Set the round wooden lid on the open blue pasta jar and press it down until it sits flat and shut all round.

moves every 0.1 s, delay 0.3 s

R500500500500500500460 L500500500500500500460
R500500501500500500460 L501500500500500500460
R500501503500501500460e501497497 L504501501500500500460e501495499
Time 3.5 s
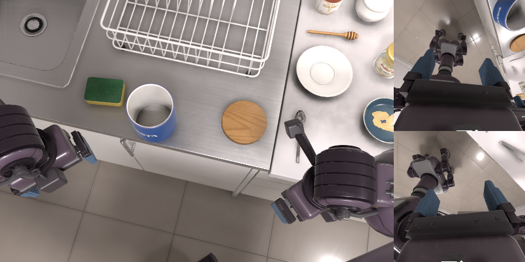C573 R546658270500600500585500552094e620653253 L443648280500600500586500552094e376630233

R501501507499503500500e502494495 L508503503501500499500e503490499
R501502511499505500470e502492495 L513504505501500498460e505486499
R501503516499506500500e501491495 L517506507501500497460e509486500
R502504520499507500500e502488494 L520508509502500497460e511491504
R503505522499509501500e501489495 L523510510502500497460e513499508
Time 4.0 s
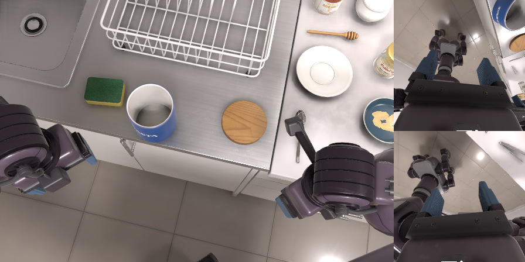C573 R546659272500600499587500550060e621651252 L445649281501600501586499552070e377627233

R503506524498510501500e499492499 L526511511503500496466
R503508527498512501500 L529512513503500495500
R503510529498513500500 L531513514503500495500
R502510530498514501500 L532515514503500495500
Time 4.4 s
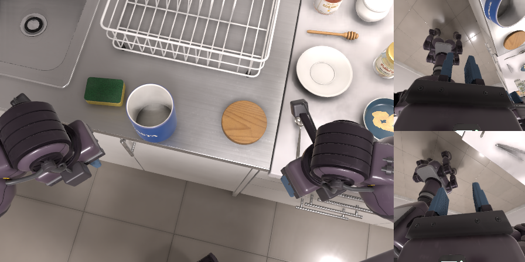C573 R547661280500600497592501540052e621647250 L454652285505600503585494552013e383625236

R502510530498514501500 L531516515504500495500
R501512531497515501500 L531519515504500494500
R500513533497516500500 L532521513504500494500
R500515533497517500500 L533522512504500493500
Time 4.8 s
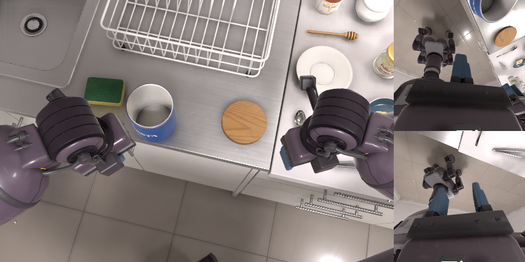C573 R548664291498600494597503524052e620645252 L465657290511599507585487551000e389628240

R501516532497517501500 L533521513504500493500
R501517530497518501500 L532522513504500493500
R501518530498518501500 L531523513504500493500
R500519528498518501500 L528524513505500493500
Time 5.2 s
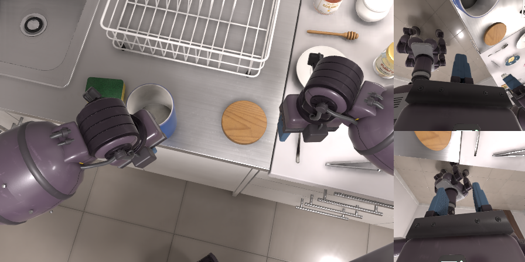C573 R548669304496599490600504502052e617642256 L478665295519597512583477551000e396635245

R500520526497518501500 L527525512505500493500
R500521523497518501500 L525525512505500493500
R501522521497517501500 L522524512504500493500
R500523519497517501500 L519524512504500494500
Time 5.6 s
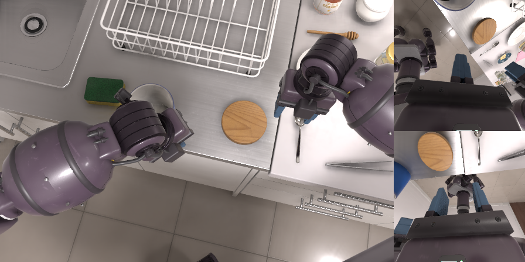C573 R549677317491599487597505476052e614639261 L491675301529594517580466549000e404642249

R500523517497517501500 L518525511504500494500
R499523514497516501500 L517525510504500494500
R499523512497516501500 L515523509504500494500
R498522511498515500500 L513522508504500494500
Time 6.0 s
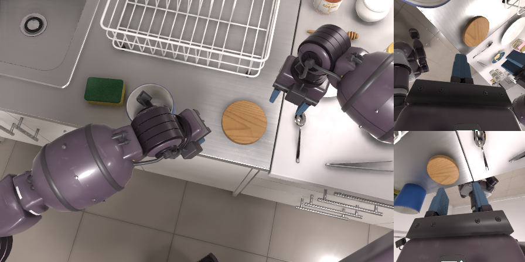C573 R549687326486598485586505449052e609636266 L502686306538589523577455546000e410653251

R499521510498514500500 L509521508504500494500
R498519509498513501500 L508520506503500495500
R498518508498512501500 L508518506503500495500
R498516505498510501500 L508516505503500496500
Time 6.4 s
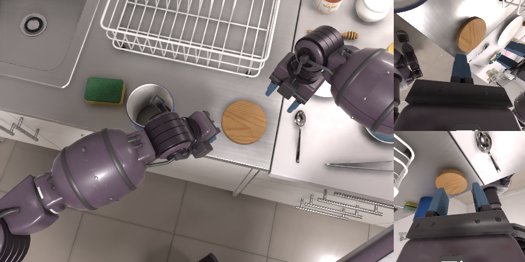C573 R548696331482597484574503433052e607635269 L507695310545585527573448544000e413659251

R499515504498509500500 L506515504502500496500
R498512503499508500500 L504513503502500497500
R498510503499507500500 L503511503
R499508502499505500500 L502508503501500498500
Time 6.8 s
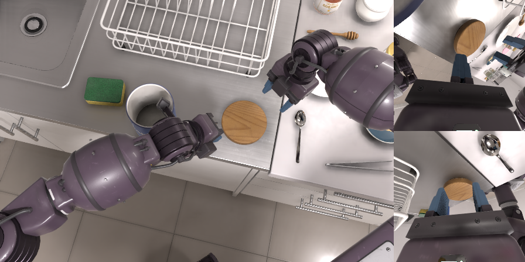C573 R548704334478596484560501420052e603633273 L511703313551580531569440541000e414667251

R499506501500503500500 L502505502
L500503501
hold
L500500500
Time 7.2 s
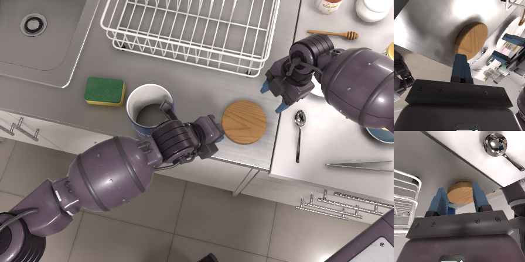C573 R547708335477596485553499415052e602633274 L512707314554578532567437540000e415670251

R500500500
hold
R500501500 L500501500
R500502499 L500503500
R500504499 L500505501
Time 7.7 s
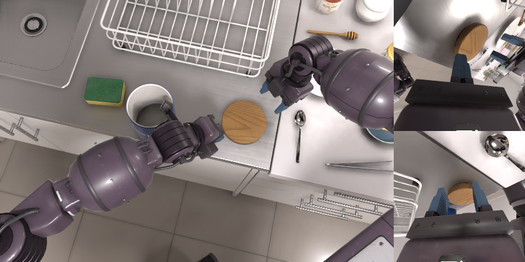C573 R547708335477596486553500415052e602633274 L512708314554578533567437540000e415670251

R500507498 L501507501
R499509498 L502509501
R500511499 L502511500
R500511499 L502512501
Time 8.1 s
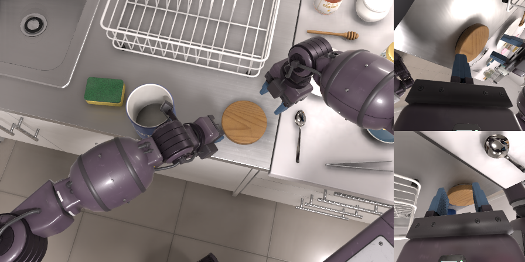C573 R547710335477596485553500415052e602633274 L512710314554578533567437540000e415671251

R500511499 L502512501
R499510499 L502511500
R499509499 L501509500
R498508499 L501508500
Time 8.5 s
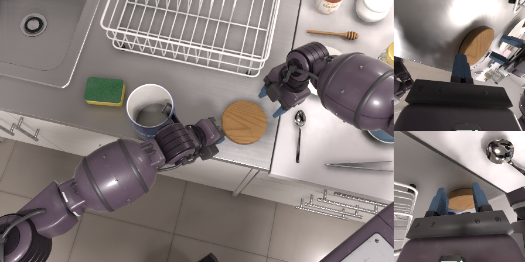C573 R547715334477596485553500415052e600633276 L513715314554578532567437540000e417674250

R498506499 L502507500
R498504499 L502506500
R498504498 L502504501
R498503498 L502502501
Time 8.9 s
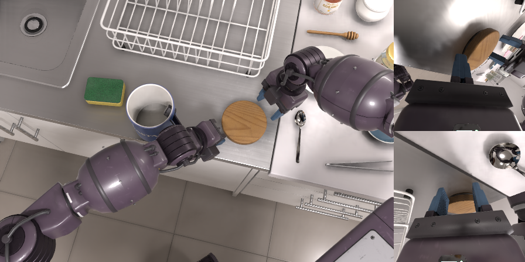C573 R546718334477596485553500415052e599632277 L514718314554578532567437540000e418676250

R498502498 L502501502
R497501498 L502501502
R497500498 L503500502
R497499498 L502500502
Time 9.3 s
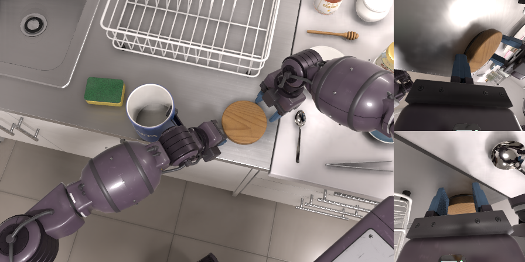C573 R545719333477596486553500415052e599632277 L515719315554578532567437540000e419676250

R497499498 L502499502
R497499499 L502500501
R497499499 L503500501
R497499498499500501500 L503500501
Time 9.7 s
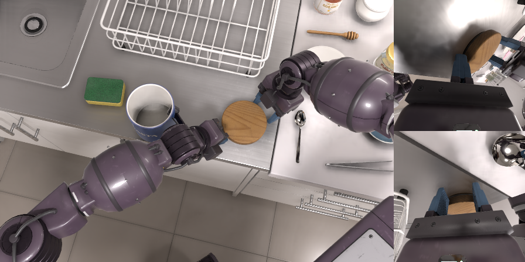C573 R544719333477596486553500415052e599632277 L515719316554578532567437540000e420676250

R497500498 L503500501
hold
hold
hold
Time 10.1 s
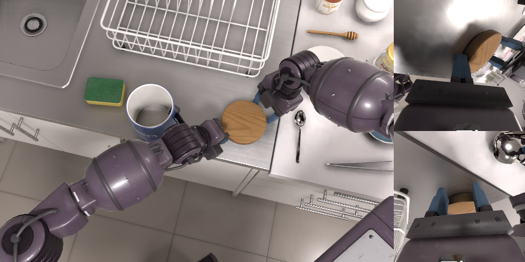C573 R544719333476596486552500414052e599632277 L516719316554578532567437540000e421676250

R497499498 L503499502
R497497498 L503497502
R498495498 L503495501
R498493498 L503493500
R498491498 L503491501
R498490499 L503490501
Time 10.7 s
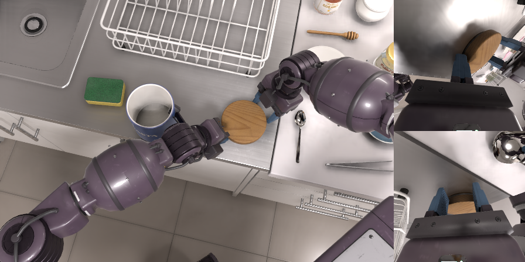C573 R544719333477596486552500414052e599632277 L516719316553578532567438540000e421676250

R497489499 L502490501
R497489499 L501489501
R497490498 L502490501
R498491498 L502491501
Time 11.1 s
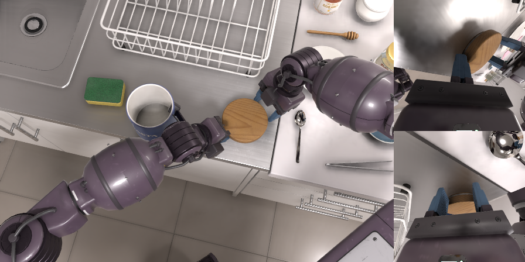C573 R544715333477596486552500414052e600632276 L516716316553578532567438540000e421674251

R498493498 L503494501
R497495498 L502495501
hold
hold
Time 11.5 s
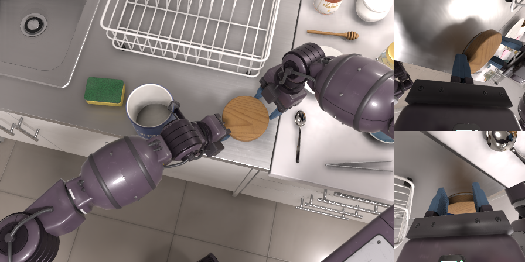C573 R544711333477596485552500414052e601633275 L516712316553578532567438540000e420672251

hold
L503499501
R498498498 L503498501
R498496498 L503495501
R497494498 L503493501
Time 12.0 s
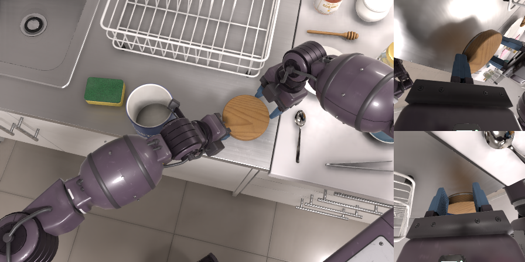C573 R544710333477596486552500414052e602633274 L516711316553578532567438540000e420671251

R497492498 L502491501
R497490498 L502490501
R497488498 L502487501
R497486498 L503486500
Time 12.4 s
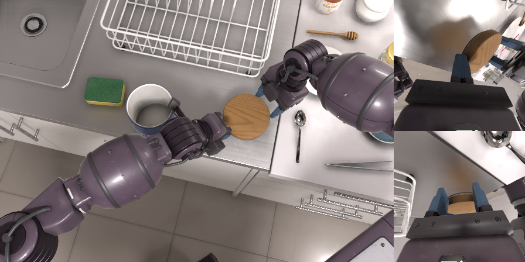C573 R544708333477596486552500414052e602633274 L516709316553578532567438540000e420670251

R496484498 L503484500
R496483498 L503483501
R496482499 L502481502
R496481499 L502480502
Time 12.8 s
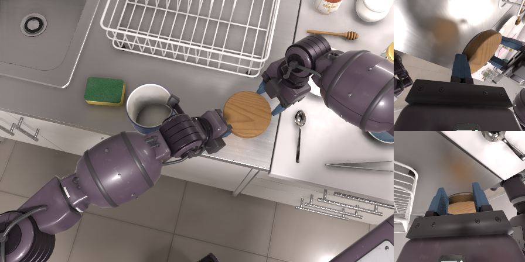C573 R544703333477596485552500414052e604634272 L516704316553578532567438540000e420668252

R495480500 L501479502
R494479499 L500478501
R491478499 L498478501
R489478499 L496477501
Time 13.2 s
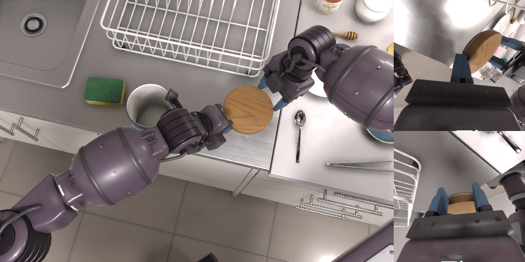C573 R543695333477596485552500415052e605634271 L516696316553578532567438540000e419663252

R484480498 L491480500
R480482498 L487483500
R475486498 L482487500
R472490498 L479489501
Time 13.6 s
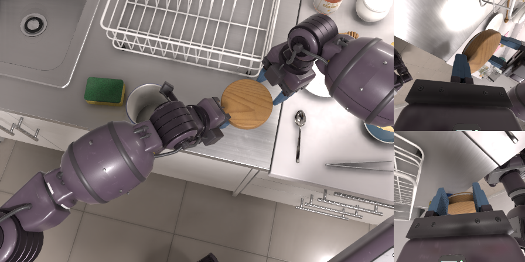C573 R540686333477596485552500415052e604633272 L512686316553578532567438540000e416657252

R471492499 L478493502
R471493500 L478494502
R471494500 L477496501
R471496499 L476497501
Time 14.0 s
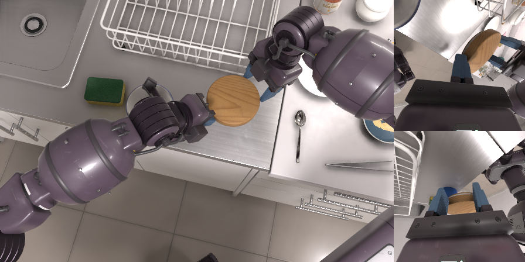C573 R531681333477596485552499415052e599630276 L503681316553578533567438540000e409656251

R471497499 L476499501
R471498500 L476500501
R471499500 L476500501
R471500500 L476499502
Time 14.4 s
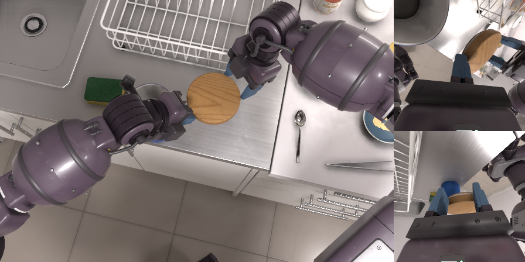C573 R521680334477596485552499415052e594626279 L494680316553578533567437540000e402656249

R472500499 L477500501
R473501499 L479501500
R474502498 L480502501
R475502498 L480501502
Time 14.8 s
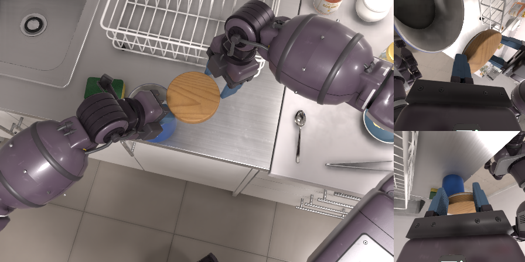C573 R511680334477596485552499415052e586622283 L483680317553578533567437540000e394657246

R476502498 L481501501
R477502498 L482501500
R478502498 L484502501
R480502499 L485502502
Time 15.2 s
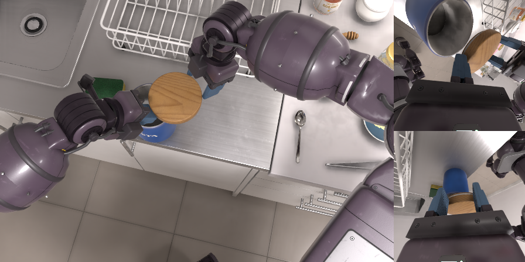C573 R500681334477596485552499414052e577618287 L472681317554578532567437540000e386659243

R482502499 L486502502
R483502498 L488503501
R484501498 L490503501
R486502499 L492503501
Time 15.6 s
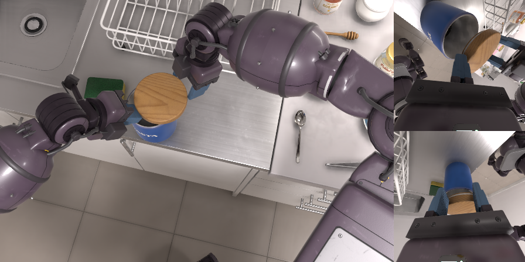C573 R494682334477596485552499415052e572617289 L466681317553578532567438540000e382660241

R488502499 L494503501
R491502499 L496504501
R493501499 L498503501
R494501499 L500502502
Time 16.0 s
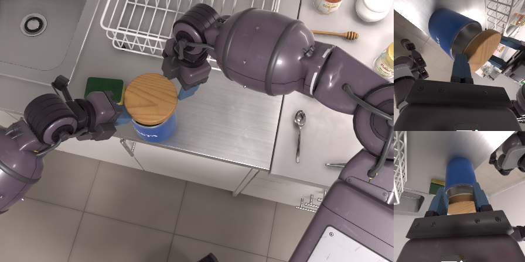C573 R489683334477596485552500415052e567616291 L461682317553578532567438540000e379661239

L501501502
hold
hold
hold
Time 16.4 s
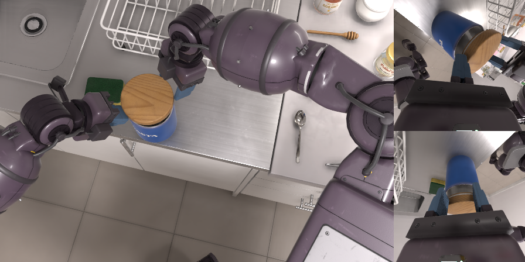C573 R487683335477596485552499415052e565616291 L459684318553578532567438540000e378662238

R498500498
R498502498 L503501501
R498503499 L503503501
R498503499 L503504501
R498503499 L503505501
R498504498 L503506502
R498505498 L503506501
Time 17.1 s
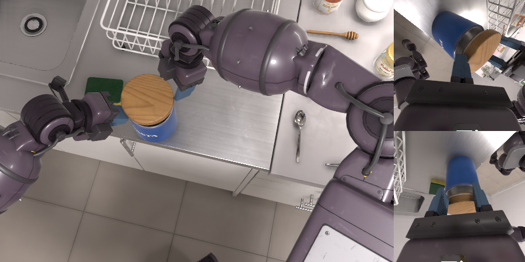C573 R487684335477596485552500415052e565616291 L459684318553578532567438540000e378662238

R497505498 L503506501
R497506498 L503506500
R497506497 L503506500
R497506497 L503506500
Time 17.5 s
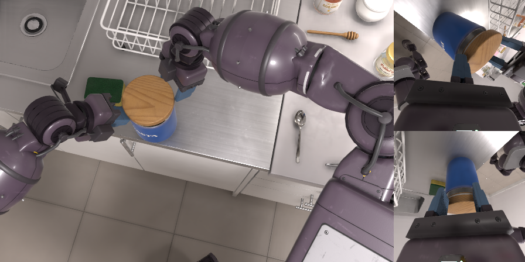C573 R487686335476596485552500414052e565617292 L459686318553578532567438540000e378663238

R497505497 L502506501
R497505497 L502506502
R498504497 L503504502
R498504497 L503503502
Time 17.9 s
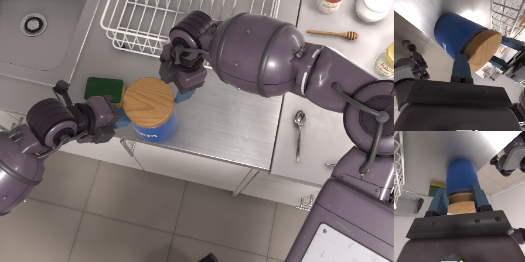C573 R487688335477596485552500415052e564617292 L459689318553578532567438540000e378665238

L503503501
R497502498
hold
R497501498 L503500501
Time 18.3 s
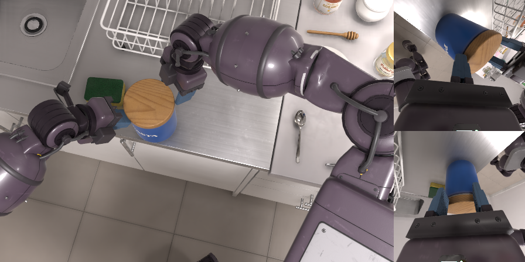C573 R487690334476596486551500414052e564617292 L459690318553578532567438540000e378665238

hold
hold
hold
hold
R497501498 L503501501
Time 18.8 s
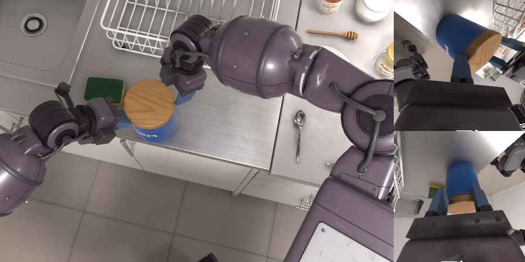C573 R487690334476596485552500414052e564618292 L459691318553578532567438540000e378666238

R497502497 L502502501
R497503497
R497503498 L502503501
R497503498
R497503498
hold
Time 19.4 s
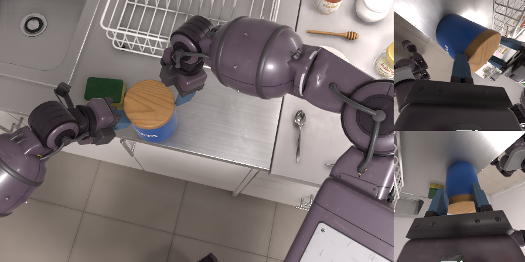C573 R487691334476596486552500414052e564618292 L459691317554578532567437540000e378666237

hold
R498502498 L502502501
R499502499 L501502500
R501501500 L499502498
R503501501 L496502497
R505498502 L494502495
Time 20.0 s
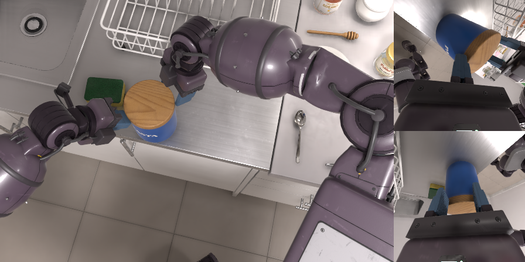C573 R487691334476596486552500414052e564618293 L459691318554578533567437540000e378666237

R506496503 L491500493
R506494503 L488500491
R505493503500500499500 L486501490
R503491502501500498500 L485501488
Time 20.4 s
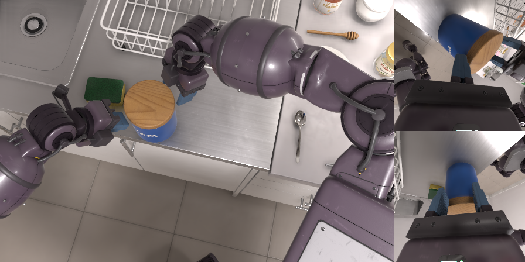C573 R489691335476596485552500415052e565618292 L457692316554578533567437540000e375667236

R500490501502500497500 L484501486
R497489499502500497500 L483500484
R495490497502500497460 L482502483
R493490496502500496460 L483503481
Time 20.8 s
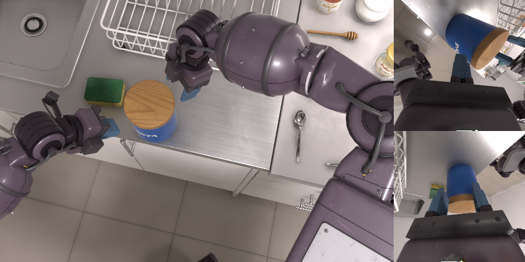C573 R490688336477596485552499415052e566617292 L452692312554578533567437540000e371667232

R491490495502500496460 L484504480
R488490493502500496500 L486504479
R487491492502500496460 L488504479500500500540
R486493491503500496467 L490504480500500500540
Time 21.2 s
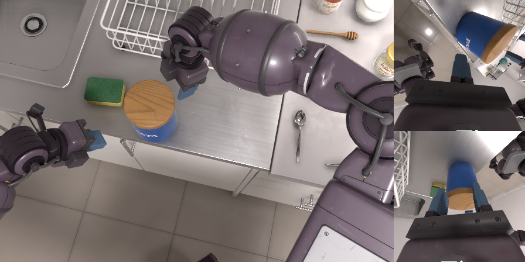C573 R488683335483598489552500415052e563614291 L444693304554578533567437540000e361668224

R484495491503500496500 L491505481500500500540
R484497492502500496500 L493505483500500500540
R485498494502500497500e486497502 L494504485500500500540
R487501494502500497500e488500503 L496504488499500500540
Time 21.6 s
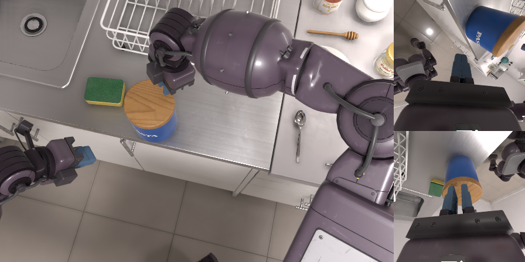C573 R483680331488599492552500415005e558610290 L439694296554578533566437540013e355670217

R489504494502500497500e489501503 L497502490499500500540
R490505493502500497500e490501503 L498502492500500500530
R492507495502500497500e493502503 L498502494
R494506496502500497500e494502503 L500501495
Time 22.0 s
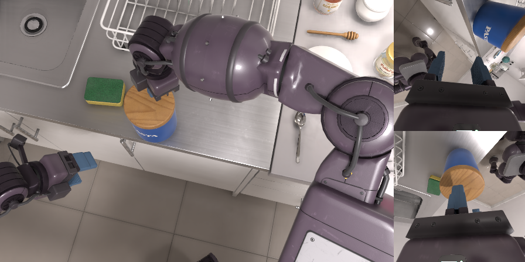C573 R477679329492600495552500415000e554609291 L437696290554578533566437540064e353670213

R497506496502500497500e495505503
R497506497501500497500e497505503 L499501499
R498506498501500498500e499505503
R499505498 L500500499
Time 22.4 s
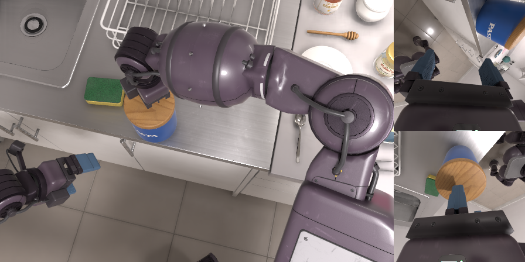C573 R474682327497600498552500415000e550610292 L437696287554578533566437540094e351670211

R500506499
R499505501
hold
R500500500
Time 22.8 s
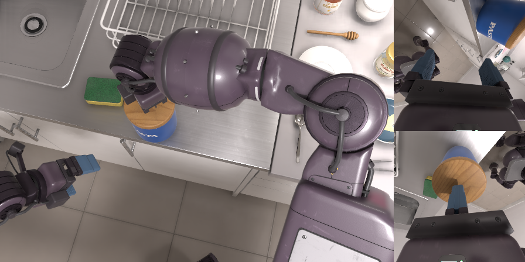C573 R473684326500600500552500415000e549612293 L437697287554578533566437540094e351670210

hold
hold
hold
R500500500
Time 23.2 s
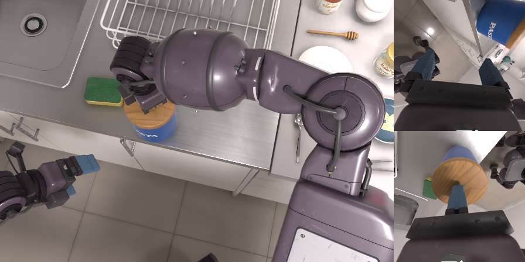C573 R473685326500600500552500415000e549612294 L437697287554578533566437540094e351670210

R500501500
R500502500
R500503500
R500503499
R500504499
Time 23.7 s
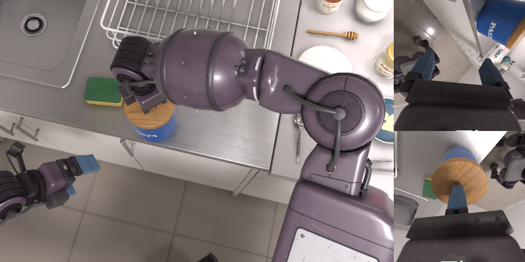C573 R473685326500600499552500415000e549612294 L437697287554578533566437540094e351670210

R500505500
R500505500
R500506500
R500508500
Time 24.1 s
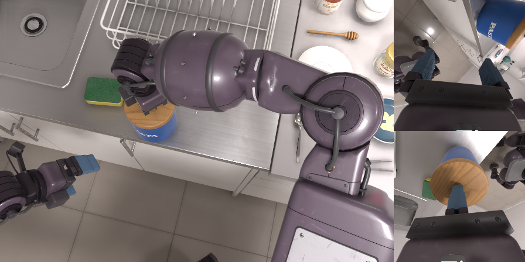C573 R473687326500600499552500415000e548612294 L437697287554578533566437540094e351670210

R500510500
R500512500
R500513500
R500515500
hold
R500516500
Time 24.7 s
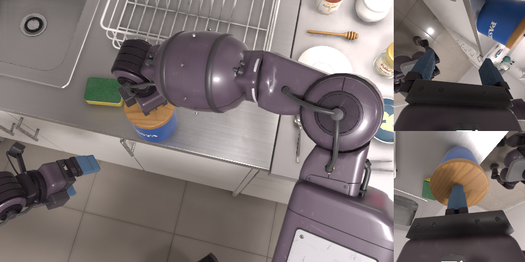C573 R473687326500600500552500415000e548612294 L437697287554578533566437540094e351671210

R500517500
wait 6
R501516500 L499500502500500500460
R501514501 L499500502500500500460
R501510501 L500500502500500500460
R501505502 L501499502500500500460
R502500502 L501499502500500500460
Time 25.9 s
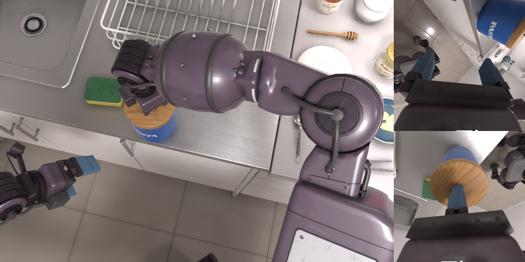C573 R473687326500600500552500415000e548613294 L437697286554578533566437540094e351671210

R503495503 L501499501500500500460
R504489503500500501500 L502499502500500500460
R504487502499500502540 L503499502500500500460
R505489504498500502540 L504499505499500500469
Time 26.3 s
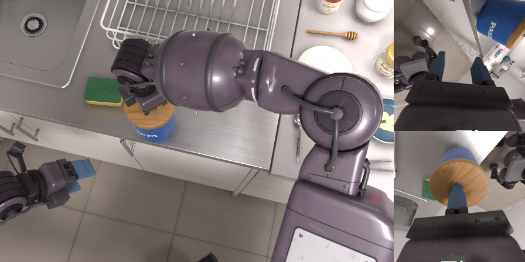C573 R473687326500600499552499415000e548613294 L437697287554578533566437540054e351671211

R506491506498500503540 L504500508
R508492506498500503540 L505498510
R511493505498500503540 L507497511
R512496506498500503530 L508497515
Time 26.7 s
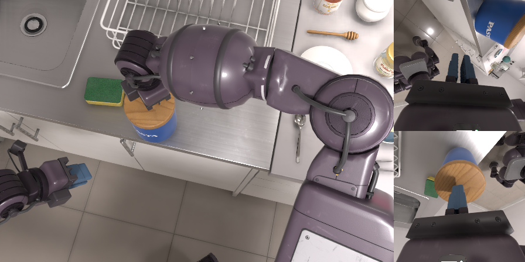C573 R475681327498600498552499415000e552612293 L438695289554578533566437540000e352670213

R514500508498500503500 L508499518
R515504509497500503500 L509499520
R516505509497500504500e516510501 L510498519
R515507509498500504500e515511501 L511497520e515495515
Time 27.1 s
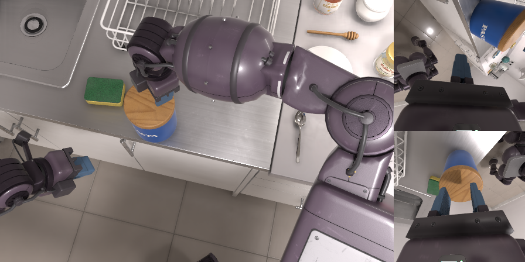C573 R480678330493600495552500415052e558613292 L441694294554578533566437540000e356669218

R514509509498500504500 L511498521
R512510508498500504500 L512497521
R511513505497500503500 L513502517
R507515505497500503500 L512502518
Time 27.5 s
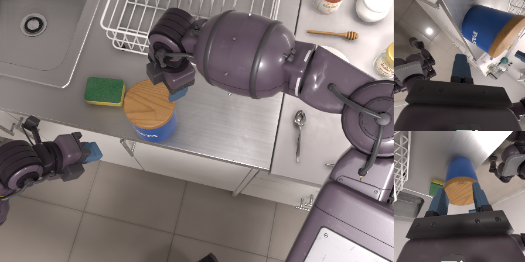C573 R486680334487599492552500415052e564616292 L445693302554578532567437541000e363667225

R505513503498500504500 L512500516
R503511501498500504500 L512498513
R501510500498500503500 L512499511
R498511500498500503500 L509501511
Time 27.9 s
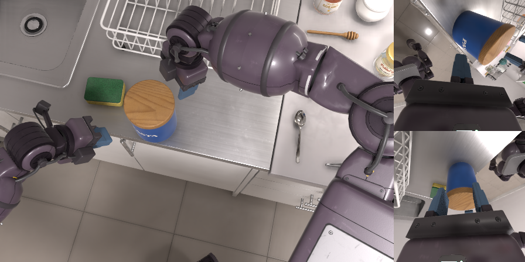C573 R490685336482598488552500415052e567619292 L450692310554578532566437541000e369667231

R497510500498500503500 L508500510
R496506498 L508498507
R495503497 L508498505
R496503497 L507501504
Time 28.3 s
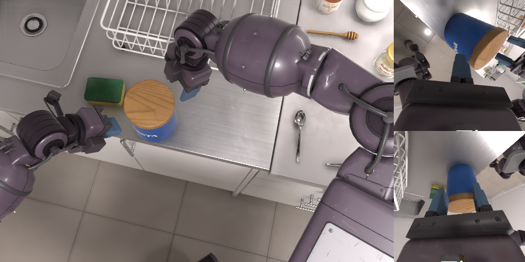C573 R490689336477596486552500415052e568621293 L455692315554578533566437541000e374667235

R496503498 L506502504
R497502499 L506501503
R497501498 L504500503
R497500498 L503500502
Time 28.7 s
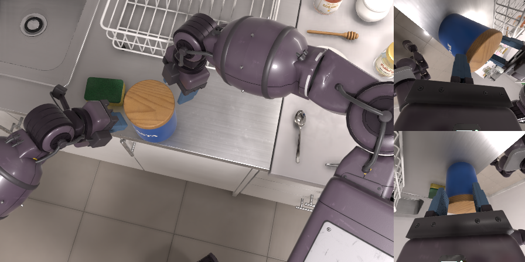C573 R488690335476596485552500415052e567621293 L458691316554578533566437541000e377666236

R497501498 L503501502
hold
hold
hold
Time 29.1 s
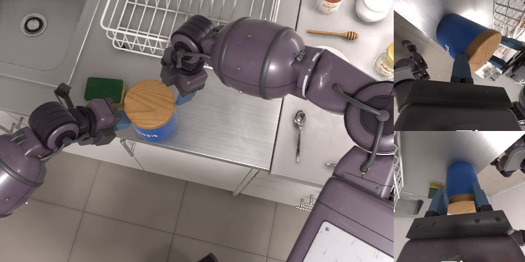C573 R488691334476596486552500414052e566621293 L459691317553578532567437541000e378666237

R497500497
L502500501
L502499501
R497499498
R497498498 L502498502
L502497502
R497499498
R497499498
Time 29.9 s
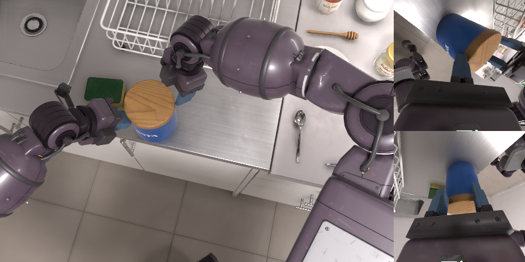C573 R487691334477596486552500414052e566621293 L459691317553578532567438541000e378666237

hold
hold
R497499498
hold
hold
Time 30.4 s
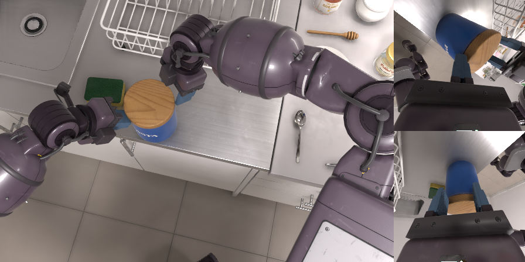C573 R487690334477596486551500414052e566620293 L459690318553578532567438541000e378666237

R497498498 L503499501
R498497498 L503497501
R497496498 L503495502
R497494498 L503494502
R496493498 L503494501
R497491498 L503493501
R497491498 L503492501
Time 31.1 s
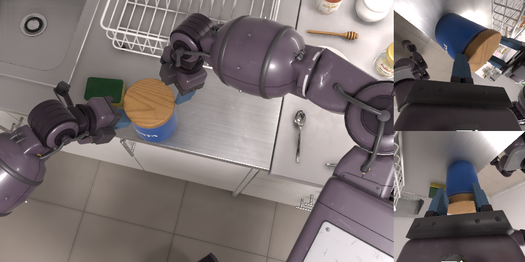C573 R487689335477596486551500414052e566620293 L459689318553578532567438541000e378665238

R497491497 L503491501
R497491497 L502492501
R497492498 L502493501
R497494498 L503494502
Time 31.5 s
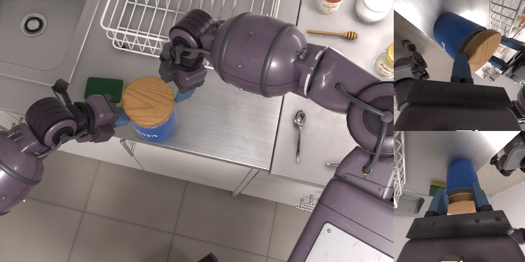C573 R487686335477596486552500414052e566619292 L459687318553578532567438541000e378663238

R497496498 L503496501
L503498501
hold
hold
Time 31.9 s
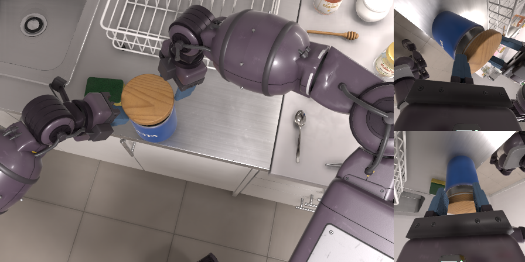C573 R487683335477596486552500414052e567619292 L459684318553578532567438541000e379662238

R497500498
R497502498 L503501501
R498504497 L503502501
R498506497 L502504502
R498506497 L502506502
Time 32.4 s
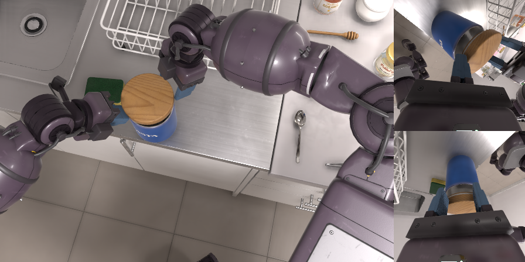C573 R487683335477596486552500414052e567618292 L459683318553578532567438541000e379662238

R497507497 L502507502
R497507497 L502507501
R497506498 L502507501
R497506498 L503507501
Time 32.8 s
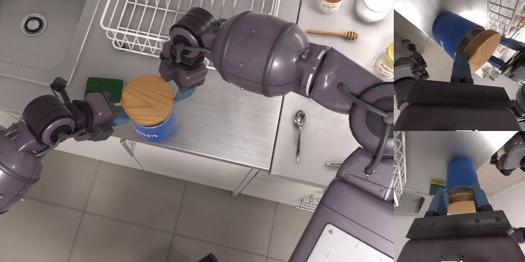C573 R488685334477596486551500414052e567619292 L459685318553578532567438541000e379662238

R497506498 L503507501
R498506497e500504502 L503506500
R498506497e500504502 L503506500
R498506497e499504502 L503505501
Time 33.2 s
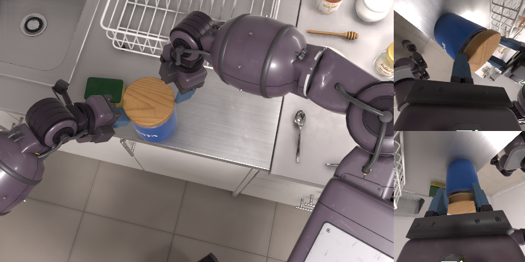C573 R487688335477596486551500414052e566619293 L459688318553578533567438541000e378664238

R497504498 L502504502
R497502497 L503502501
R496504497 L503505501
R496504498 L502505502
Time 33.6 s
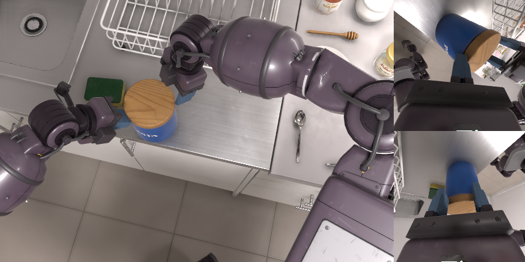C573 R487690335477596486551500414052e566621293 L459690318553578532567438541000e378666238

R497503498 L503503501
L503503501
hold
R497503497
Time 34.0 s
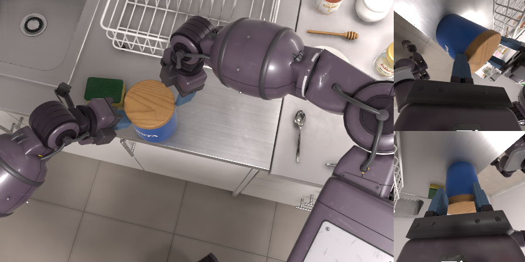C573 R487691334476596486552500414053e566621293 L459691318553578533567437541000e378666237

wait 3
R498502498 L502503500
L501502499
R500501499 L499501498
R503499500 L497501498
R505497501 L494500496
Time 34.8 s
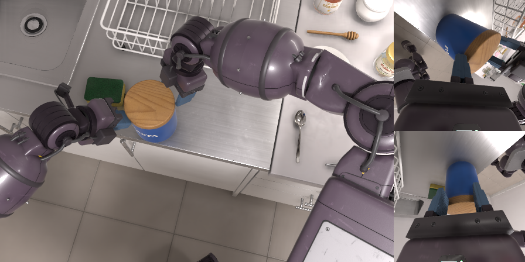C573 R487691334476596486552500414053e566621293 L459691318554578533566437541000e378666237

R506494502 L492499494
R505492503 L490499493
R504492504 L489499493
R502491503501500498500 L488499493
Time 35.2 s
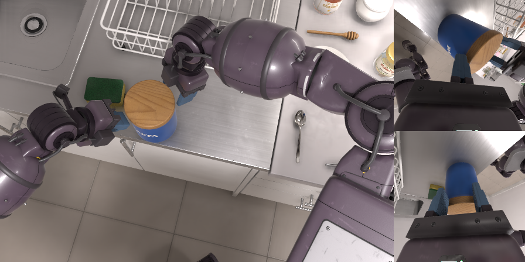C573 R488691335476596485552500415052e567621293 L458692317554578533566437541000e377666236

R500490501502500497500 L488500492
R497489498502500497500 L488501490
R495489497502500497460 L488501489
R493490496502500496460 L488502490
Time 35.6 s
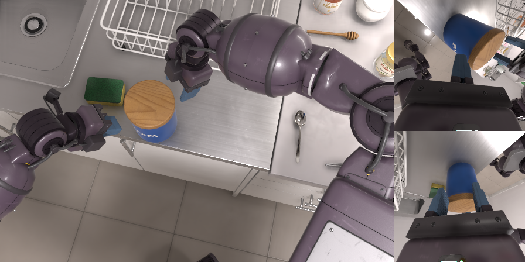C573 R490687336478596486552500415052e568620292 L453691313554578533566437541000e371667232

R491490494502500496460 L488501490
R489491493502500496500 L489501490
R488491492502500496460 L490501491
R487493491502500496471 L491502491
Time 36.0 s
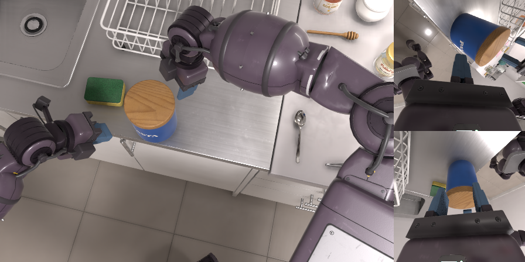C573 R488683334482598489552500415051e565617292 L448691309554578533566437541000e366667228

R486495491502500496500 L490502492
R485498493502500496500 L492502493
R485500494503500496500e485498503 L494502495
R487501494503500497500 L496502496
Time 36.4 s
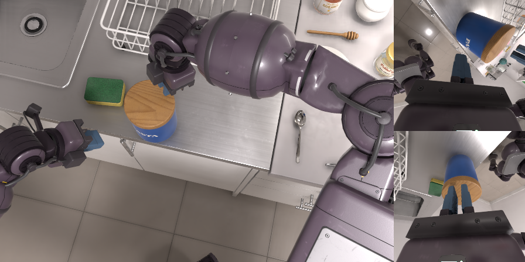C573 R483679331488599492552500415012e561614292 L444692305554578533566437541000e362668224

R488503493502500497500 L497502497
R490503494502500497500 L498500497
R492505495502500497500 L498501498
R494507497502500497500 L498501499
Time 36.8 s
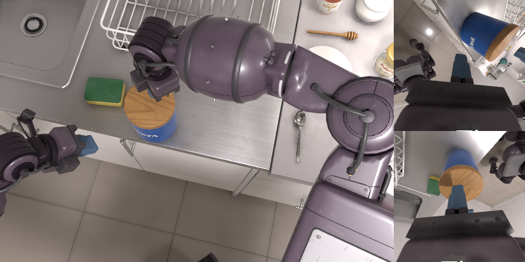C573 R477679328493600496552500415000e555613293 L441693303554578533566437541000e360669223

R496508498501500497500
R497507498501500498500 L499500500
R498506498501500498500
R499506499
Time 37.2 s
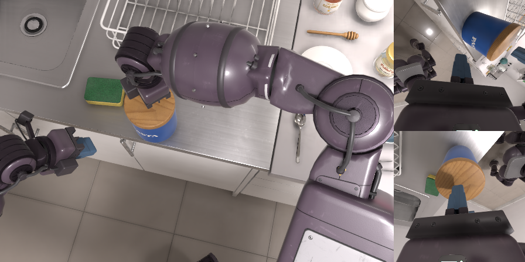C573 R474682326498600498552500415000e551612293 L441693302554578533566437541000e360669222

R499505500
R499504500
hold
R500501499
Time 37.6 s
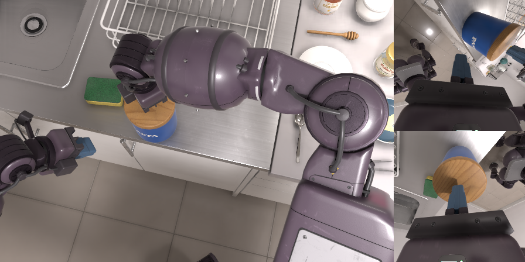C573 R473684326500600499552499415000e549612293 L440693302554578533566437541000e360669222

hold
hold
hold
hold
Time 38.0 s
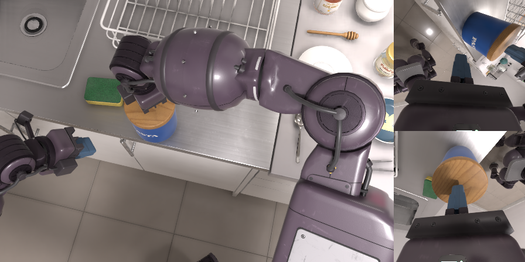C573 R473685326500600499552499415000e549612293 L440693302554578533566437541000e360669222

R500501500
R500502501
R500503501
R500503501
R500504500
R500505500
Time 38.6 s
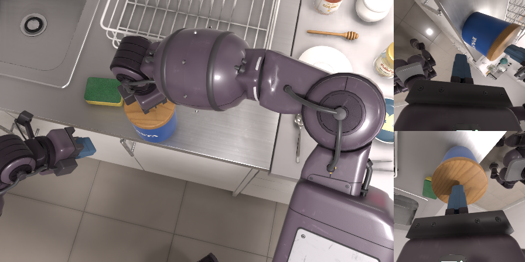C573 R473685326500600499552499415000e549612293 L441693302554578533566437541000e360669222

R500506500
R500506500
R500507500
R500509500
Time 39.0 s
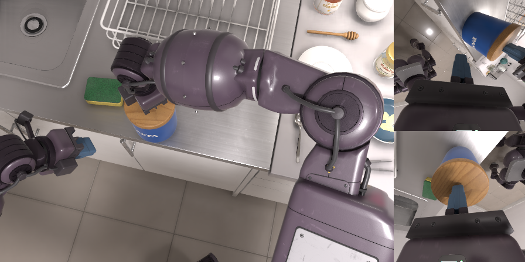C573 R473687326500600499552500415000e548612294 L441693302554578533566437541000e360669222

R500511499
R500513500
R501516500
R501518500
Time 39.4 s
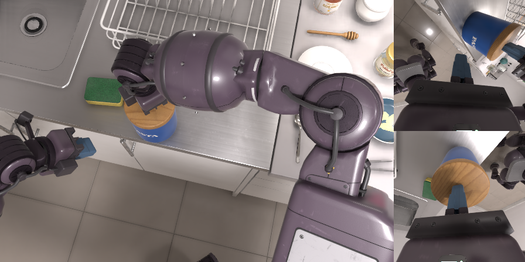C573 R473687326500600500552500415000e548612294 L441693302554578533566437541000e360669222

R501520500
R501521500
R501523500
R501524501
R501525501
R501526501
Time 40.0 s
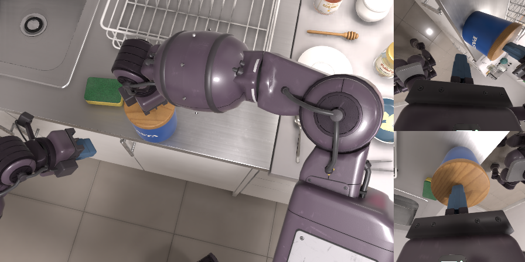C573 R473687326499600500552501415000e548612294 L441693302554578533566437541000e360669222

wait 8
R501525501
R501523501
R501518501
R501513501
R502507502 L500500502
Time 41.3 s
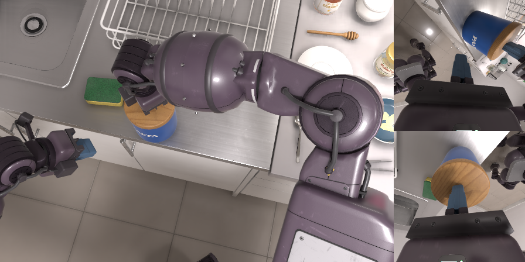C573 R473687326500600500552500415000e548613294 L441693302554578533566437540000e360669222

R502500502
R503493503 L501501502
R504487504500500501540 L502501502
R506486503499500502540e511502499 L502501502
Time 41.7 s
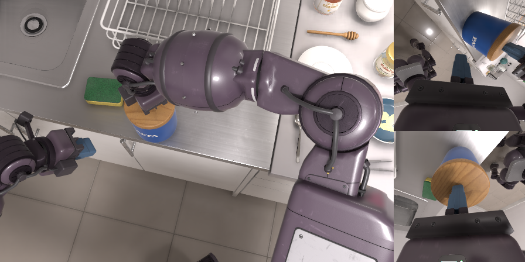C573 R473687326500600499552500415000e548613294 L441693302554578533566437541000e360669222

R508490504498500503540e512502499 L502503503
R510494507497500503540e513503499 L503505504
R510494508498500503540 L504503504
R512496507498500503500 L506502504
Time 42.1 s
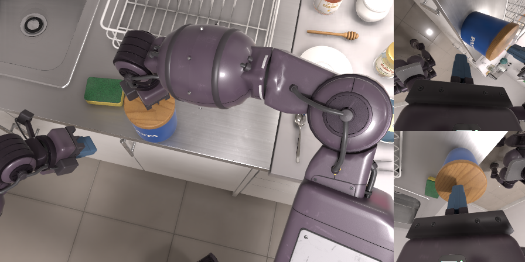C573 R475681327498600499552500415005e553612293 L441692303553578533567437540000e360668223

R514499508497500503500 L508501507
R515503509497500504500 L509502508
R514506509497500504500 L508501509
R513508507497500504500 L509501509
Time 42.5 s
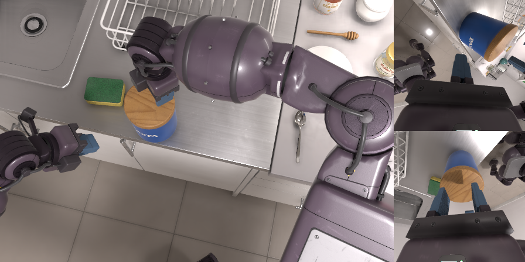C573 R480678330493600496552500415052e558613292 L443692305554578533567437540000e363668225

R513511506498500503500 L510501510
R513513506498500503500 L511501510
R510514506497500504500 L512501510
R507514505497500504500 L511502509
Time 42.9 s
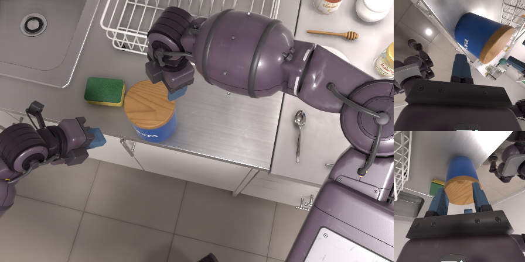C573 R486680333487599492552500415052e564616292 L447691308554578533566437540000e366668229

R505513503498500504500 L511503509
R503513501498500503500 L510501508
R501512500497500503500 L510500507
R499511500498500503500 L508501507
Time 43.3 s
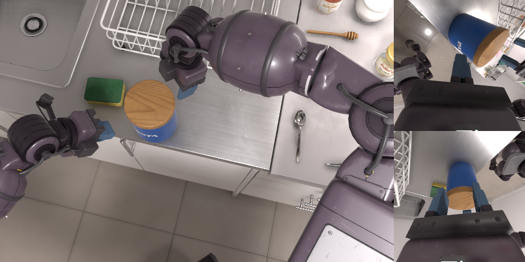C573 R489684335482598489552500415052e566618292 L451691312554578533567437540000e370667232

R498509499498500503500 L508502506
R497507499 L508502505
R497505498 L507501504
R496504498 L505502503
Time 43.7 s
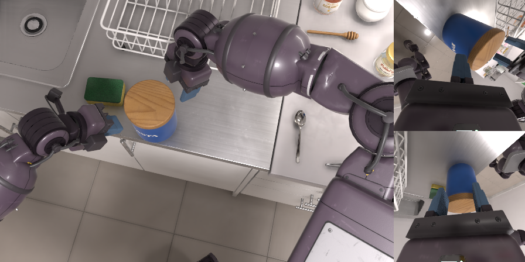C573 R490689335478597486552500415052e567620292 L455691315554578533567437540000e374667235

R496503498 L504502503
R496502498 L504501502
R497502498 L504500502
R497501499 L503501502
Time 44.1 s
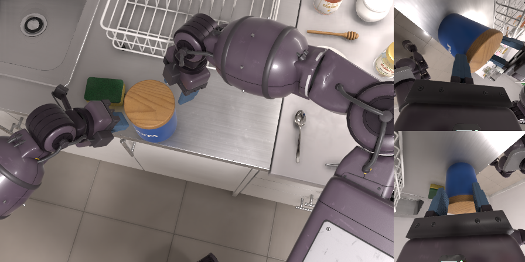C573 R489690335476596485552500415052e567621293 L458691316554578533567437540000e377667237

R497501498 L503501502
R497501498 L503500502
R497501497
hold
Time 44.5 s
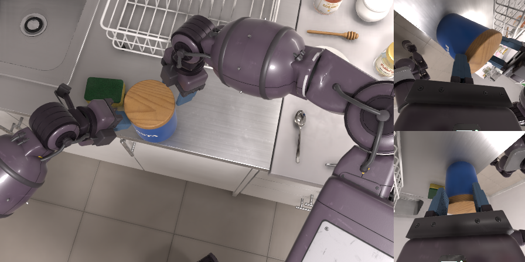C573 R488691334477596486552500414052e566620293 L459692317553578533567437541000e378667237

hold
hold
R497501498
R498500498
L502499502
R498499498
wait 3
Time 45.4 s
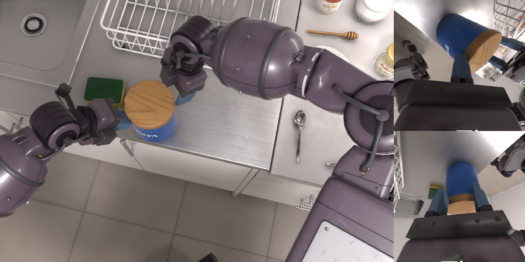C573 R488691334477596486551500414052e566620293 L459691317553578532567438541000e378667238

hold
hold
hold
L502499502
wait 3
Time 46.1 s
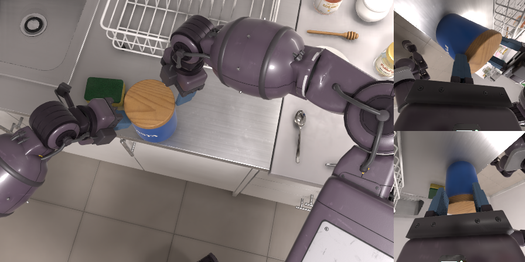C573 R488691334477596486551500414052e566620293 L459691318553578532567438541000e378667238

R497499498 L502499502
hold
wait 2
R497499497 L503499501
R497498497 L503497501
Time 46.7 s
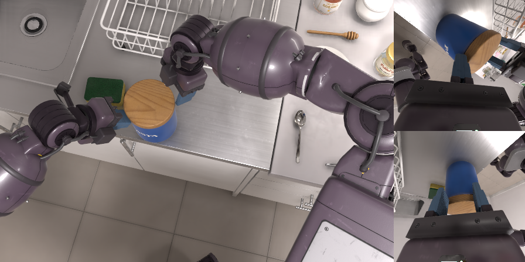C573 R488690334477596486551500414052e566620293 L459691318553578532567438541000e378666238

R497495498 L503495502
R497493498 L504493502
R498491498 L503492501
R498490498 L503491501
R498490498 L502491501
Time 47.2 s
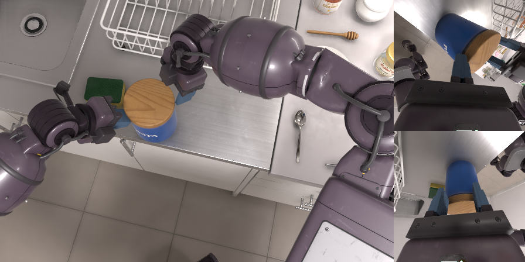C573 R488689334477596486551500414052e566620293 L459689318553578532567438541000e378665238

R497490498e501501500 L502491501
R497491498 L502491501
R498492498 L502492501
R497494497 L501493501
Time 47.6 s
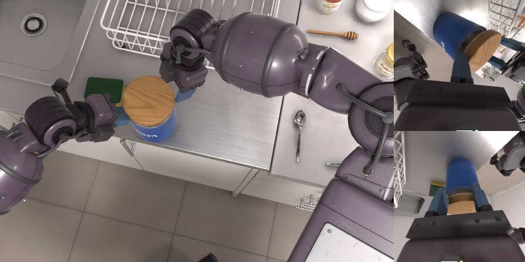C573 R488685334477596486551500414052e567619292 L459686318553578532567438541000e378663238

R497496497 L501496501
hold
hold
hold
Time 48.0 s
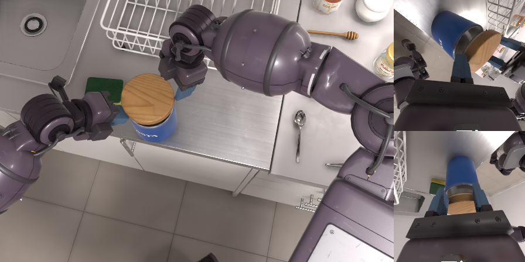C573 R487683334477596486551500414052e567619292 L459683318553578532567438541000e378662238

L502499501
hold
L502501502
R498501498 L503503502e501499500
R498503498 L503505501e501500500
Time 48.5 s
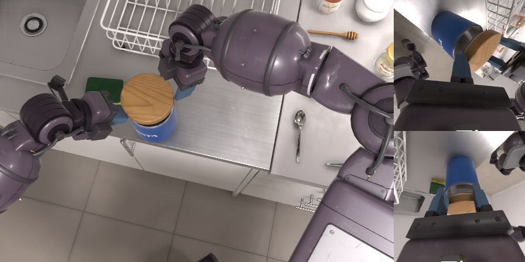C573 R487683334477596486551500414052e567619292 L459683318553578532567438541000e378662238

R498504498 L503505501
R497506498 L502506501
R497508498 L502507501
R497508498 L502507501
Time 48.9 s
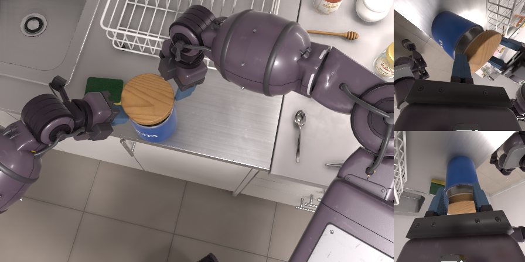C573 R488683334477596486551500414052e567619292 L459684318553578532567438541000e378662238

R498507498 L502507502
R497506498 L502506502
R497506498 L503506501
R497505498 L503506500
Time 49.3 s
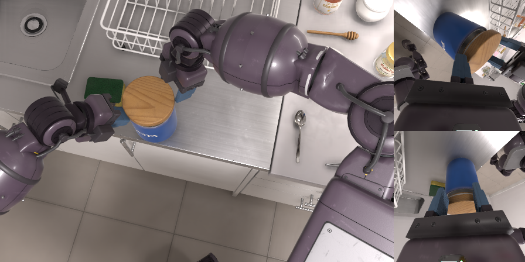C573 R487687334477596486551500414052e567620292 L459687318553578532567438541000e378663238

R498505498 L503506500
R498505498 L503505501
R498506498 L503504501
R498506498 L503504501
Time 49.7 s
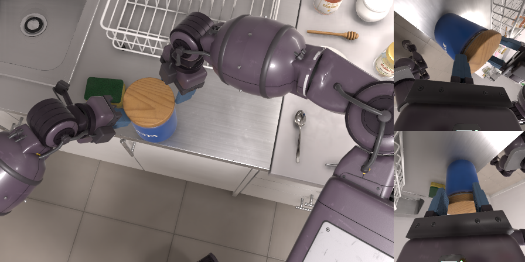C573 R487689335477596486552500414053e566620293 L459689318553578533567438541000e378665238

R498506498 L503504501
R498505498 L503503502
R498505498 L503503502
L503504502
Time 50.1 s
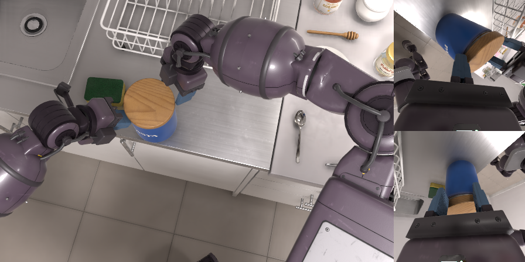C573 R487690334476596486552500414053e566620293 L459691317553578533567438541000e378666238

R498503499
L503505502
R498502499
R498501499
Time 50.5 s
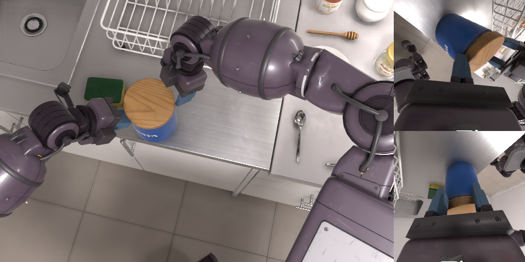C573 R487691334477596485552500415052e566621293 L459691318554578533566437541000e378666238

hold
hold
L503503502
R499499499 L503502501
R499497499 L503501502
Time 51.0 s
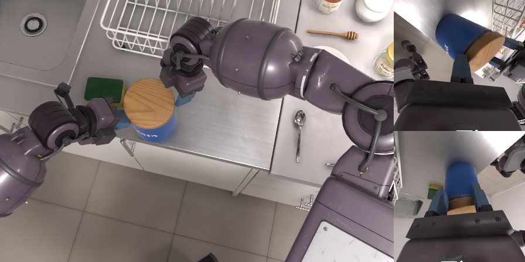C573 R487692334477596485552500415052e566621293 L459691318554578533566437540000e378666238

R499495499 L503500502
R498494499 L503497502
R498493499 L503494501
R498493498498500500500 L503493500499500499500
R498494498497500500500 L503493500498500499500
R498496499497499500500 L503494500497500499500
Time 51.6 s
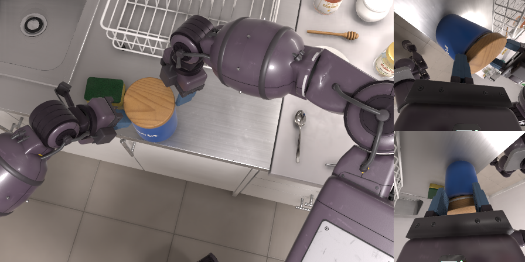C573 R487690334477596485552500415052e566620293 L459691318553578532567438541000e378666238

R498496499497499500500 L503494500497501499500
R498496499497500500500 L503494500497501498500
R498496499497500500500 L502495500
R498496499497500500500 L502495500498500499500
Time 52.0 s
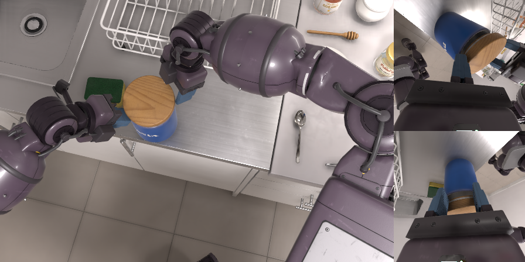C573 R488688334477596482552497415052e565620293 L460688318554579530566439543000e379664239

R498496498497500500500 L502495500497500499500
R498496498497500500500 L503496500
R498497498 L503498500498500499500
R498498498498500500500 L503499500
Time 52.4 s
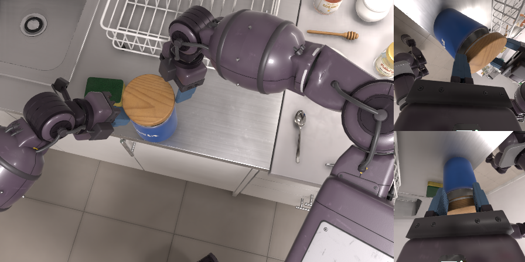C573 R488686334478595479552493415052e565620293 L460686318555579527566439544000e380663239

R498499499 L503499500
hold
hold
hold
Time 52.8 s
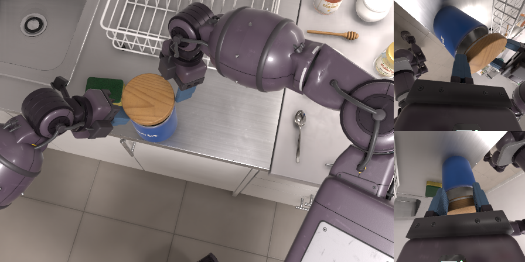C573 R488685334478595476552490415052e564620293 L460685317555580525565440547000e380662239

R498500499500500500500
R498500499500500499500
R498501499
R498501500501500498500 L502501501
R498501500502500497500 L502502501
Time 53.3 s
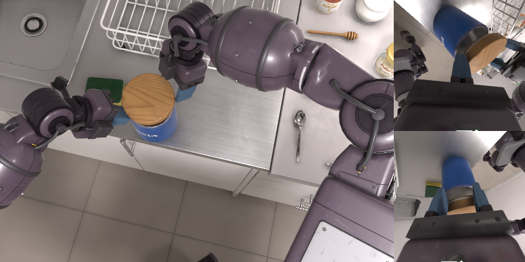C573 R488685334479595476552490415052e564620294 L460684317555580525565440547000e380662239

R498501499502500497500
R498502499501501497500e498501501 L502502500
R498502499502500496500
R498502499502500496500 L503502501
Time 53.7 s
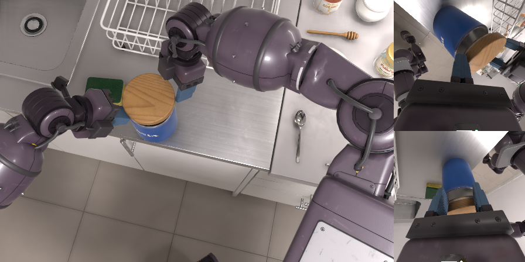C573 R488686334482596477552489415052e563619294 L460685318555580525565440547000e380662239

R498501499502500496500 L502502501
R499502498502500496500 L502502500
R498503498502500496500 L502502500
R497503498501500497500 L502503500
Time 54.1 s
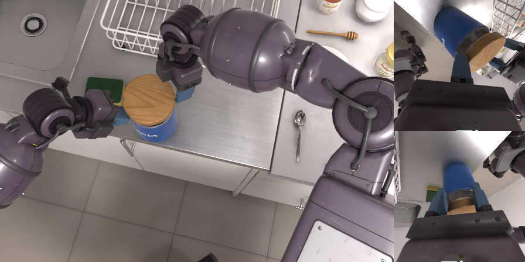C573 R488687334488597480551489415052e561619294 L460686318555580525565440547000e380663240

R497501498501500497500
R497500499501500497500
R497500499501500498500 L503501501
R497500500501500499500
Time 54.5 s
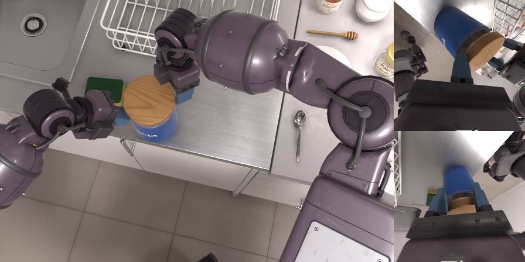C573 R488688334494598482550488414052e559618294 L460687317555580525565440547000e380664239

hold
R497499500500500500500
hold
hold
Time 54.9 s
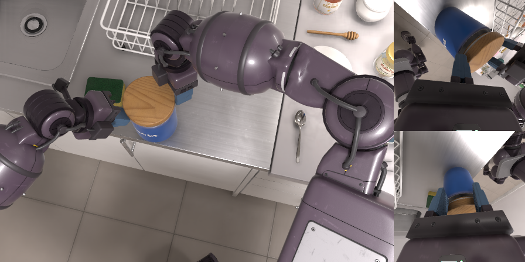C573 R488689334497599484550488414052e558617294 L460687318555580525565440547000e380664239

hold
L503500500
R498500498
R498501498 L503501500
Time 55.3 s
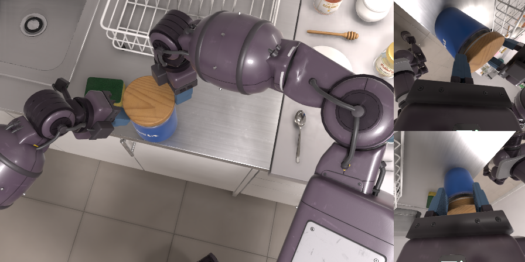C573 R488689334497599484550487414052e557617294 L460687318555580525565440547000e380664239

R498501498499501500500 L503502500
R498502499 L503502501
R497502499499500500500 L502502501
R498502499499500500500 L503502500
R498502498 L503502500
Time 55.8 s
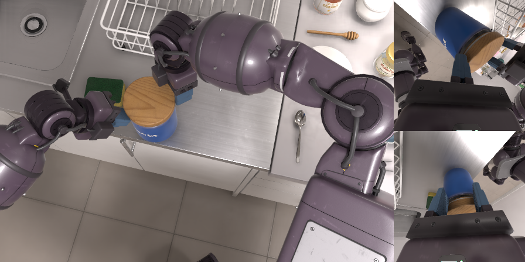C573 R488689334498599483550487414052e557618295 L460687317555580525565440547000e380664239

R498503498 L503502501
R497503499 L503502501
R497503499 L502503501
R497503499 L502504501
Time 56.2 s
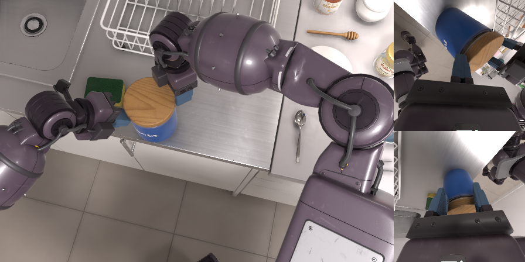C573 R488691334498598483550486414052e557618295 L460688318555580525565440547000e380664239

R497503499 L503504501
R497503498 L503504501
R497502498 L502503500
R497502498 L502503500
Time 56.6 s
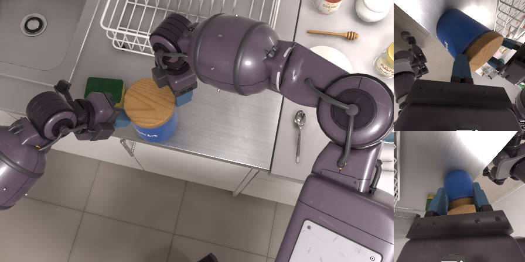C573 R488692334498598483550486414052e556618295 L459690318555580525565440547000e380665239

hold
R498501499 L503502501
hold
R498502499
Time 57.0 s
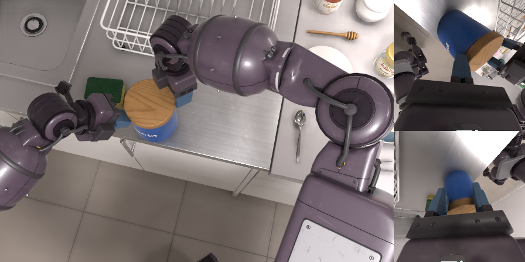C573 R488693334498598483549486414052e556619295 L459691318555580525565440547000e380666239

L503501500
hold
hold
R499500500 L502501500
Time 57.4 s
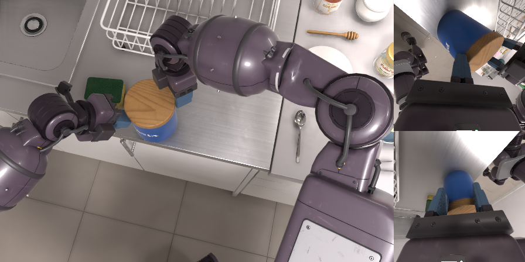C573 R488694334498598483549486414052e556619295 L459691318555580525565440547000e380666239

R500500500 L501501499
R502500501 L499502498
R503500502 L497502497
R504499503 L495502495
R505497503 L493501493
R505495503 L491501491
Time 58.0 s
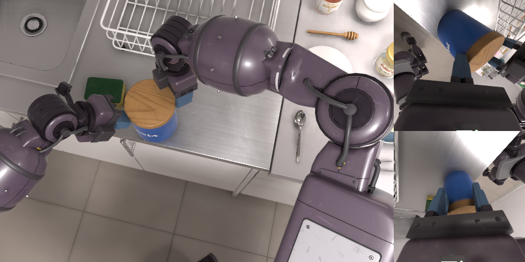C573 R488694334498598482550486414052e556619295 L459692317555579525565440546000e379667238

R504494503 L489500491
R502492502 L488501489
R501490501501500500500 L488502487
R500488500502499499500 L486503484
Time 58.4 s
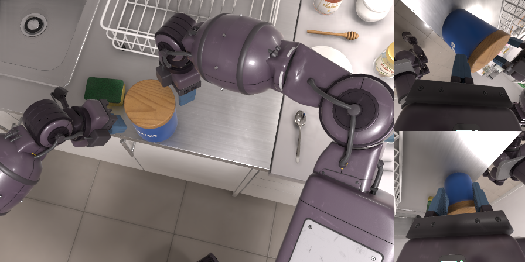C573 R490692335498598483550486414052e558619295 L456692314555579525565440546000e375667236

R499487498503499499500 L486503482
R496486497 L485503481
R494486497502500500460e501497498 L486502481
R492486496503500500460e500496498 L487502480
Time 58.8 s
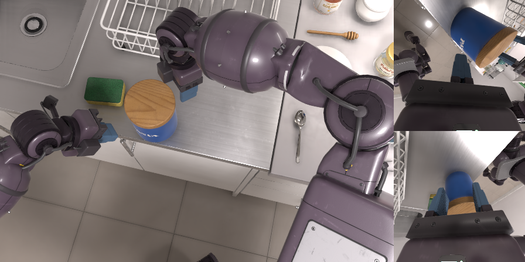C573 R491689336498599484550487414052e558617294 L451693309555579525565440546000e370668232

R491487494503500500460e498495498 L489503479499500500540
R489489493503499500500e495495499 L489503480499500500540
R487492493502499500460 L488502482500500500540
R486496492502499499500 L488502483500500500540
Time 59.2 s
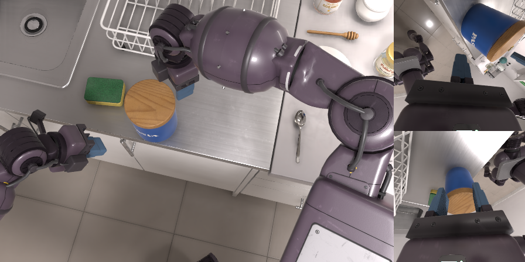C573 R489683334499599488550490414052e559616293 L446694301555579525565440546000e363669225

R485497492502500499500 L490500484500501500540
R486498492503500500500 L492501486500501500540
R487500494503500500500 L494502488500500500540
R488502494502499500500 L495502491499500500539
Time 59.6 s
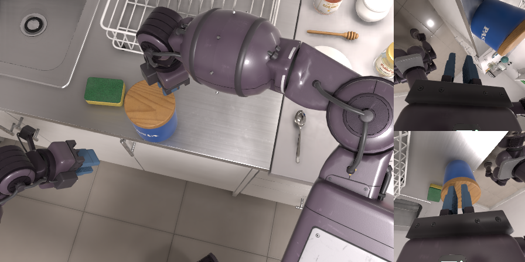C573 R483679331499600491551493414012e556613293 L441695293555579525565440547026e357670218

R487503494502499500500 L496501493
R490504494502500500500 L497501495500500500500
R492505495502500500500 L498500496
R494506496502500500500 L499500498
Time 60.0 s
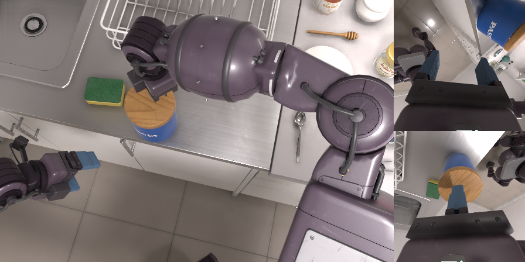C573 R478679329500600495551496414000e553612292 L438695288555579525565440546084e354670214

R495507496502499500500 L500501499
R497507497
R498507499501500500500 L500500499
R499506500
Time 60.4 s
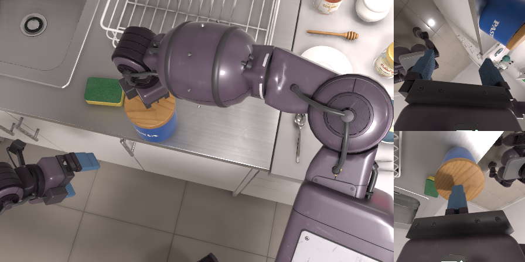C573 R474681326500600498552498415000e550611293 L437695287555579525565440546094e352670212

R499505500
R499504500
R500503500
hold
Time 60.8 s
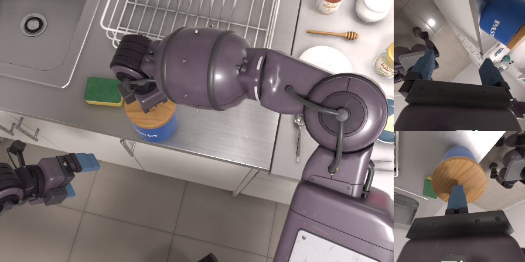C573 R473684326500600499552499415000e549611293 L437695286555579525565440546094e352670212

hold
hold
hold
hold
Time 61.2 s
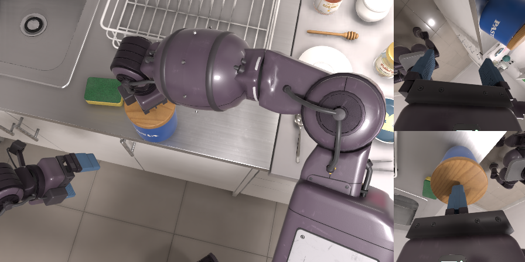C573 R473685326500600499552499415000e548611293 L437695286555579525565440546094e352670212

hold
R500501500
R501502500
R501504500
R501504500
R500504500
R500504500
R500504500
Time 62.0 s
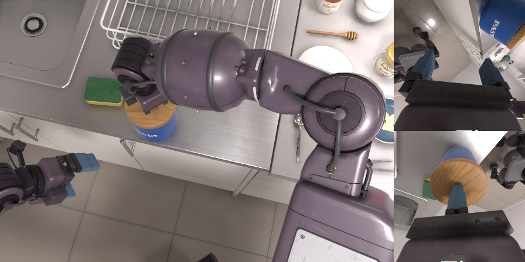C573 R473686326500600499552500415000e549612293 L437695286555579525565440546094e352670212

R499506500
R499508501
R499510501e499507504
R499512502
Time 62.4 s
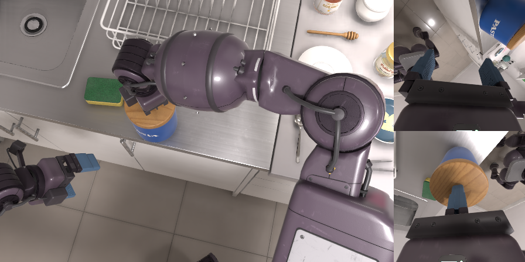C573 R473687326500600500552500415000e548612293 L437695286555579525565440546094e352670212

R499513502
R499515502
R499516502
R499518502
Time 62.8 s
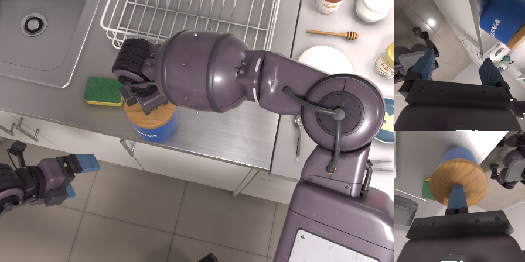C573 R473687326500600500552500415000e548613294 L437695286555579525565440546094e352670212

R499519502
R499520502
hold
hold
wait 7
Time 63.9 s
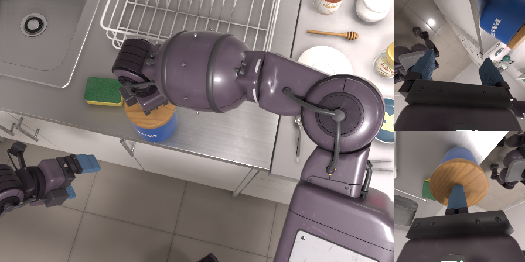C573 R473687326500600500552500415000e548613294 L437695286555579525565440546094e352670212

hold
R499521502
hold
R499523502
R499524502
R499525502
hold
R499526502
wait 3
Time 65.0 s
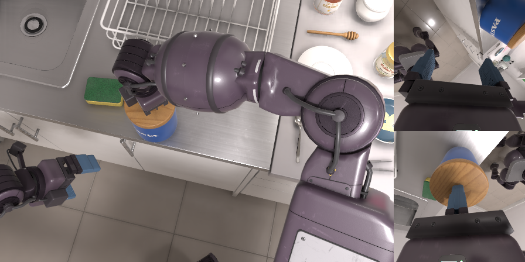C573 R473687326500600500552500415000e548613294 L437695285555579525565440546094e352670212

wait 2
R499524502 L499501503500500500460
R499522502 L499501503500500500460
R499518502 L499501504499500500460
R499513502
R499507502 L499501504
R500501503 L500501503500500500460
R502494504500500501500 L501500504501500500460
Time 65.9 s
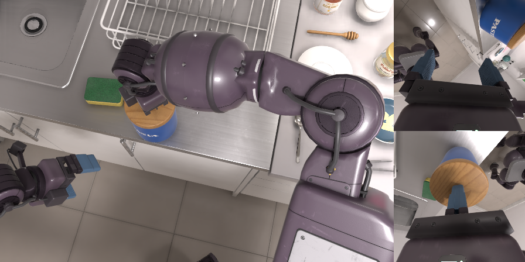C573 R473687326500600500552500415000e548613294 L437695286555580525565440547079e352670213

R505488505500500502540 L502500504501500500460
R506486503499500502540 L504500504501500500460
R506490504498500502540 L505502506500500500466
R508494507497500502540 L505503510500500500500
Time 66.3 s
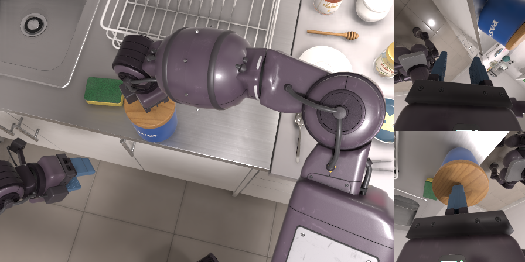C573 R474684327499600500552500415000e550612293 L438694288555579526565440546034e353670213

R511495508497500503540 L506501513501500500500
R513497508498500504540 L507499515
R515500509498500504500 L508499517501500500500
R515505510497500503500 L509500520501500500500
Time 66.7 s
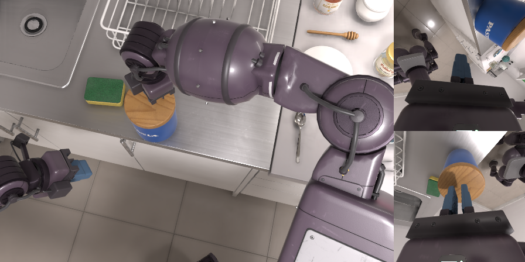C573 R478679329495600496552500415026e555612292 L440693291555579527566439545000e355669216

R515507509497500503500 L511501522502500500500
R514508508497500503500 L512500522
R514510507498500504500e513511501 L512501521502500500500
R512513506498500504500 L512500520
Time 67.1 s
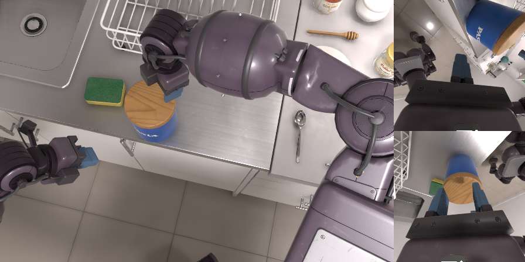C573 R483679332490599494552500415052e560613292 L443692298555579528566439544000e359669221

R510515506497500504500 L512501519502499501500
R507513504497500504500 L511499518
R506513502497500503500 L512500516502500500500
R503514501498500503500 L511501514
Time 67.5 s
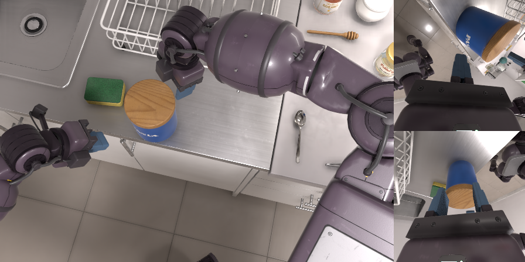C573 R489682335485598491552500415052e565617292 L448692306555578530566438542000e365669227

R500514501498500503500 L511502513501500500500
R498511500498500503500 L510500511501500500500
R498508498498500503500 L510499509502500500500
R497506497 L508500507
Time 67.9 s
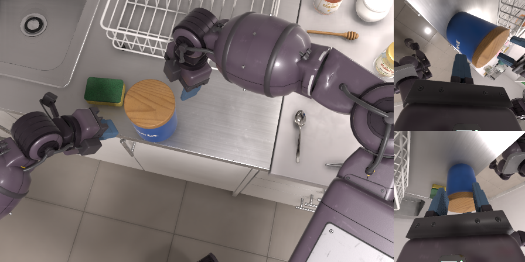C573 R490687336480597487552500415052e567619292 L453691313554578531566437541000e371668232

R496506497 L506502506
R495504498 L506502505
R496503498 L506502504
R497501498 L504501503
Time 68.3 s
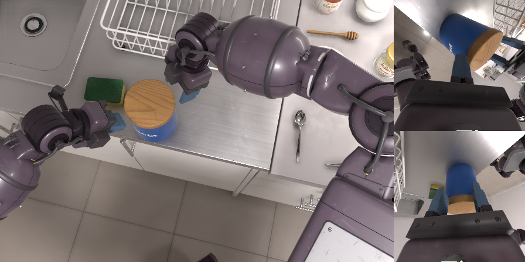C573 R489690335476596485552500415052e567621293 L457691316554577533566437540000e376667236

R497500498 L503501503
R496500498 L502502502
L502502502
L503501501
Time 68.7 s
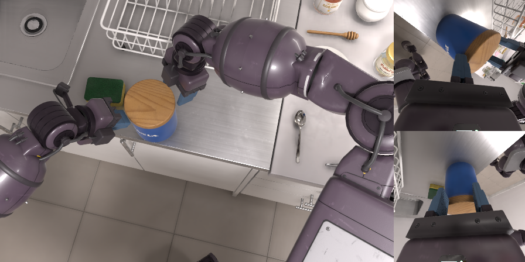C573 R488691334477596486552500415052e567621293 L459691318554577533566437540000e378667237

R497501498
L503501501500500500500
hold
hold
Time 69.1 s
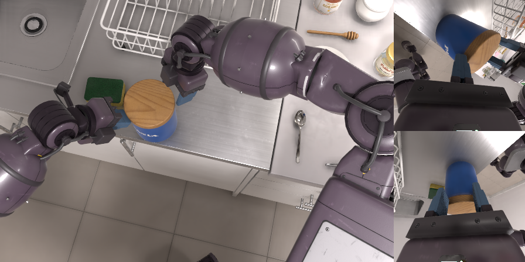C573 R488691334477596486552500414052e566620293 L459691318554578533566437540000e378667237

hold
R497500498
hold
L503501502
R497499498 L503500502
L503499502
R497499498
L503498501
hold
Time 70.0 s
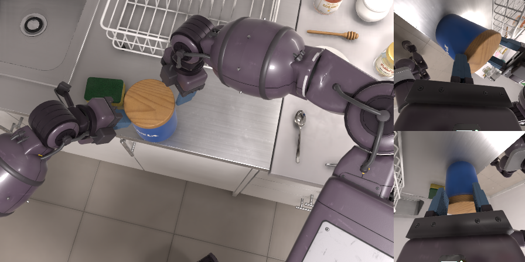C573 R488690334477596486551500414052e566620293 L459691318554578533567437540000e378667238

L503499501
hold
hold
R498499497 L503499501
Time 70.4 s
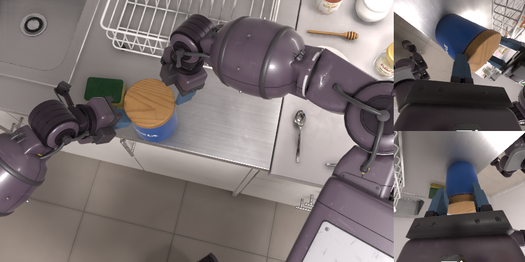C573 R488690335477596486551500414052e566620293 L459690318554578533567437540000e378667238

R498498497 L503497501
R498496497 L503496501
R498494497 L503495501
R497493498 L503493501
R497492498 L503491501
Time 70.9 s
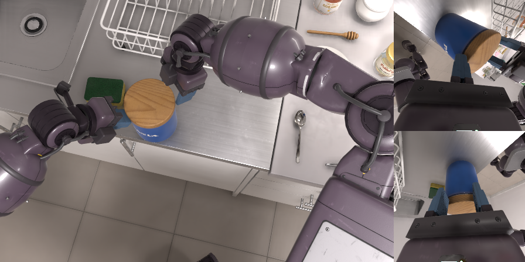C573 R488689334477596486551500414052e566620293 L460689318553578533567437540000e378666238

R497491498 L502491501
R497491497 L502492502
R498492498 L502493502
R498493498 L503494502
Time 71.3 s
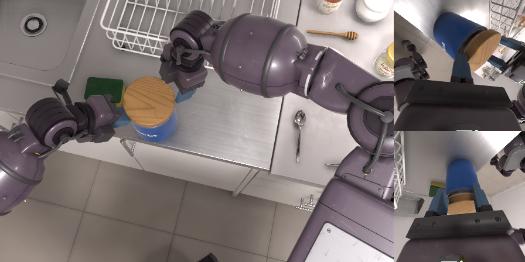C573 R488686334477596486551500414052e567619292 L460686318553578533567437540000e378664238

R498495498 L503495501
R497496498 L502496501
R497499498 L502499501
R497501498 L503502502
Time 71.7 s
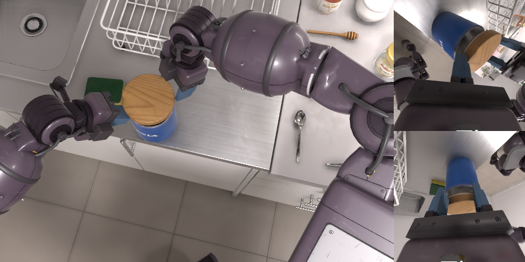C573 R488684335477596486551500414052e567619292 L460684318553578533567437540000e379663238

R497504497 L503505502
R497504497 L504505502
R497505497 L503505501
R498505497 L503505501
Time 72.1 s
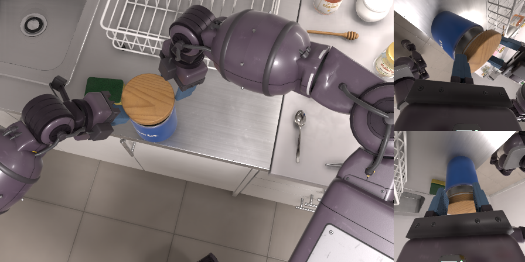C573 R488684335477596486551500414052e567618292 L460684318554578533567437540000e379663238

R498505497 L503505501
R497504497 L502504501
hold
hold
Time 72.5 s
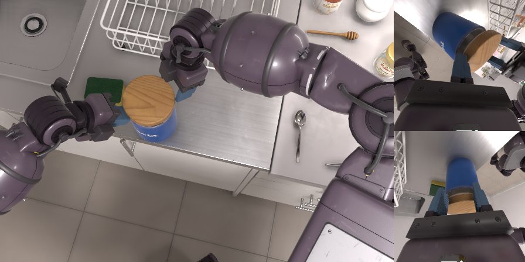C573 R488686335477596486551500414052e567619292 L460686318553578533567437540000e379664238

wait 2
R497501497498499500500
R497502497 L503501501
R497503497497498500500 L503502501
R497504497 L502503500
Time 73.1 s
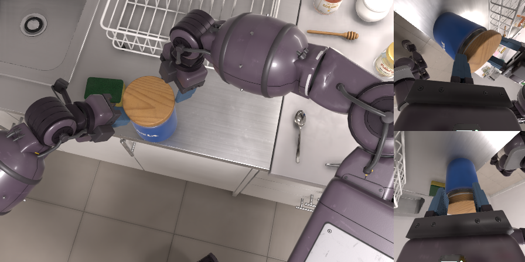C573 R488686334477596486551500414052e566619292 L459687318553578533567437540000e379665238

R497504497498499500500 L502504501
R497503497499499500500e499504502 L502504501
R498503497 L502504502
R499503498 L502504502
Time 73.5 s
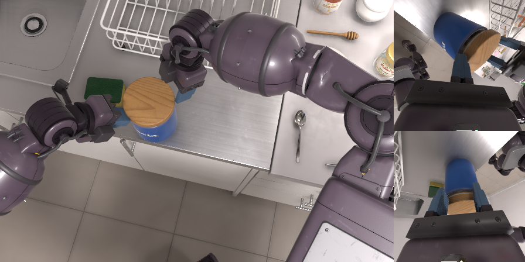C573 R487687334478596483552497414052e565619293 L459687318553578532567437540000e378665238

R498504498 L503505501
R498504498 L503506501
R498505497 L503508501
R498506497 L503509501
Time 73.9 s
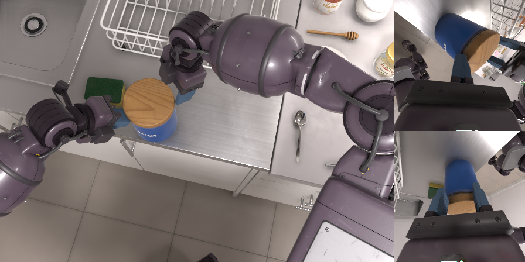C573 R487689334478596483551497414052e565620293 L459689318554578533566437540000e378666237

R498506497 L503510502
hold
R497503497 L503508502
R499501499
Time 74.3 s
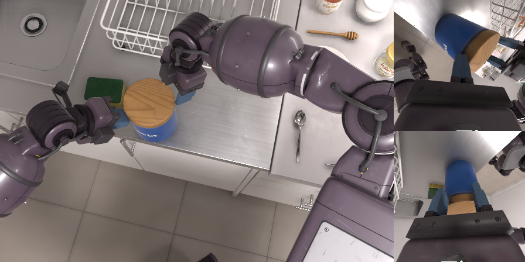C573 R488690334478596484551497414053e565621293 L459689318554577533566436540000e378666237

L501500500
hold
hold
R500501500
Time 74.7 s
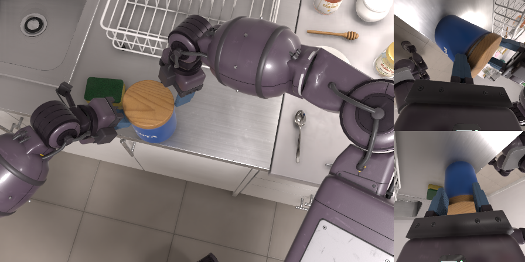C573 R487691334478596483552497415052e565621294 L460692318554578533566437540000e379668238

hold
R501500501 L501500500
L501499500
L502499501
R501500501
L502500501
R500500501
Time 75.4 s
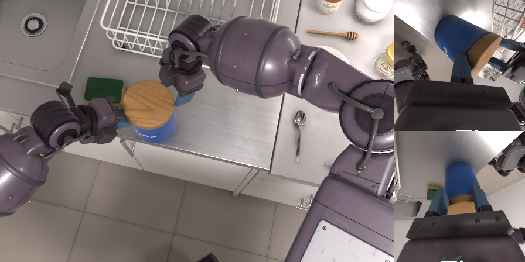C573 R487691334478596483552497415052e565621294 L460692318554578533566437540000e379667238

R500499501
R501499501 L501501501
hold
hold
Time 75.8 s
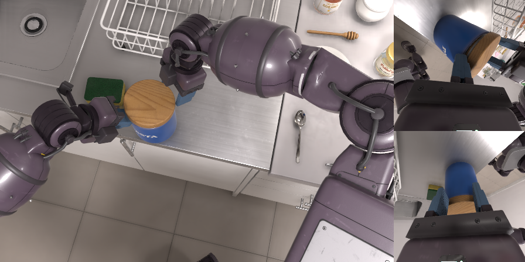C573 R487691334478596482552496415052e565621294 L460691319554578533566437540000e380667238

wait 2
R500501501
R501501501 L500501500
R502500501
L499501499
R501500501 L498501499
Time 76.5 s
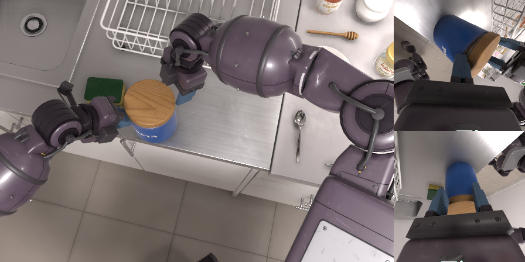C573 R488691335478596482552497415052e565621294 L460691319554578533566437540000e380667238

R502500501 L497501498
R502500501 L496501498
R502499501 L496501498
L497501498
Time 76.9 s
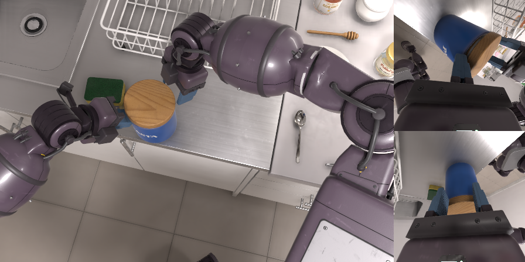C573 R488691335478596482552497415052e565621294 L460692318554578533566437540000e379667238

R501500501 L498501498
R501501501 L498500499
L498499499
hold
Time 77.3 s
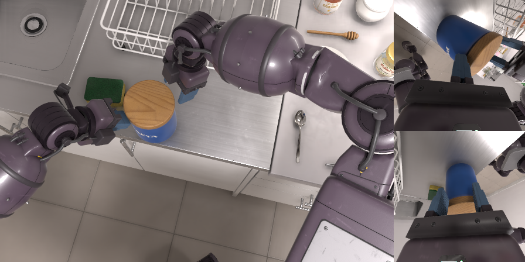C573 R489691335478596482552497415052e566621294 L459692318554578533566437540000e378668237

hold
hold
R501499500 L499500499
R501498500 L497500499
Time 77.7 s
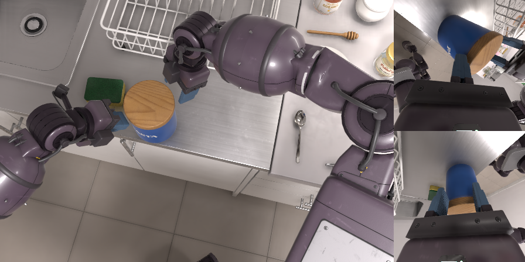C573 R489691336478596482552497415052e566621294 L458692317554578533566437540000e377668236

R502497501 L496500498
R502496501 L495500497
R502494502 L493500496
R502492501 L492500495
R502491501 L491500493
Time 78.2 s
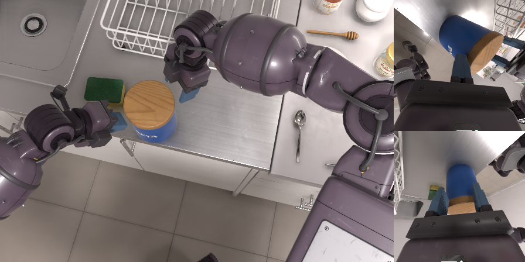C573 R490690336478596482552497415052e566621293 L457692316554578533566437540000e376668235

R501490501 L491501492
R500489501501500498500 L489501492
R499488499502500497500 L488502492
R497488497503500497500 L488501491e487498491
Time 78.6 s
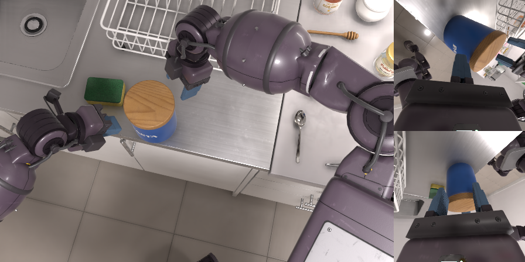C573 R491687336478596482552497415052e567620293 L453692314554578533566437540000e373668234

R495488496503500497460 L489501490
R493490496502500497460 L489500490
R490491495502500496460 L490500490
R489493494503500496460 L491500491
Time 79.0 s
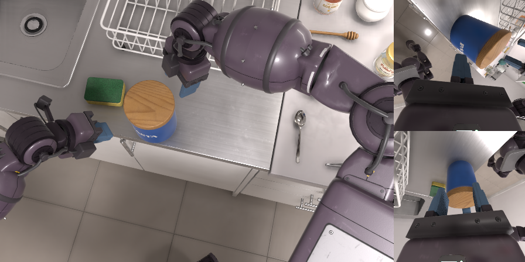C573 R490682336481597486552497415052e567619292 L449693310554578533566437540000e369668230

R488495493503500496468 L492500491
R487497493503500497500 L492501492
R486499492503500497500 L492501493
R485500492503499497500 L493501494
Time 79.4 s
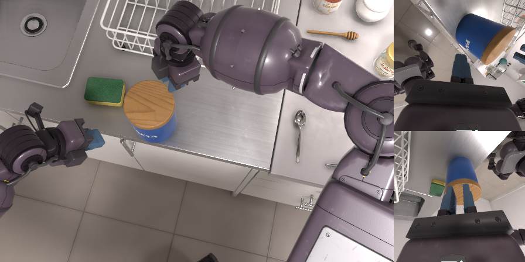C573 R486678333486598489552498415012e564616292 L445693306554578533566437540000e364668226

R485502491502499496500 L495500495
R486503492502500496500e486498502 L497500496
R487504492502500497500 L497500497
R490505493503500497500 L497500498
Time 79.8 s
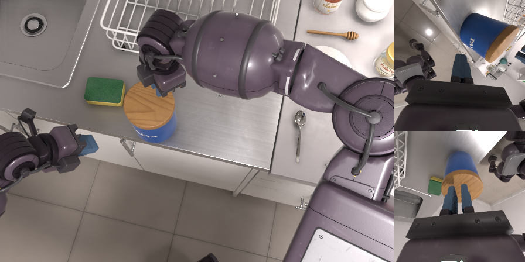C573 R479678330492599493552499415000e557613292 L441693303554578533566437540000e361669223

R492505494503500497500 L497500498
R494505496502500497500 L498500498
R495506497502500498500 L499500499
R496507498501500498500
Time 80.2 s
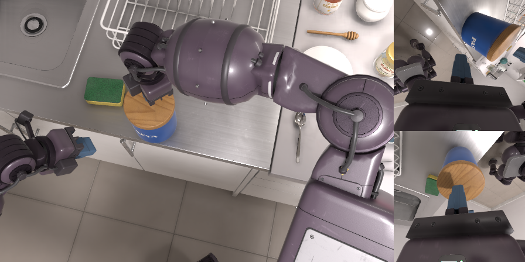C573 R475680327497600497552499415000e552612293 L440693302554578533566437540000e359669222

R497506498501500499500
R498505499501500499500
R499505499 L500500500
R499504499
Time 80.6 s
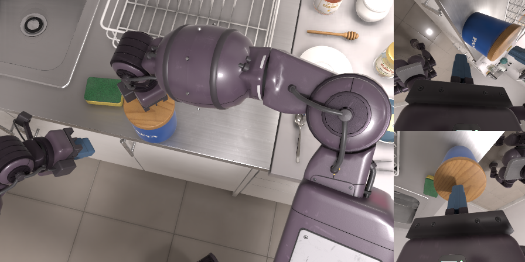C573 R473683326499600499552499415000e549611293 L440693302554578533566437540000e359669221

hold
R500501500
hold
hold
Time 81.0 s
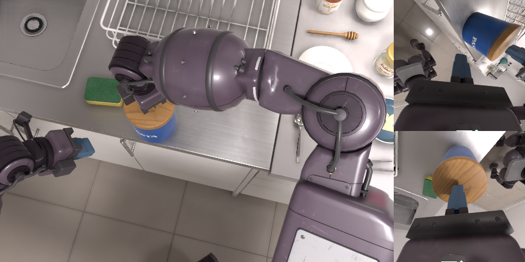C573 R472684325500600500552500415000e548611293 L440693302554578533566437540000e359669221

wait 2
R500501500
R500502500
hold
R500502500
R501503500
R500504500
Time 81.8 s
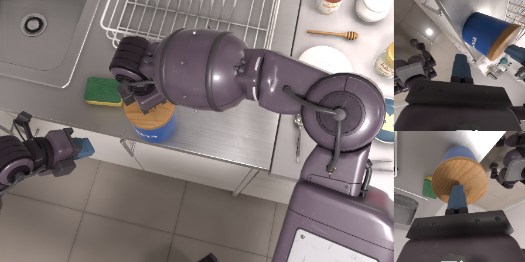C573 R473685325500600500552500415000e548611293 L440693302554578533566437540000e359669221

R500504500
R499504500
R500505500
R500505500
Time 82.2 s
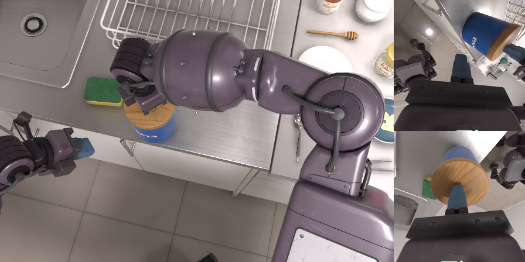C573 R473686325500600500552500415000e548612293 L440693302554578533566437540000e359669221

R501506501 L500501500
R501508501
R501509501
R501511501
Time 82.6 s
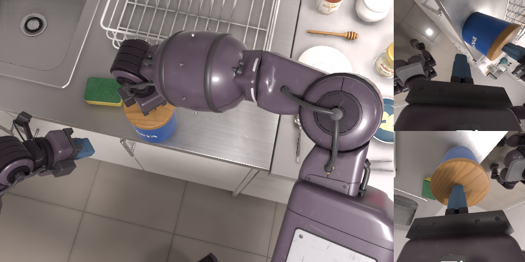C573 R472687325500600500552500415000e548612294 L440693302554578533566437540000e359669221

R501512500
R501514500
hold
R501516500
hold
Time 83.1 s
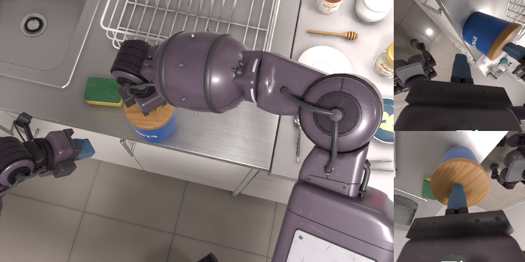C573 R472687325500600500552500415000e548612294 L440693302554578533566437540000e359669221

R501517500
hold
L499499502
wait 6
R501515500 L499500501500500500540
R501513500 L499500501500500500540
R501510500 L499500500500500500540
R501506500 L499499498500500500540
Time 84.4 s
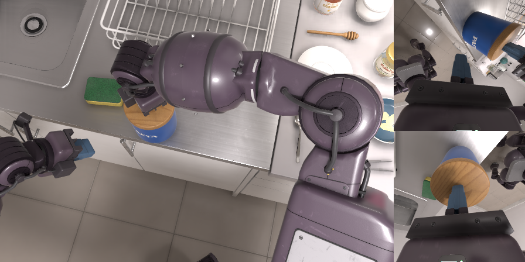C573 R472687325500600500552500415000e548612294 L440693301554578533566437540000e359669221

R501500500 L499500496500500500540
R502494500 L499501496500500500540
R503487500e505498498 L499501495500500500540
R503483500500500500540e507497497 L499500494500500500540
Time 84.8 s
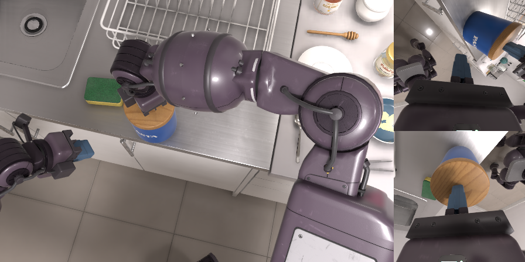C573 R472687325500600500552500415000e548612294 L440693301554577533566437540000e358669221

R503483501500500500540 L499501494500500500540
R503484502500500500540 L498503495499500500540
R506484503500500500540 L498503494499500500540
R510484504499500500540 L498502493500500500535
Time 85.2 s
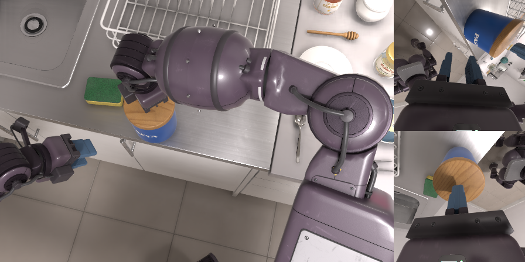C573 R474680325500600500552500415003e551611292 L439692298554577533567437540045e357668219

R514484504499500500540 L498501493
R517485505500500500540 L497502493
R520488506500500499533 L497502493
R522489508 L498501493
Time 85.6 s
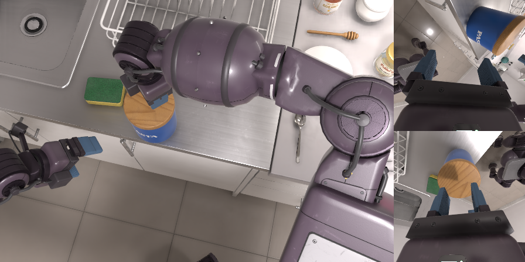C573 R477674327499600499552500415054e553609291 L438692296553578533567437540094e356668217

R525491510 L498501494
R527492511 L499501495
R529495510e524510497 L499501495
R529497509e523509496 L499501495
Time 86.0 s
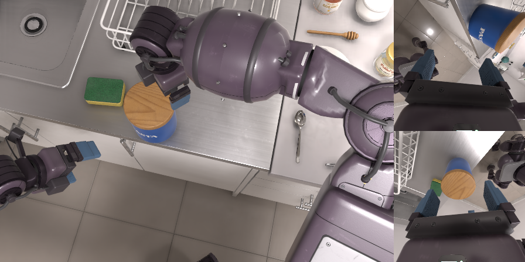C573 R487667330500600500552500415094e562609288 L437692293554578533567437540094e354668214

R527499507e520508496 L500502496
R523498506500500500500 L500501496
R517500505 L499501497
R511501504
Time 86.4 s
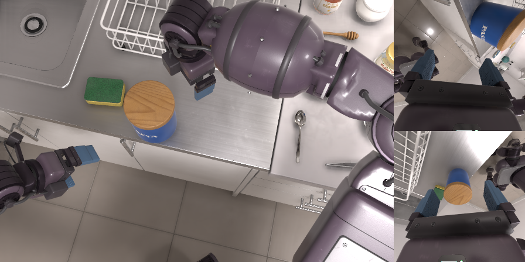C573 R499665333500600500552500415094e571612287 L437693291554578533567437540094e353669213

R505501502
L499501500
hold
hold
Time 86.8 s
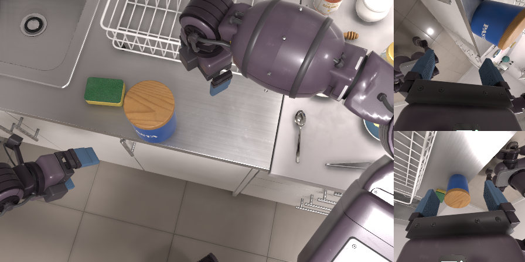C573 R504665335500600500552500415094e575614286 L437693290554578533567437540094e352669213

L500501500
hold
R500501500
R500502500 L500502500
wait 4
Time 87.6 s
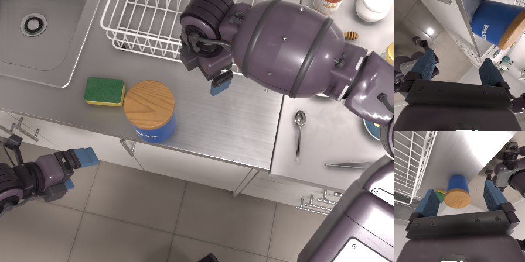C573 R504666335500600499552500415094e575614286 L437693290554578533567437540094e352669212

hold
hold
hold
hold
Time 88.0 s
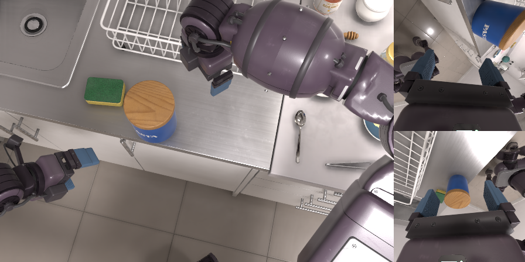C573 R504666335500600499552500415094e575614286 L437693290554578533567437540094e352669212

hold
hold
hold
hold
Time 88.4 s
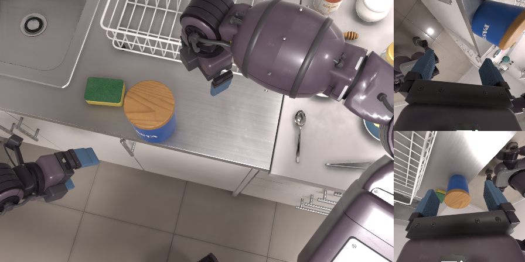C573 R504666335500600499552500415094e575614286 L437693290554578533567437540094e352669212

done
